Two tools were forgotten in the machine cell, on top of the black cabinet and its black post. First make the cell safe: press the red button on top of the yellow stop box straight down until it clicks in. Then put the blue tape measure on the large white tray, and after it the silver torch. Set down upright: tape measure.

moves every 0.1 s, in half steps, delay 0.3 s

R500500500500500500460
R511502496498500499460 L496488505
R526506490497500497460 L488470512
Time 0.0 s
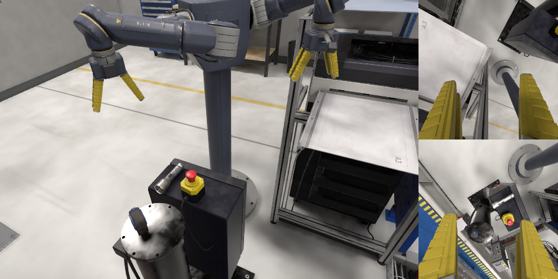C537 R421597431500600500590500545110e505555444 L583594456500600500401500489110e634525524

R547520484496500494500 L479448523
R564540479495500491500 L471432531
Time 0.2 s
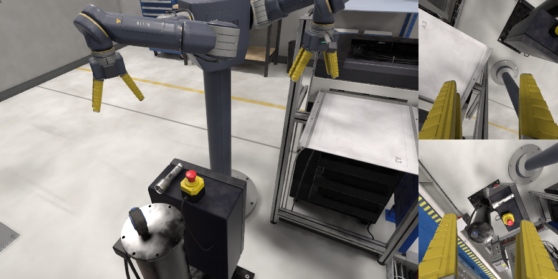C537 R421597431500600500590500545110e505555443 L583594456500600500401500489110e634525524

R575554475495498491460 L468422536
R578562474495496491460 L468420538
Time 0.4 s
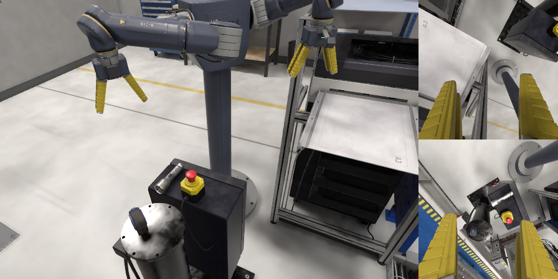C537 R425598430502600498590499545108e507556444 L581589458500600500401500489110e634523525

R576566473496494489460 L468420538
R573570474498490490460 L469418539
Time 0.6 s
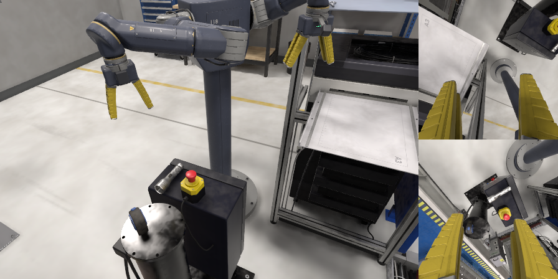C537 R433603427505600497589497545086e511559447 L578581461500600500401500489110e633518527

R571572475500488491460 L469414541500502500500
R568572476500488491461 L470414541
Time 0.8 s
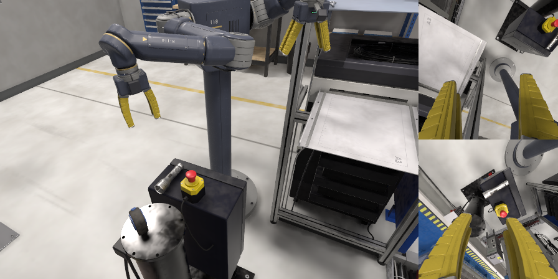C537 R444612424509599495588494547053e519569452 L573570467500600499401500489110e630510531

R564576479501486492500 L469420539
R562578480503482493500 L471426535501500503500
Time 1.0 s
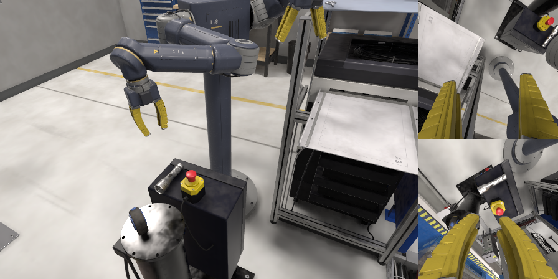C537 R450618421511599496586492550032e521572453 L571563470500600499401500490110e629507533

R559582481507480494500 L476440529
R555586485508478497500 L483460519
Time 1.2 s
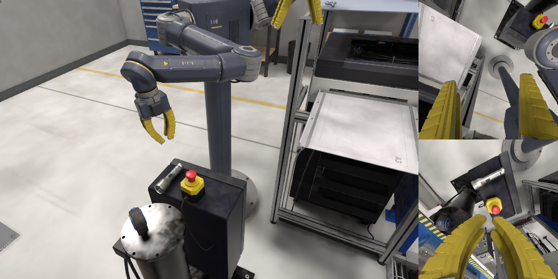C537 R457626419515599497583489554005e525579456 L567554474500600499400500490110e627502537

R544584489507478499500 L488478508
R530578496507480499500
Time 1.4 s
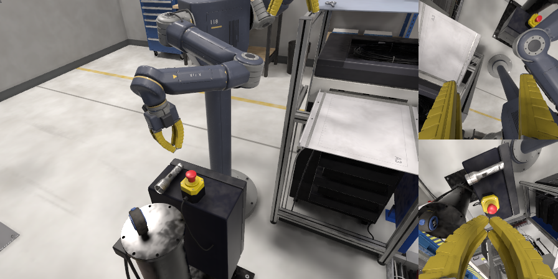C537 R464635417517599500579486560000e527586460 L564546478499600499400499490110e625497539

R518566499504486500500 L499500502
R507550499
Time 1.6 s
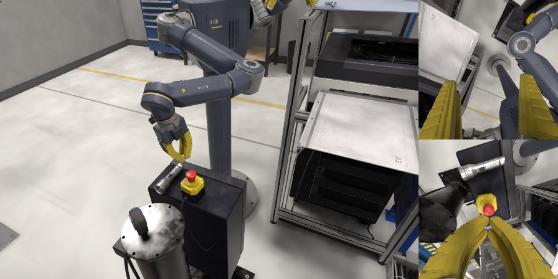C537 R471647415517598506572483567000e528596464 L562542480499600499400499490110e623494541

R500536500500498500500e496526509
R497530501
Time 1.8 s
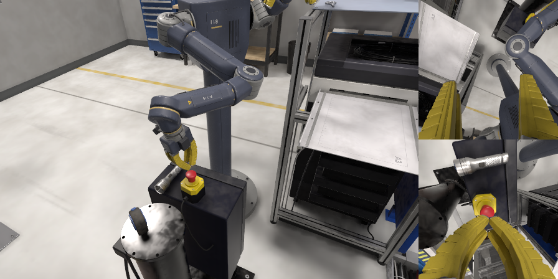C537 R473654415517598510568481571000e528602466 L562542480499600499400499490110e623494541

R500528500
R499528502
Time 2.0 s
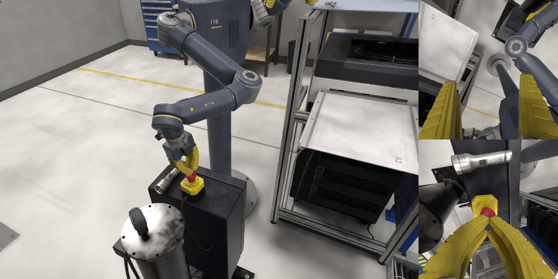C537 R473658415517598510568481571000e528604466 L562542480499600499400499490110e623494541

R499526502
R497528501
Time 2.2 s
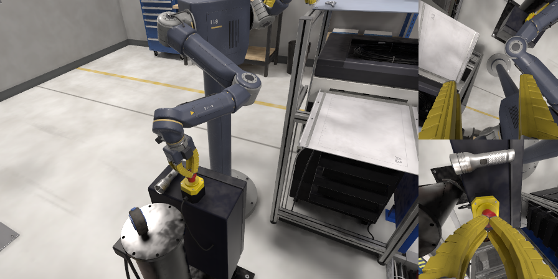C537 R473661415517598510567481571000e527606467 L562542480499600499400499490110e623494541

R498522499
hold
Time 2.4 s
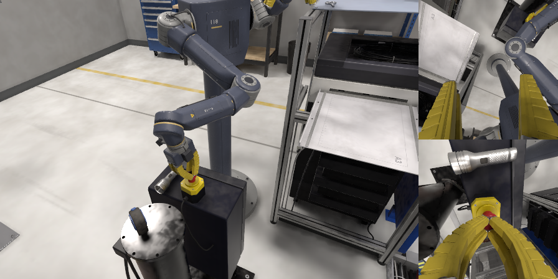C537 R473663415517598510567481571000e526609467 L562542480499600499400499490110e623494541

L499500497
R499514502
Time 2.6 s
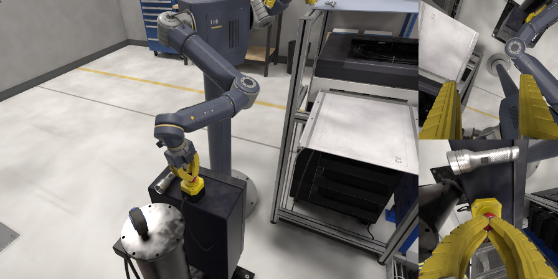C537 R473665415517598510567481571000e526611468 L562542481499600499400499490110e623494541

hold
hold
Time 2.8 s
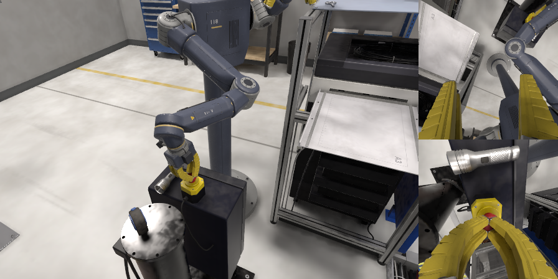C537 R473665415517598510568481571000e526611468 L562542480499600499400499490110e623494541

R499492502500500500540
R500470500500500500540
R498442495500500500540
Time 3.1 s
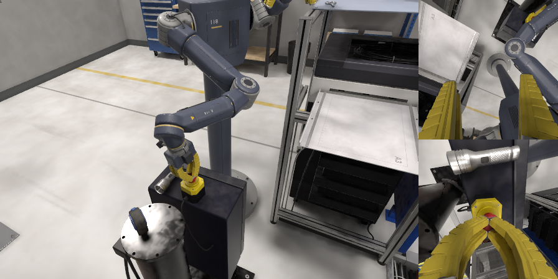C537 R473665415517598509568482571000e526612468 L562542480499600499400499490110e623494541

R491426487499502502540
R473430464498510504540
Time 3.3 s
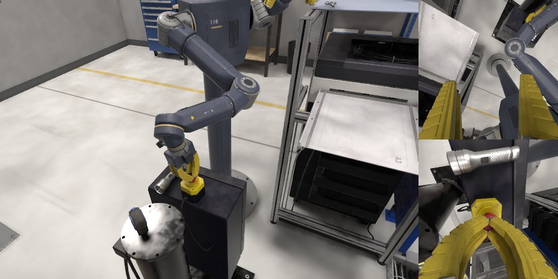C537 R473665415517598510568482571000e526611468 L562542480499600499400499490110e623494541

R456442443497516507540
R442456428494516508540
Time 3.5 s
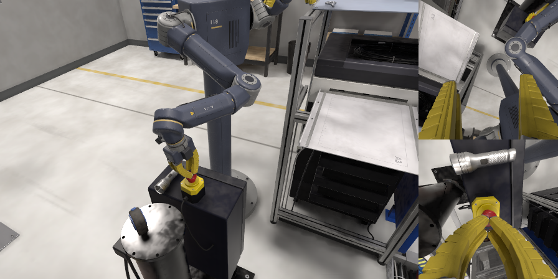C537 R472657414517598509568482571003e527603465 L562542480499600499400499490110e623494541

R436470423494516508534
R433478419495516511500
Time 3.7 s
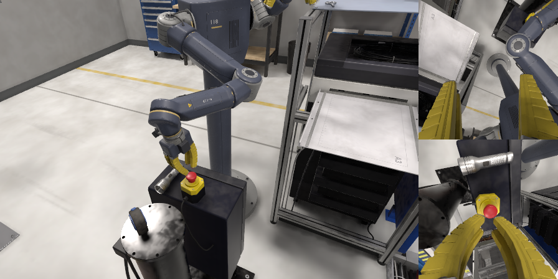C537 R469649409515599507572484568029e523599460 L562542480499600499400499490110e623494541

R431482419495514511500
R431486419496512509500
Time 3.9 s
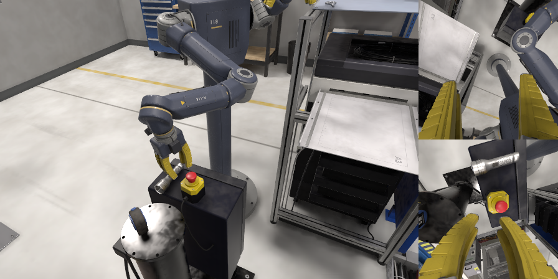C537 R464646403513599505575487565045e520599457 L562542480499600499400499490110e623494541

R431492419496508509500
R438496424496506509500e417506465
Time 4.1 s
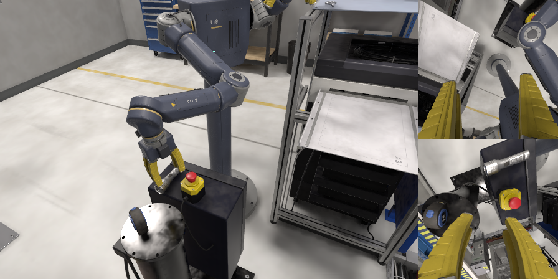C537 R455643392508600503580492559070e507600449 L562542480499600499400499490110e623494541

R446498434495504506500
R460500451496500505500
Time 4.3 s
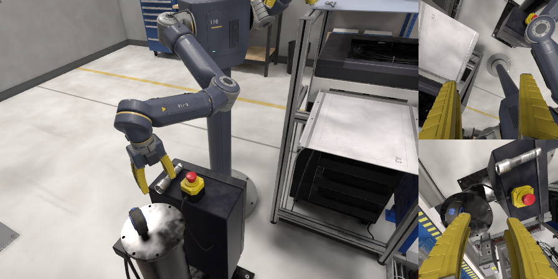C537 R447641383505600502583495556070e497601444 L562542480499600499400499490110e623494541

R472504470
R487502485
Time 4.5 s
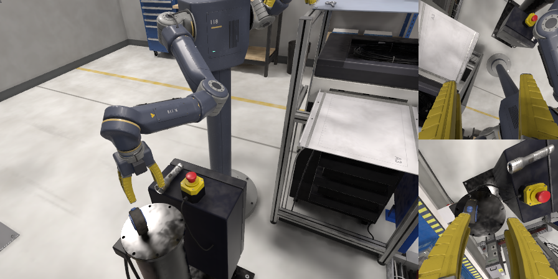C537 R441641375502600502584498554070e488601441 L562542480499600499400499490110e623494541

hold
hold
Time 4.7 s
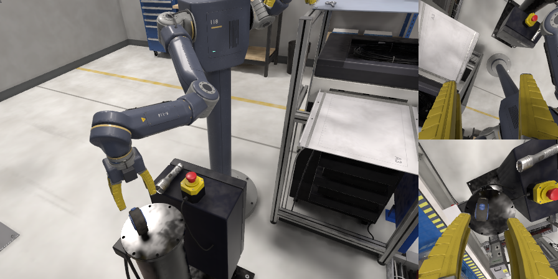C537 R437641371500600502584499555070e483601439 L562542480499600499400499490110e623494541

hold
R500524496
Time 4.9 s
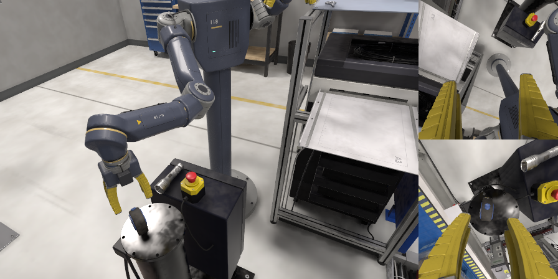C537 R436641370500600501584499555070e483601439 L562542480499600499400499490110e623494541

R500546491
R498566490
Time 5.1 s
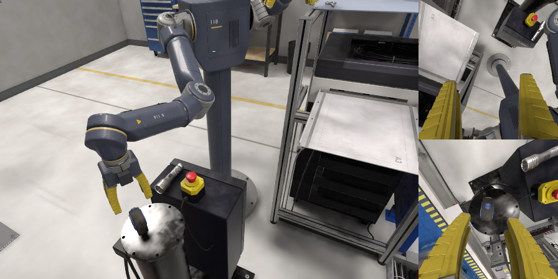C537 R436641370500600501584500555070e483601439 L562542480499600499400499490110e623494541

R498574490
R500570496
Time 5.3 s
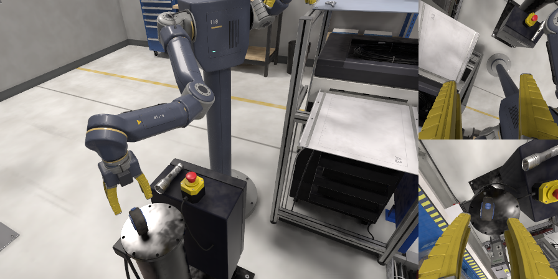C537 R436643369500600500584500555070e482602439 L562542480499600499400499490110e623494541

R500558500
R501544503
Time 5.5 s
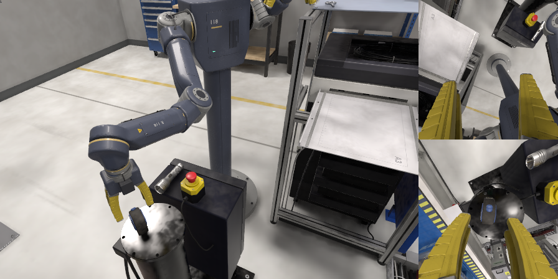C537 R435652368500600501584500555070e478609441 L562542480499600499400499490110e623494541

R501534503
R502520501
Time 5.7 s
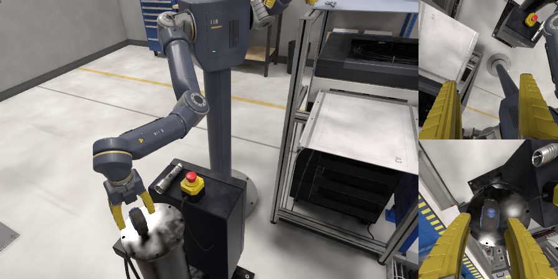C537 R435658367500600501584500555070e477611441 L562542480499600499400499490110e623494541

hold
hold
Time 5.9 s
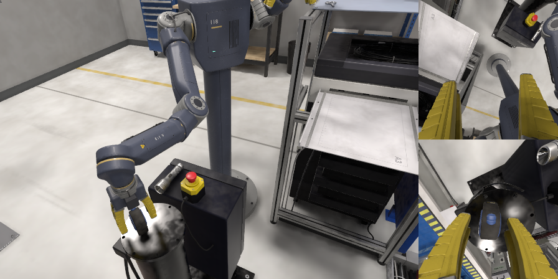C537 R435664368500600501584500555070e476615443 L562542480499600499400499490110e623494541

R500500500500498500500
hold
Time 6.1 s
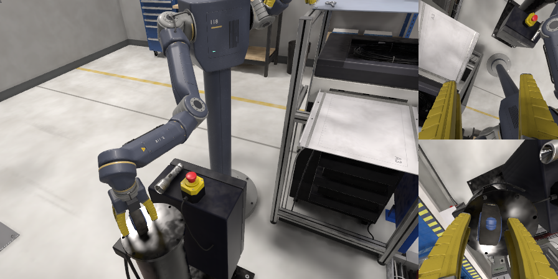C537 R435665368500600501584500555070e476615443 L562542480499600499400499490110e623494541

hold
R500498500500500500460
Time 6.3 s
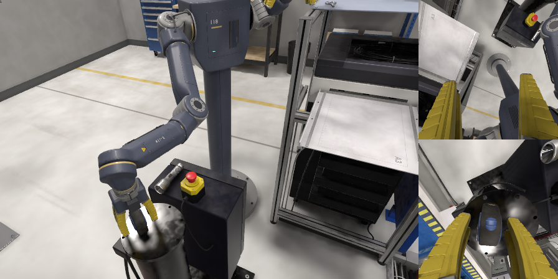C537 R435665368500600501584500555070e476616443 L562542480499600499400499490110e623494541

R500498500500500500460
R500500500500500500460
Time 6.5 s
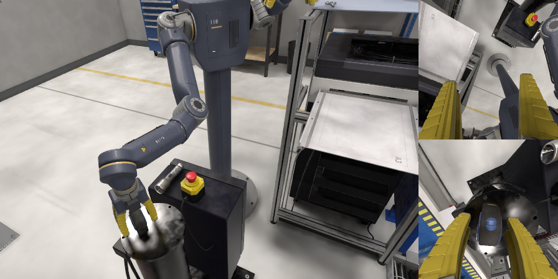C537 R435666368500600501583500556070e476616443 L562542480499600499400499490110e623494541

hold
hold
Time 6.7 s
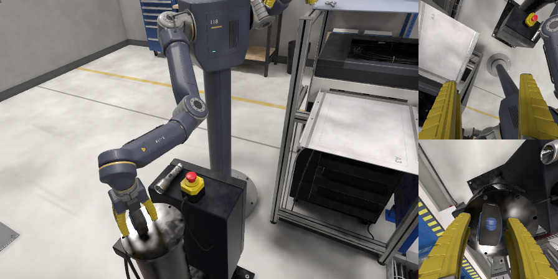C537 R435665368500600501583500556070e476615443 L562542480499600499400499490110e623494541

R500500500500500500460
R500500500500500500460
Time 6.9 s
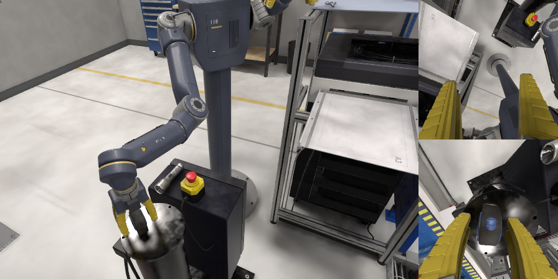C537 R435665368500600501583500556068e476615443 L562542480499600499400499490110e623494541

R500500500500500500462
hold
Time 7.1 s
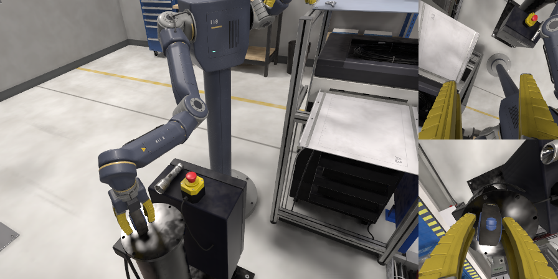C537 R435665368500600501583500556038e476615443 L562542480499600499400499490110e623494541

hold
R500500500
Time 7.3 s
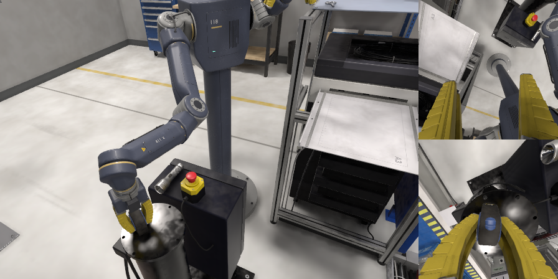C537 R435665368500600501583500556031e476615443 L562542480499600499400499490110e623494541

R500490500
R500474500
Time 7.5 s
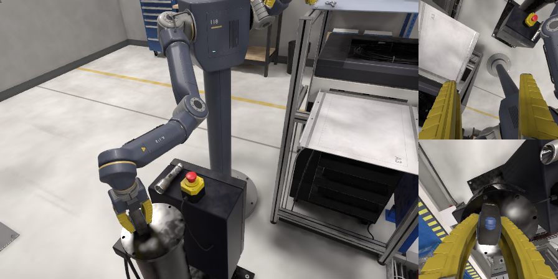C537 R435665368500600501583500556030e476615443 L562542480499600499400499490110e623494541

R499456502
R499446502
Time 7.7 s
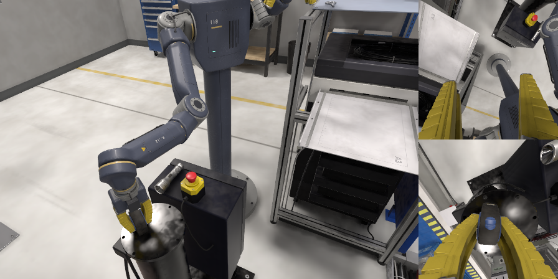C537 R435665368500600501583500556029e477615443 L562542480499600499400499490110e623494541

R500448500
R501460498
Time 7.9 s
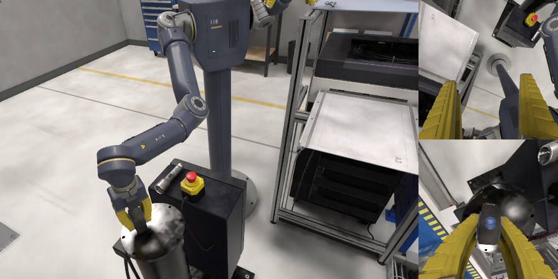C537 R435662368500600500583500556029e477614442 L562542480499600499400499490110e623494541

R501478498
hold
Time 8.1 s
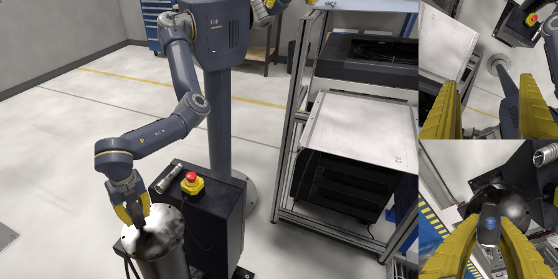C537 R435656368500600500583500555029e479611442 L562542480499600499400499490110e623494541

hold
R518490499
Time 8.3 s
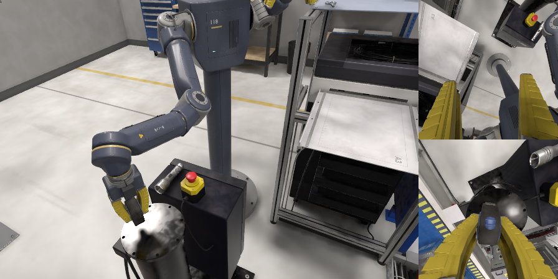C537 R436652368500600500583500555029e479609441 L562542480499600499400499490110e623494541

R543480497498500499500
R574476496497498497500
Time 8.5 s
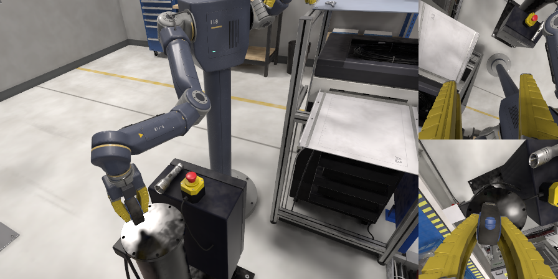C537 R436652368500600501583500556029e479608440 L562542480499600499400499490110e623494541

R594478496498496495500
R605480497500494496500
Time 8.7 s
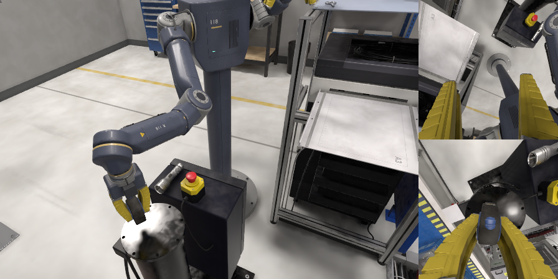C537 R440650368500600500583500556029e483607441 L562542480499600499400499490110e623494541

R608480498499494497500
R610480504497494497500
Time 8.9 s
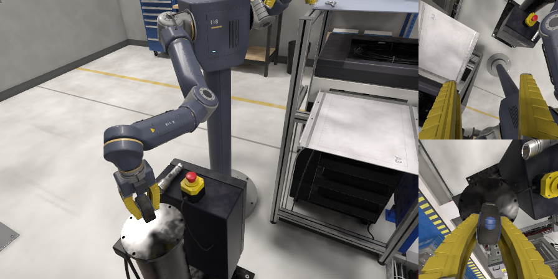C537 R447648367502600499583499556029e485606442 L562542480499600499400499490110e623494541

R610482508498494495500
R607486511500494496500
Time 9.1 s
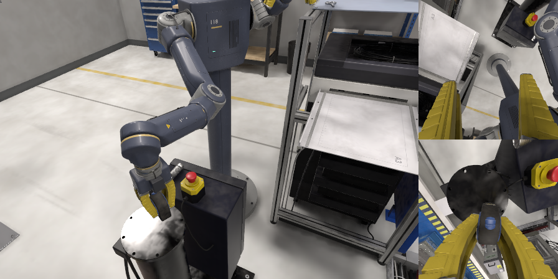C537 R459646367503600499581498558029e492605443 L562542480499600499400499490110e623494541

R607486511499494497500
R608486513499492497500
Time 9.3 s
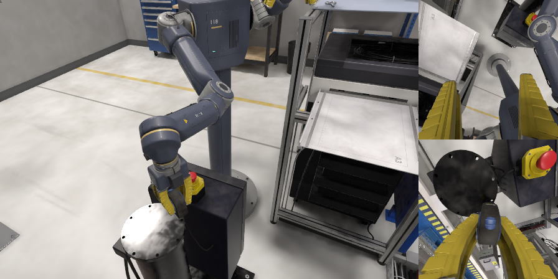C537 R471644368504600497580498560029e499604446 L562542480499600499400499490110e623494541

R608484518500492496500
R606486523499492497500
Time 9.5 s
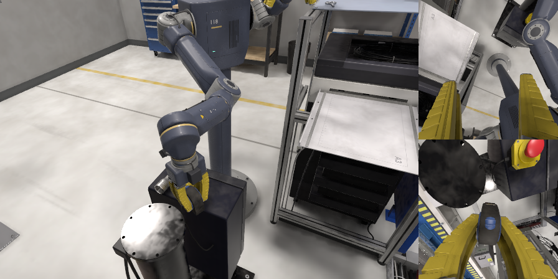C537 R486642369506600497578497562029e509603451 L562542480499600499400499490110e623494541

R605488525499492497500
R604490527501490498500
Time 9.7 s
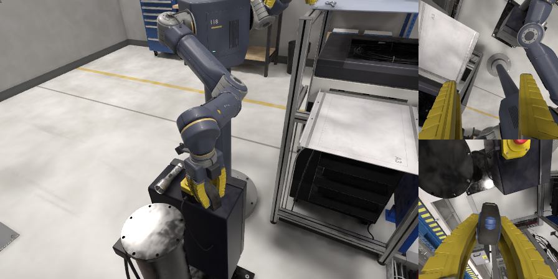C537 R495641370507600497576497564029e512602452 L562542480499600499400499490110e623494541

R605490530501490498500
R607492535501490498500
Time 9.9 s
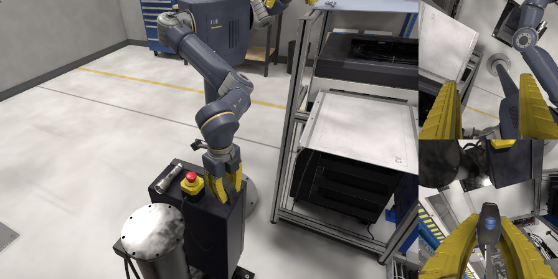C537 R509640374508600497574496567029e520601458 L562542480499600499400499490110e623494541

R607492535501490498500
R607492535501490498500
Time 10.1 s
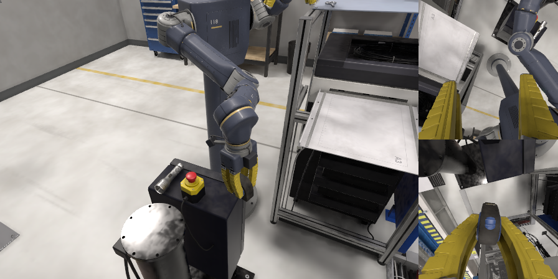C537 R521639377508600497571496570029e525600462 L562542480499600499400499490110e623494541

R604490538498488499500e521514527
R601492543498488499500e505534522
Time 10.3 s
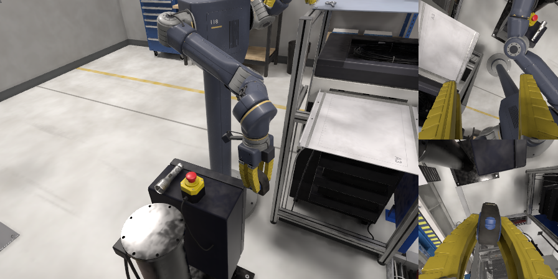C537 R533638381509600498569495573029e530599466 L562542480499600499400499490110e623494541

R597496548501488498500e501534518
R598494551503488499500e501526513
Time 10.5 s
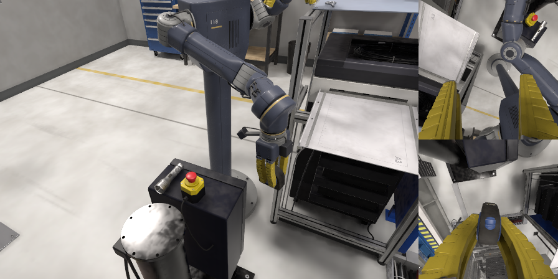C537 R545637385509600498565496575029e532600470 L562542480499600499400499490110e623494541

R596492554502488501500e501518512
R595494556500486500500e504510511
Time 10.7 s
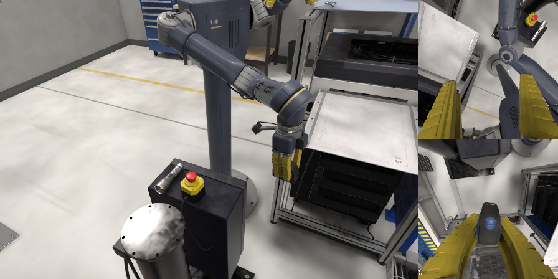C537 R555636390508600498562496578029e533604472 L562542480499600499400499490110e623494541

R596498559501486498500e505504509
R593498562502486501500e506498507
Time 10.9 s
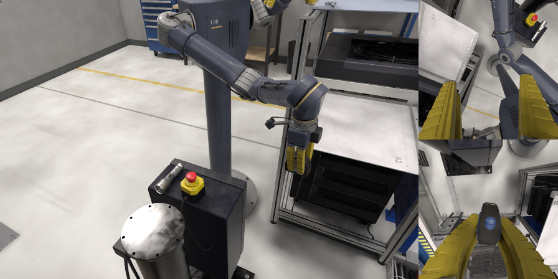C537 R564636395508600498559497580029e533605472 L562542480499600499400499490110e623494541

R589496564502484501500e506494505
R585496569502484501500e506494505
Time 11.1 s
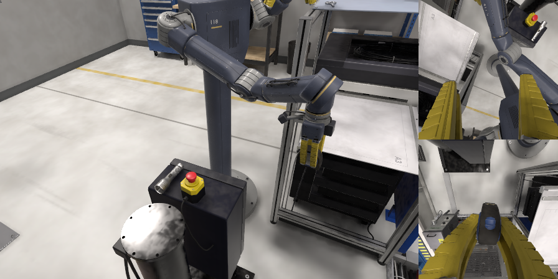C537 R577635403507600499554497584029e534607474 L562542480499600499400499490110e623494541

R583500574501484503500e508492506
R577504577501484503500e508490506
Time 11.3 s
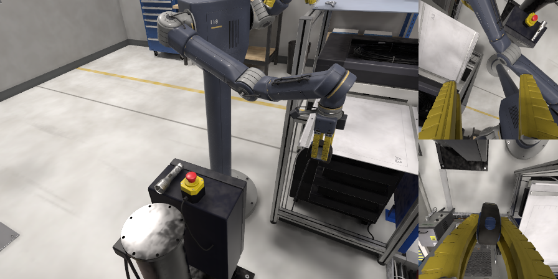C537 R587635410506600500549498587029e535606475 L562542480499600499400499490110e623494541

R572506579501484503500e509488504
R563514579500484504500e506490505
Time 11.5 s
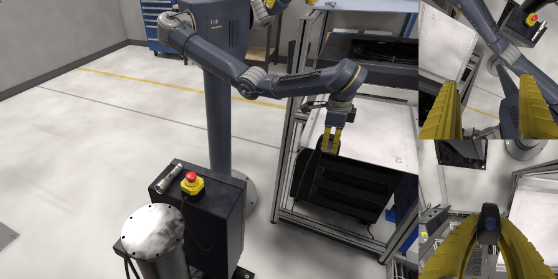C537 R596636418504600500544499590029e536605476 L562542480499600499400499490110e623494541

R554522575500486504500e506494505
R534530555501490503500e502504505
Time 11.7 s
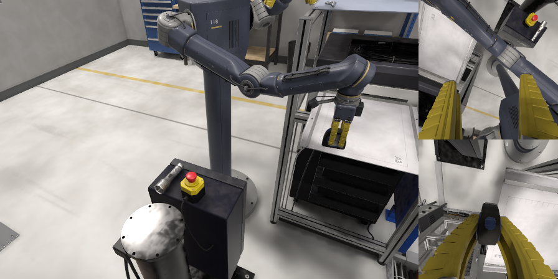C537 R602636425503600500540499592029e537604476 L562542480499600499400499490110e623494541

R515534531502494501500e498514505
R503534512e496518505
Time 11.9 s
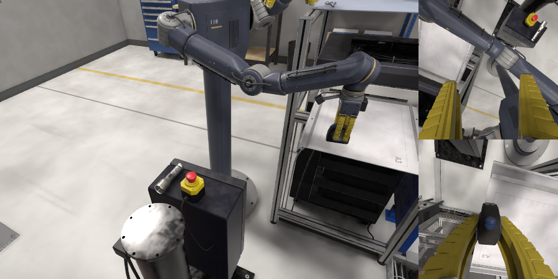C537 R609638433500600499534501594029e538603477 L562542480499600499400499490110e623494541

R500532504e497516503
R499528502e495514502
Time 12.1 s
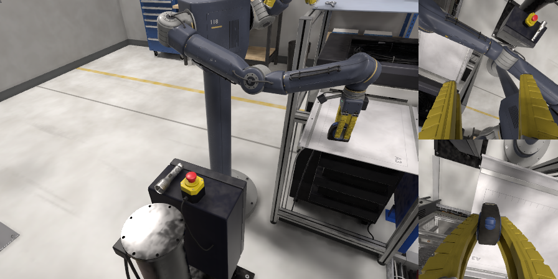C537 R612642439499600499531501595029e538603478 L562542480499600499400499490110e623494541

R498522499e496510500
R501510498
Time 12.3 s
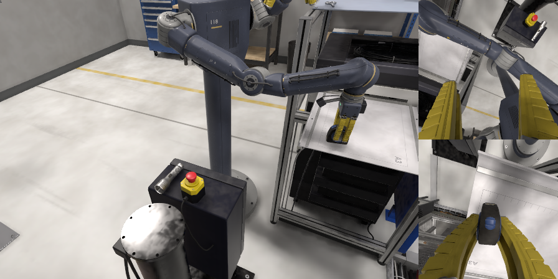C537 R612647440499600500531500595029e538606479 L562542480499600499400499490110e623494541

R501502498
hold
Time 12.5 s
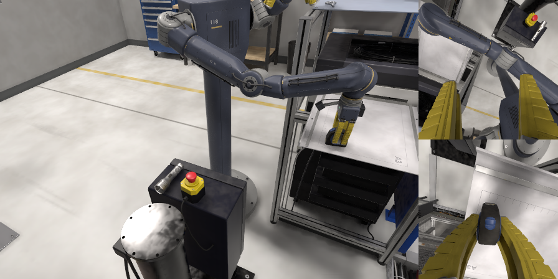C537 R612650440499600500531500595029e537607479 L562542480499600499400499490110e623494541

hold
R500502500500500500533
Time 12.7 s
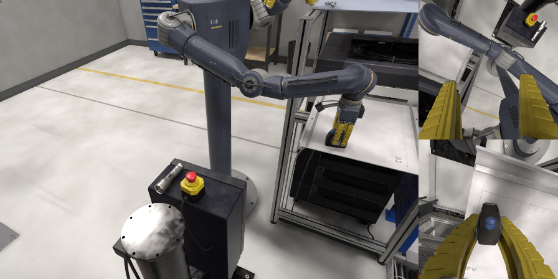C537 R612650440499600500531500595029e537607479 L562542480499600499400499490110e623494541

hold
hold
hold
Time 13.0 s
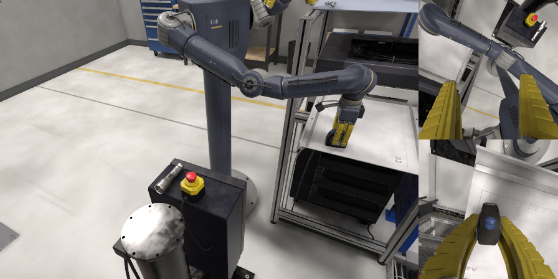C537 R612650440499600500531500595029e538607479 L562542480499600499400499490110e623494541

hold
hold
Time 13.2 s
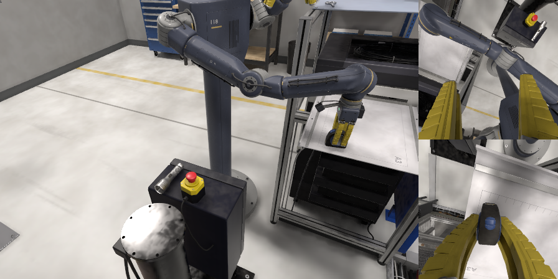C537 R612650440499600500531500595031e538607479 L562542480499600499400499490110e623494541

R500488500
R500466500
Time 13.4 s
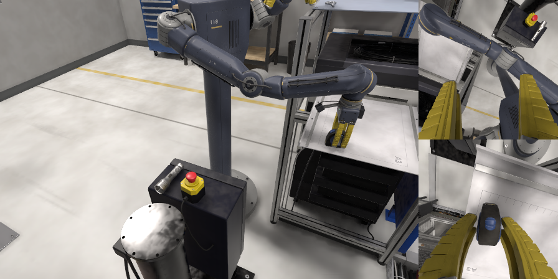C537 R612650440499600500531500595059e538607479 L562542480499600499400499490110e623494541

R501442498
R500424500
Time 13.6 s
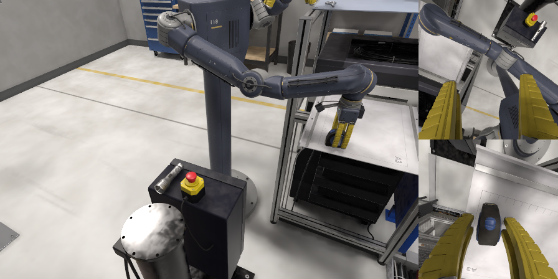C537 R612650440499600500531500595059e538607479 L562542480499600499400499490110e623494541

R500424496500498500500e500452476
R501436483497494501500
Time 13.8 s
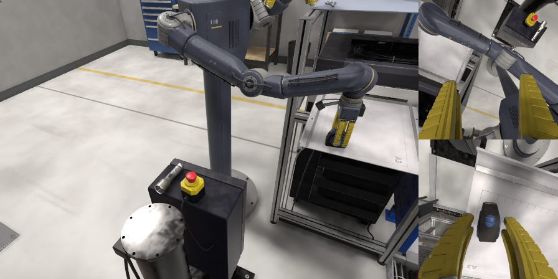C537 R612645440499600500531501595059e538604478 L562542480499600499400499490110e623494541

R497462463492486503500
R493492447486476502500
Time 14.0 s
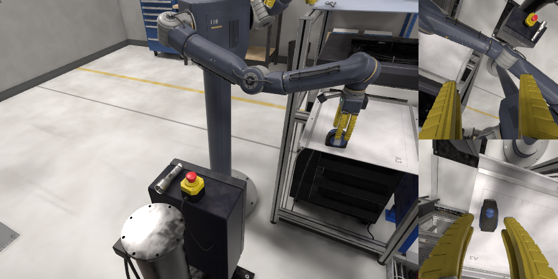C537 R612636440499600499531501595059e538599475 L562542480499600499400499490110e623494541

R483514435482472501500
R471528432481468503500
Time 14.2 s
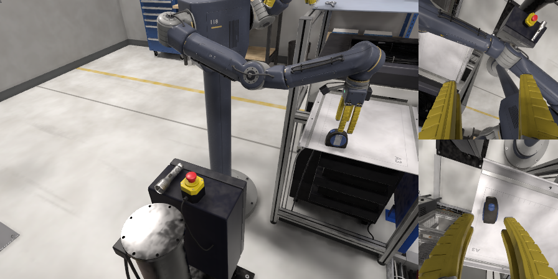C537 R612630437499600498527503596059e538594474 L562542480499600499400499490110e623494541

R459534435481466503500e453550468
R448536444484466502500e437564461
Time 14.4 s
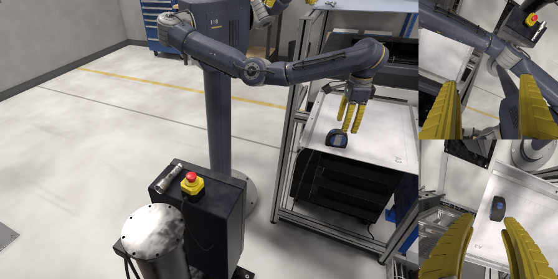C537 R612630432498600493520507598059e538593473 L562542480499600499400499490110e623494541

R437538450486466502500
R428540456488464503500e423582472
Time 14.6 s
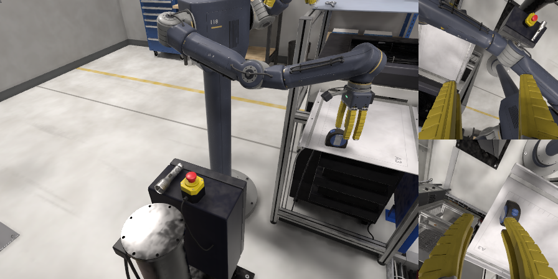C537 R607633423499599485505515599059e532599469 L562542480499600499400499490110e623494541

R415542464488464503500e419588481
R406546471491466505500e409588483
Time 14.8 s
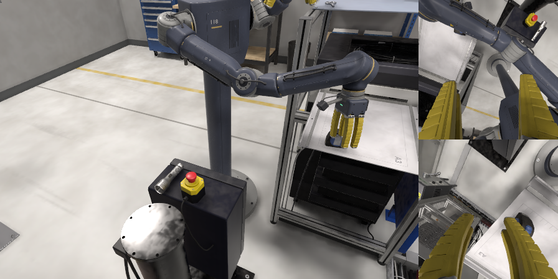C537 R603636418500598480495520598059e529603467 L562542480499600499400499490110e623494541

R399546481493468506500
R398540489495470506500
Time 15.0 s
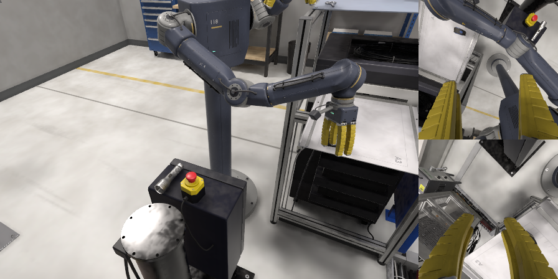C537 R595641414502597475482525595059e520612463 L562542480499600499400499490110e623494541

R396536497496472509500e400558488
R395532503496474509500
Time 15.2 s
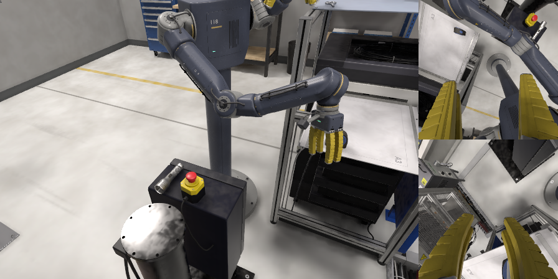C537 R585646410505596472469528591059e510622462 L562542480499600499400499490110e623494541

R395530510498476510500
R395526514500478511500
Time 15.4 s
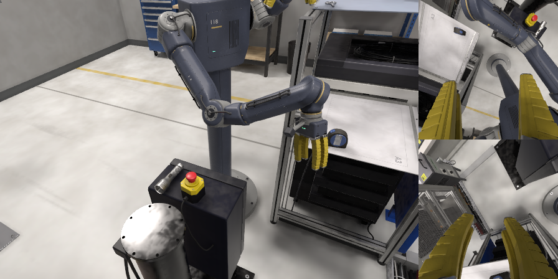C537 R571651409506595469455530584059e493633459 L562542480499600499400499490110e623494541

R394524516500480511500
R393520518500482511500e389508489
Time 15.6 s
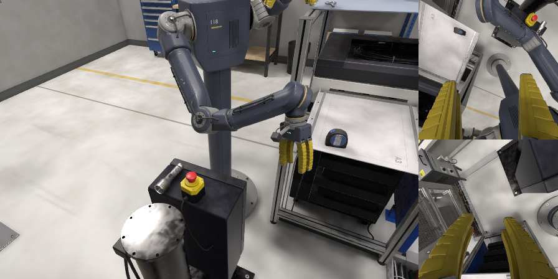C537 R559654410506595468446530578059e481638458 L562542480499600499400499490110e623494541

R393518518501482513500e389500489
R392516521501484513500e391496495
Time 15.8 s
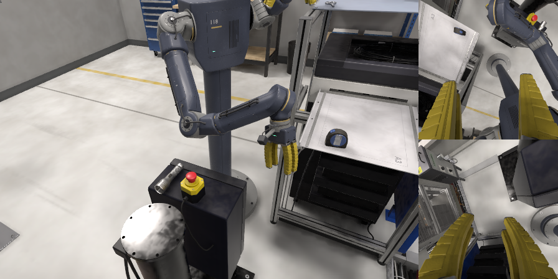C537 R547657412506594468438529573059e469641458 L562542480499600499400499490110e623494541

R393514524501486513500e393494500
R393510524501488513500e395490503
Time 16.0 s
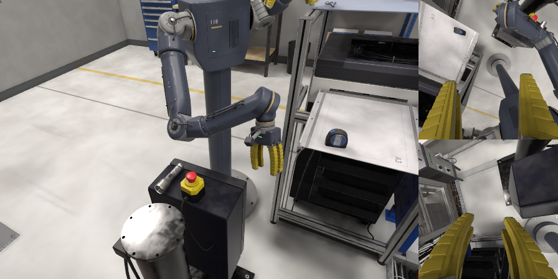C537 R539659413505594467433528569059e462641457 L562542480499600499400499490110e623494541

R395510528501488513500e397488509
R396510530501490513500e399484514
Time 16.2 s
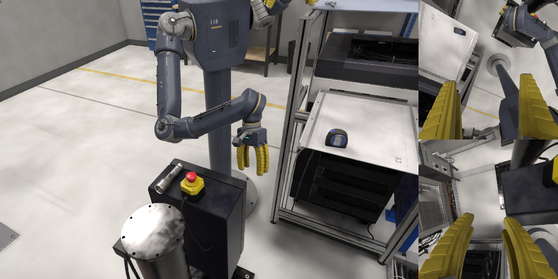C537 R527660416502594467427524564059e450641457 L562542480499600499400499490110e623494541

R396510532500490515500e400480517
R399510534498492514500e405478521
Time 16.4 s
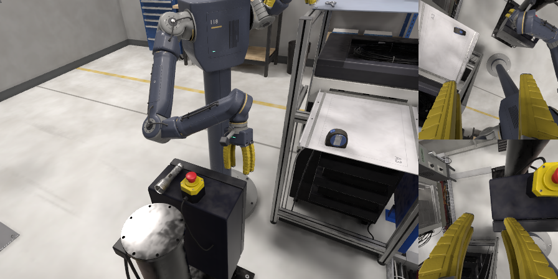C537 R515662418499594466423521560059e438640458 L562542480499600499400499490110e623494541

R400508536498494514500
R398506537500494515500
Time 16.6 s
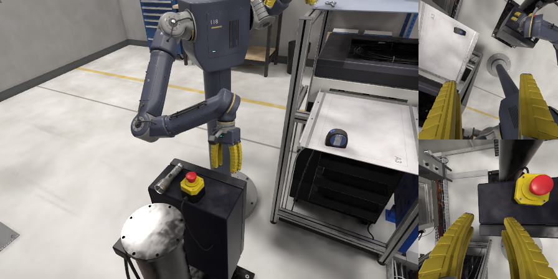C537 R500663423496594465418517555059e421638461 L562542480499600499400499490110e623494541

R397504539500494515500
R395502543498496514500
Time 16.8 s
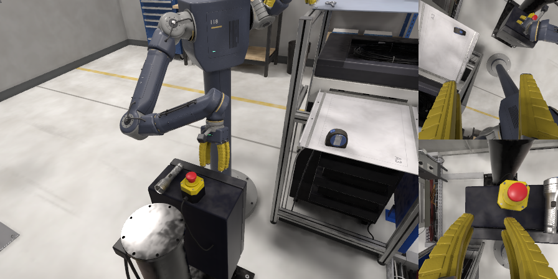C537 R492664426493593464416514553059e416637462 L562542480499600499400499490110e623494541

R402502542498498514500
R411502537498498514500e423458534
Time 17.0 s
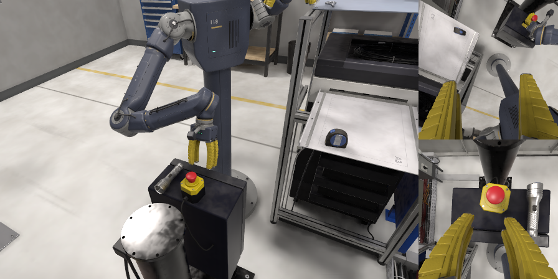C537 R481664430489592463414510550059e406634465 L562542480499600499400499490110e623494541

R428502529499498513500
R449502521499500508500
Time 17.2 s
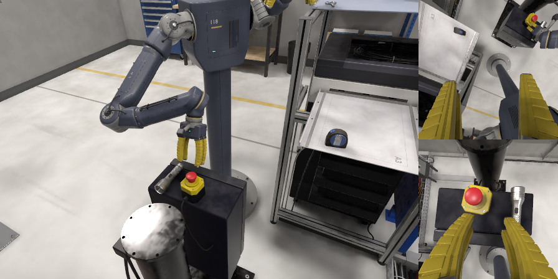C537 R467665436484591461412505548059e391629473 L562542480499600499400499490110e623494541

R471500511
R489500504
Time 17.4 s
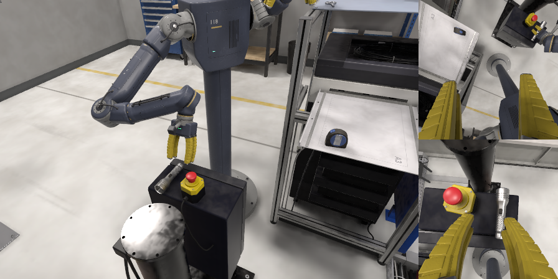C537 R460665439481590460412502547059e387627474 L562542480499600499400499490110e623494541

hold
hold
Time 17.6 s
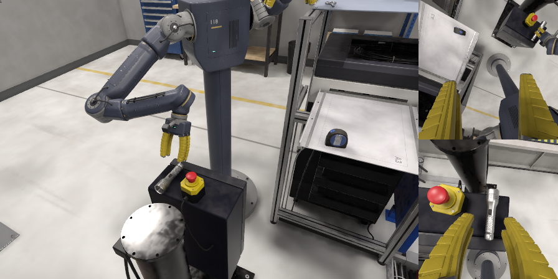C537 R454665442478589459412500547059e382624477 L562542480499600499400499490110e623494541

R496522494501502503500
R493546490
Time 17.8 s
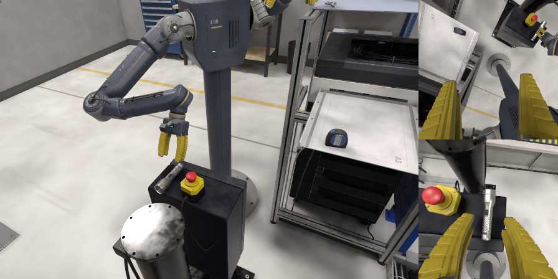C537 R452665442478589459412499547059e380624478 L562542480499600499400499490110e623494541

R491564487500502500500
R489570486
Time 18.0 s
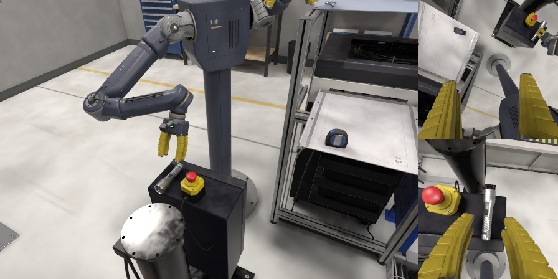C537 R452665442478589460412499547059e381624478 L562542480499600499400499490110e623494541

R491564487
R495552491e508542541
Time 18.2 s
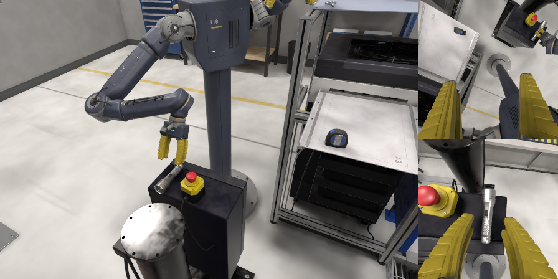C537 R451670441476589460412498548059e381626480 L562542480499600499400499490110e623494541

R496544494e510538535
R496534494
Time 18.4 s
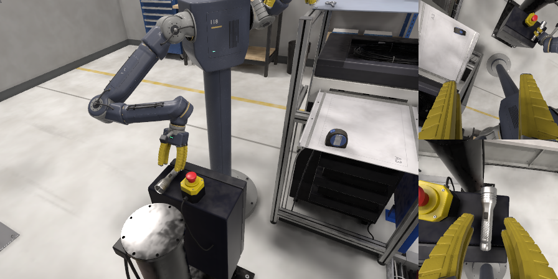C537 R450679439476589461413498549059e381633487 L562542480499600499400499490110e623494541

R498518495
R500506500
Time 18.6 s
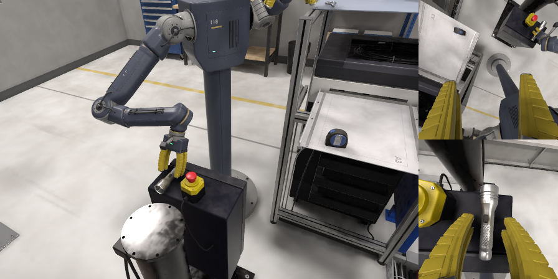C537 R450684438476589461413498548059e382636489 L562542480499600499400499490110e623494541

hold
hold
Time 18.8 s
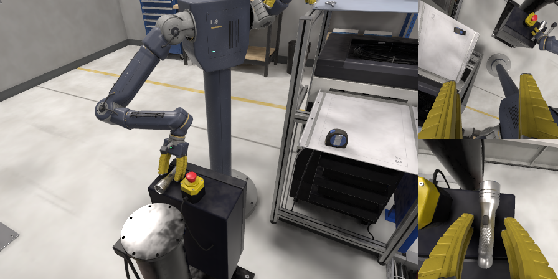C537 R449688437476589460413498548059e383639493 L562542480499600499400499490110e623494541

R500500500500500500460
R500500500500500500460
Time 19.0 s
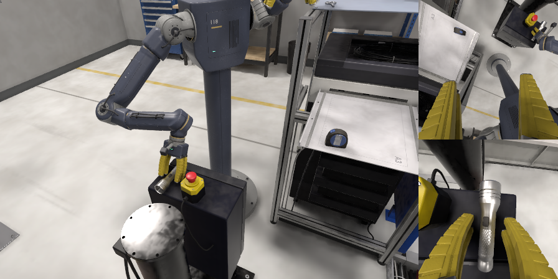C537 R449688437476589460413498548059e383639493 L562542480499600499400499490110e623494541

R500500500500500500460
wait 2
R500500500500500500460
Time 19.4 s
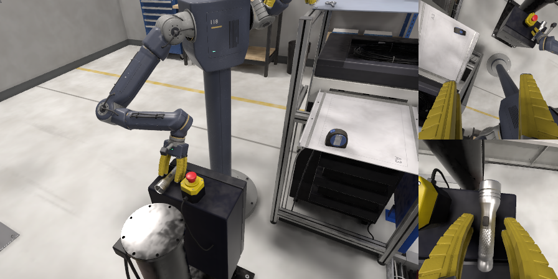C537 R449688438477589460412499548059e383639493 L562542480499600499400499490110e623494541

R500500500500500500460
R500500500500500500468
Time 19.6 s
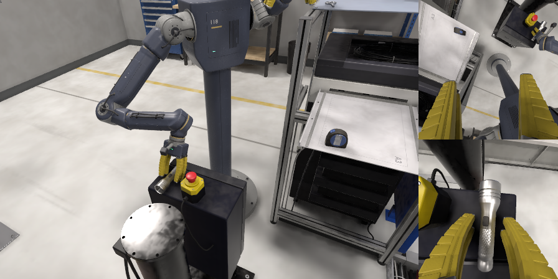C537 R449688438477589460412499548045e383639493 L562542480499600499400499490110e623494541

hold
hold
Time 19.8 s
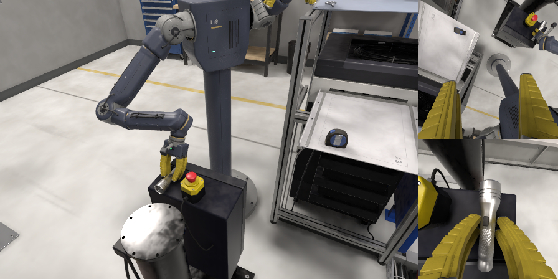C537 R449688438477589460412499548027e383639493 L562542480499600499400499490110e623494541

R498500499
R498484499
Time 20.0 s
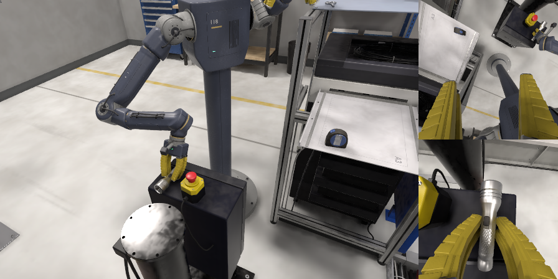C537 R449688438477589460412499548025e383639493 L562542480499600499400499490110e623494541

R500464500
R500442500
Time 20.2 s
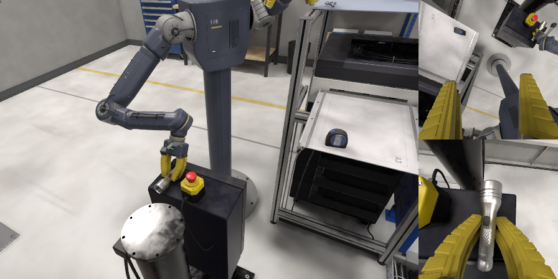C537 R449688438477589460412499548025e383639493 L562542480499600499400499490110e623494541

R500428500
R500434500
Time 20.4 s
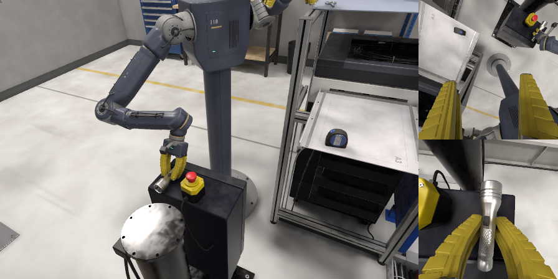C537 R449686438477589460412499548024e382639492 L562542480499600499400499490110e623494541

R501452498
R501474498
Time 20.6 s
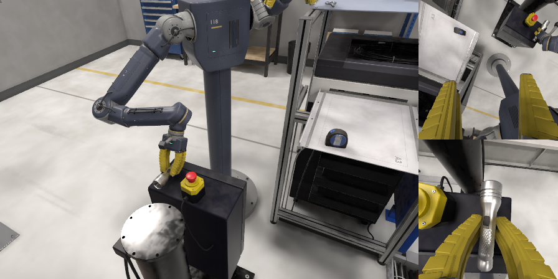C537 R449677438477589460412499548024e381633487 L562542480499600499400499490110e623494541

hold
hold
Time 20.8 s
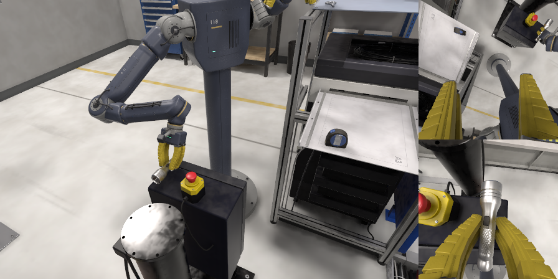C537 R449671438477589460412499548024e380630484 L562542480499600499400499490110e623494541

hold
R512484499
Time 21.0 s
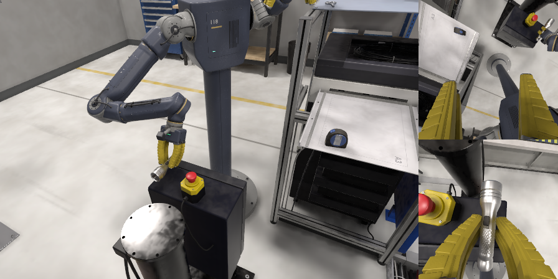C537 R449670438477589460412499548024e380629484 L562542480499600499400499490110e623494541

R528468495497498501500
R554458492496494500500e539480438
R578456491496492500500e559482421
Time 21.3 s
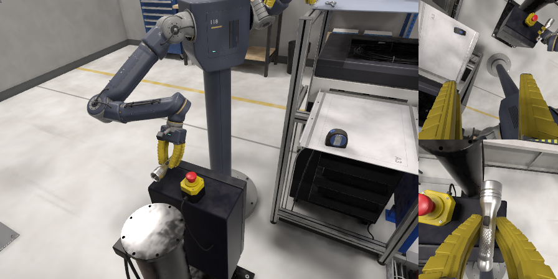C537 R449670438477589460413498548024e381629482 L562542480499600499400499490110e623494541

R592458491496490500500e577482416
R599462490496488498500e583482419
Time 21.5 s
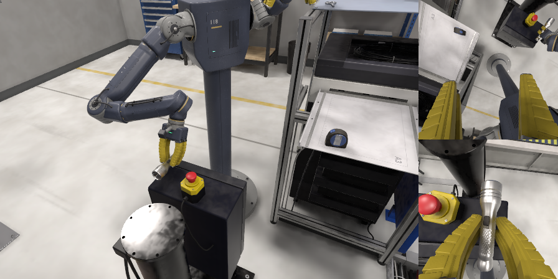C537 R453666437477588459412499547024e385627476 L562542480499600499400499490110e623494541

R602464489496486498500
R603464490496486498500
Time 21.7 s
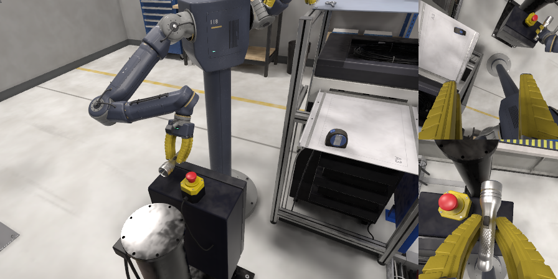C537 R463661436478587456410500544024e393625467 L562542480499600499400499490110e623494541

R604466492496486498500
R606468493496488498500
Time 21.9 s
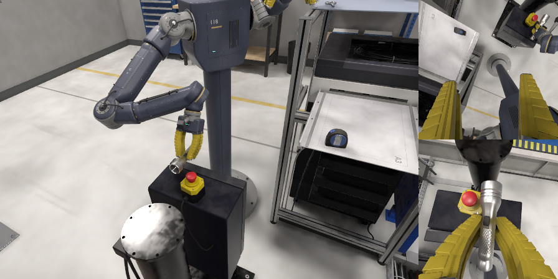C537 R471658435480587454409501541024e398624462 L562542480499600499400499490110e623494541

R607470496498486499500
R606470497498484499500
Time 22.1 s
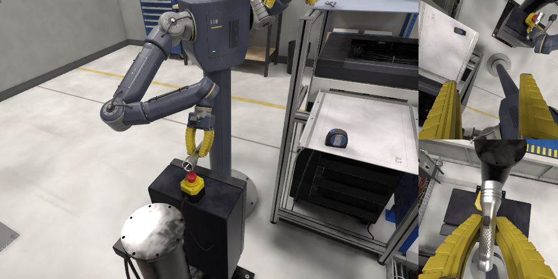C537 R485653434483586451406502535024e414620451 L562542480499600499400499490110e623494541

R604472498496484498500
R604472498497484497500
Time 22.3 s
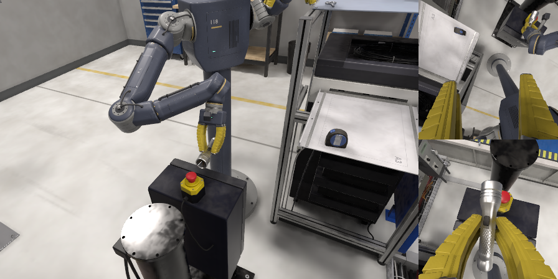C537 R497650433486585449405502531024e426616445 L562542480499600499400499490110e623494541

R603474500499484497500
R602474502498484499500
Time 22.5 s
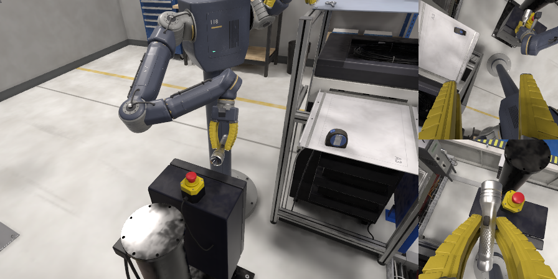C537 R509647433489585448403502525024e436614441 L562542480499600499400499490110e623494541

R603474505496484498500e590490495
R602472507496482498500e588492500
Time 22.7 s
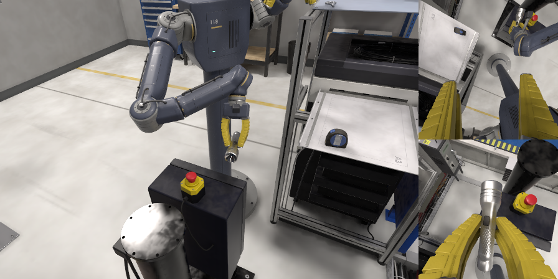C537 R520644432492585447402503519024e447613440 L562542480499600499400499490110e623494541

R603474509499482497500e587498506
R605476510499482497500e586502513
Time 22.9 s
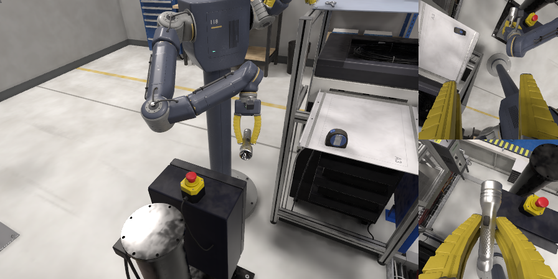C537 R529642433494584447401503515024e452613439 L562542480499600499400499490110e623494541

R605478510498480499500e586506519
R603478511498480499500e582506522
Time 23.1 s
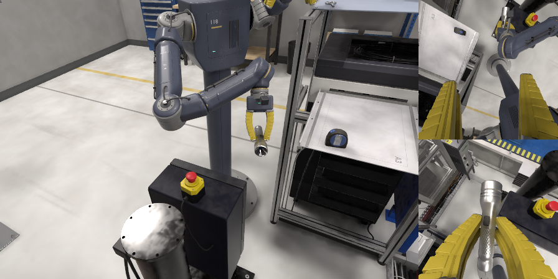C537 R543639434499584445400503507024e467611439 L562542480499600499400499490110e623494541

R604478512501480498500e581506525
R604478514501478498500e581506530
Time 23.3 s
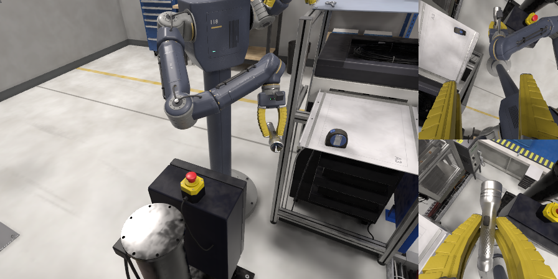C537 R552637434502584446400503502024e472611440 L562542480499600499400499490110e623494541

R602482517500478500500e579508533
R602484522500478500500e579508540
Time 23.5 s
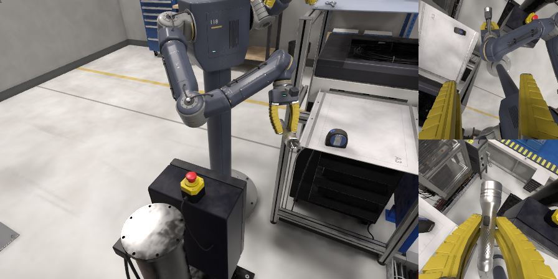C537 R566634436507584446400503492024e486611444 L562542480499600499400499490110e623494541

R602488526502476501500e581516550
R603490529502476501500e585530565
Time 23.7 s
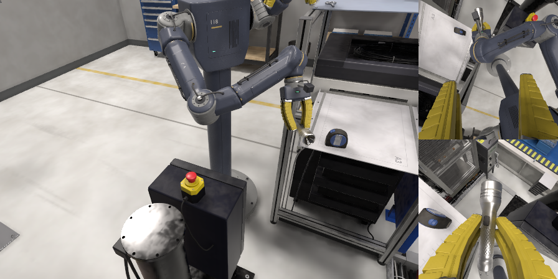C537 R578632438511584447401503484024e496612448 L562542480499600499400499490110e623494541

R603496533502476501500e585530574
R600502536502474501500e578516570
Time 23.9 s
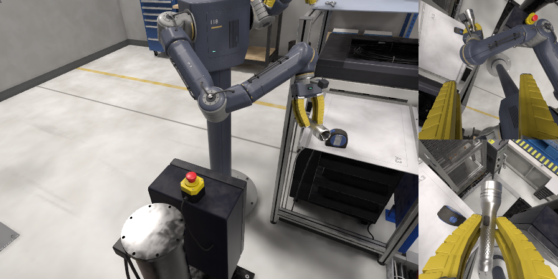C537 R586631439513585449402502478024e500612450 L562542480499600499400499490110e623494541

R596518539503472503500e571512567
R592534539503474503500e564512568
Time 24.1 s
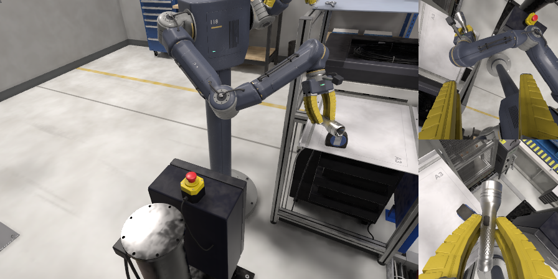C537 R600629444518586452405501467024e515615461 L562542480499600499400499490110e623494541

R572552535503478503500
R549566528501484503500
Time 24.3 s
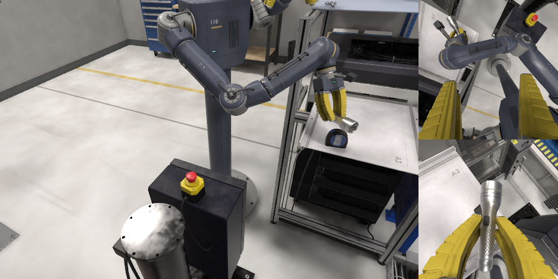C537 R611630448521587455409501458024e523616468 L562542480499600499400499490110e623494541

R524564515500492500500
R506554505
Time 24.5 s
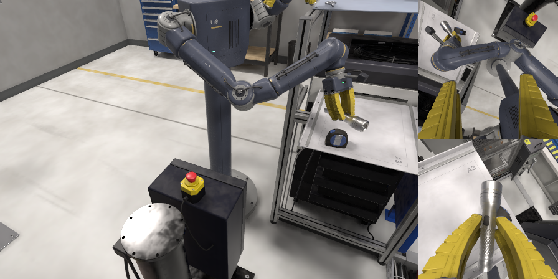C537 R619633451522588458412499452024e527616472 L562542480499600499400499490110e623494541

R498542499
R498534499500498500500e490520507
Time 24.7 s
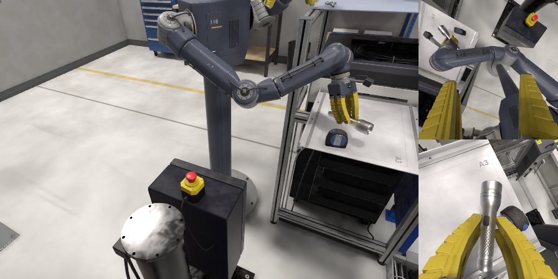C537 R625640454523589460416498446024e530619478 L562542480499600499400499490110e623494541

R500528500e494514504
R498526499500500500500e495514506
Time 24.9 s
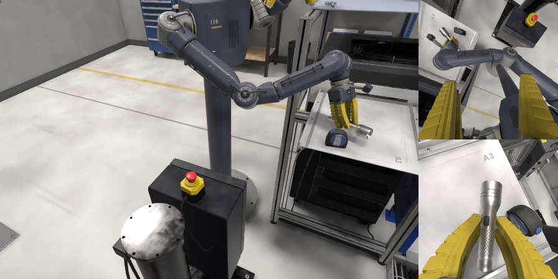C537 R626646455524589461416498445024e530623482 L562542480499600499400499490110e623494541

R498514499e496510505
Re497504501
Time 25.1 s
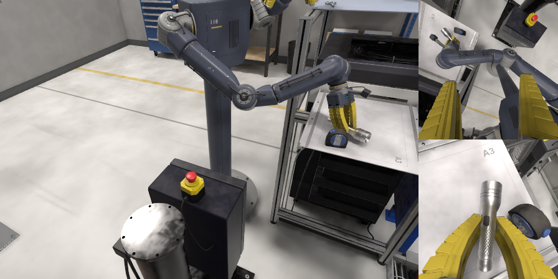C537 R626650455524589461417498445024e530625483 L562542480499600499400499490110e623494541

hold
hold
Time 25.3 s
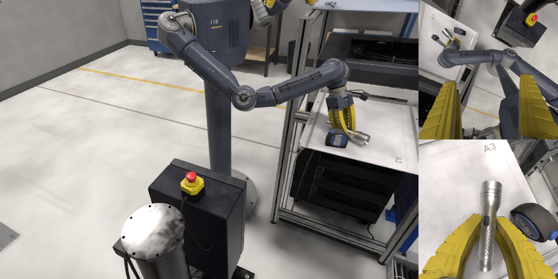C537 R626653455525588460417498444024e529627484 L562542480499600499400499490110e623494541

R498506499502500501540
R498506499502500501540
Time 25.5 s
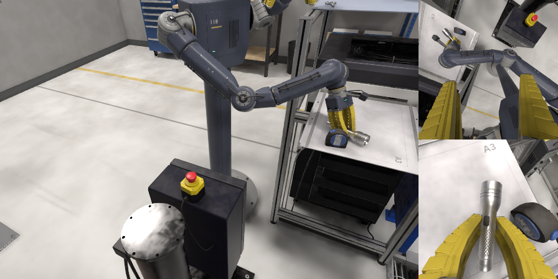C537 R626653455525588460417499444024e529627484 L562542480499600499400499490110e623494541

R498506499502500501540
R500506500501502503540
R500504500501502503540
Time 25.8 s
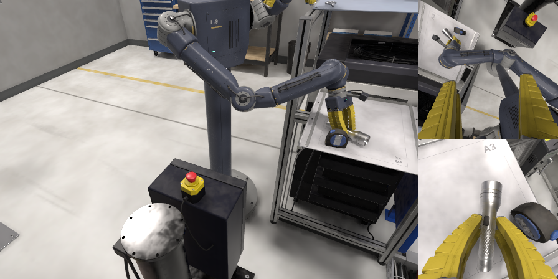C537 R626653455526588460417499444024e529627484 L562542480499600499400499490110e623494541

R502502501502500501531
R500502500
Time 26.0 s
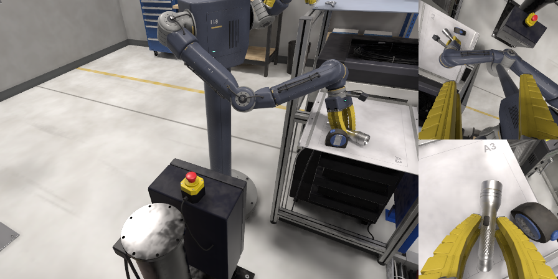C537 R626653455525588460417499445038e529627484 L562542480499600499400499490110e623494541

hold
R499492502
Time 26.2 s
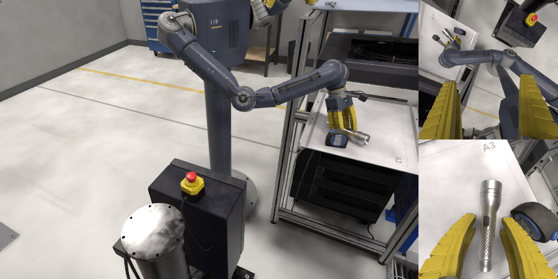C537 R626653455525589461417499445058e529627484 L562542480499600499400499490110e623494541

R496476505
R494454508
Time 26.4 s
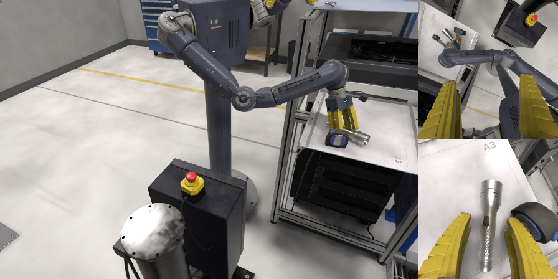C537 R626653455525589461417499445070e529627484 L562542480499600499400499490110e623494541

R492436512e502464470
R492424514e505454465
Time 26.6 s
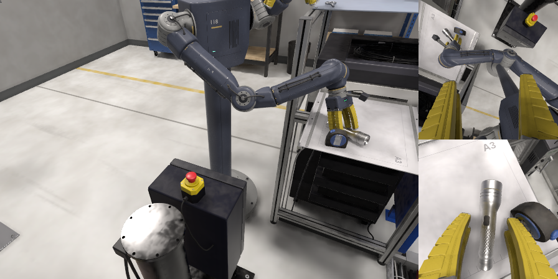C537 R625651455525589461417499445070e529626483 L562542480499600499400499490110e623494541

R490418513e507448466
R492420514e508446468
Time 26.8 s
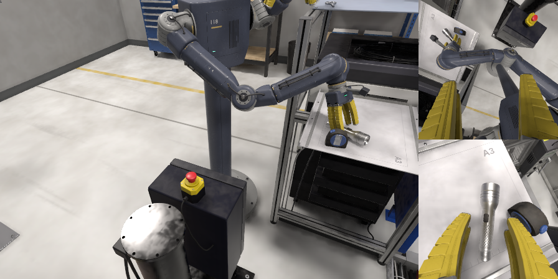C537 R625644457525589461417499445070e529623480 L562542480499600499400499490110e623494541

R491424516
R492434514
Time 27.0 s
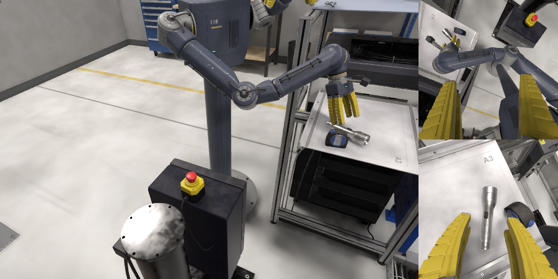C537 R624637458525588461417499445070e529620478 L562542480499600499400499490110e623494541

R495448511
R497468507
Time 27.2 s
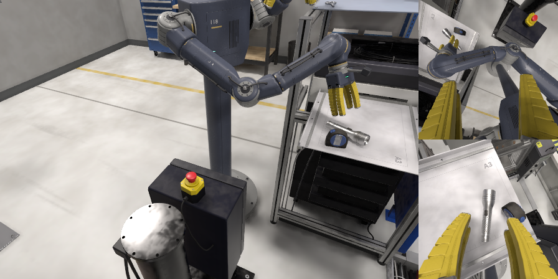C537 R622627460525588461417499445070e530612473 L562542480499600499400499490110e623494541

R498488504
hold
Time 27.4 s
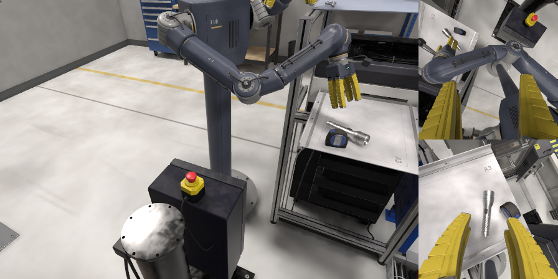C537 R622622461525588461417499445070e531609472 L562542480499600499400499490110e623494541

R500500500
hold
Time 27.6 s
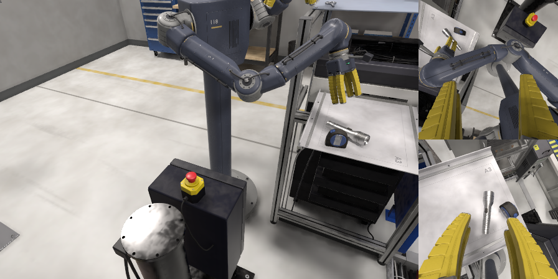C537 R621619462525589461417499445070e531606471 L562542480499600499400499490110e623494541

hold
hold
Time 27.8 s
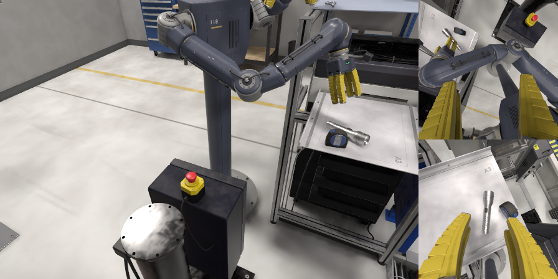C537 R621619462525589461417499445070e531606471 L562542480499600499400499490110e623494541

hold
hold
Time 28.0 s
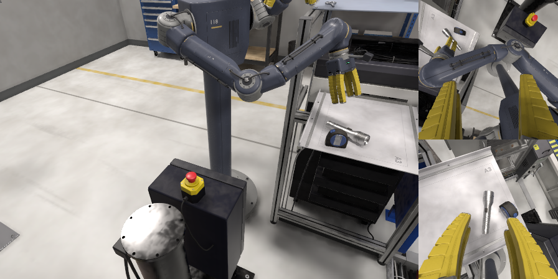C537 R621619462525589461417499445070e531606471 L562542480499600499400499490110e623494541

hold
hold
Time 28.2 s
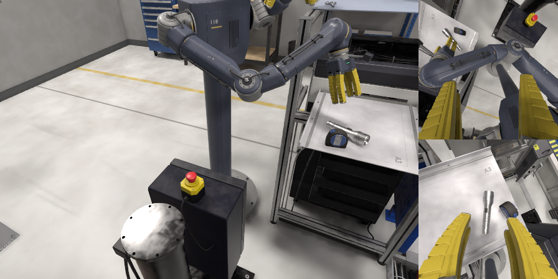C537 R621619462525589461417499445070e531606471 L562542480499600499400499490110e623494541

hold
hold
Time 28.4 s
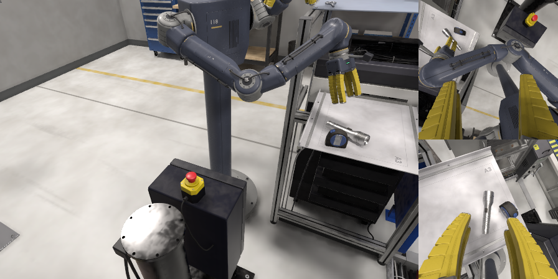C537 R621619462525589461417499445070e531606471 L562542480499600499400499490110e623494541

done
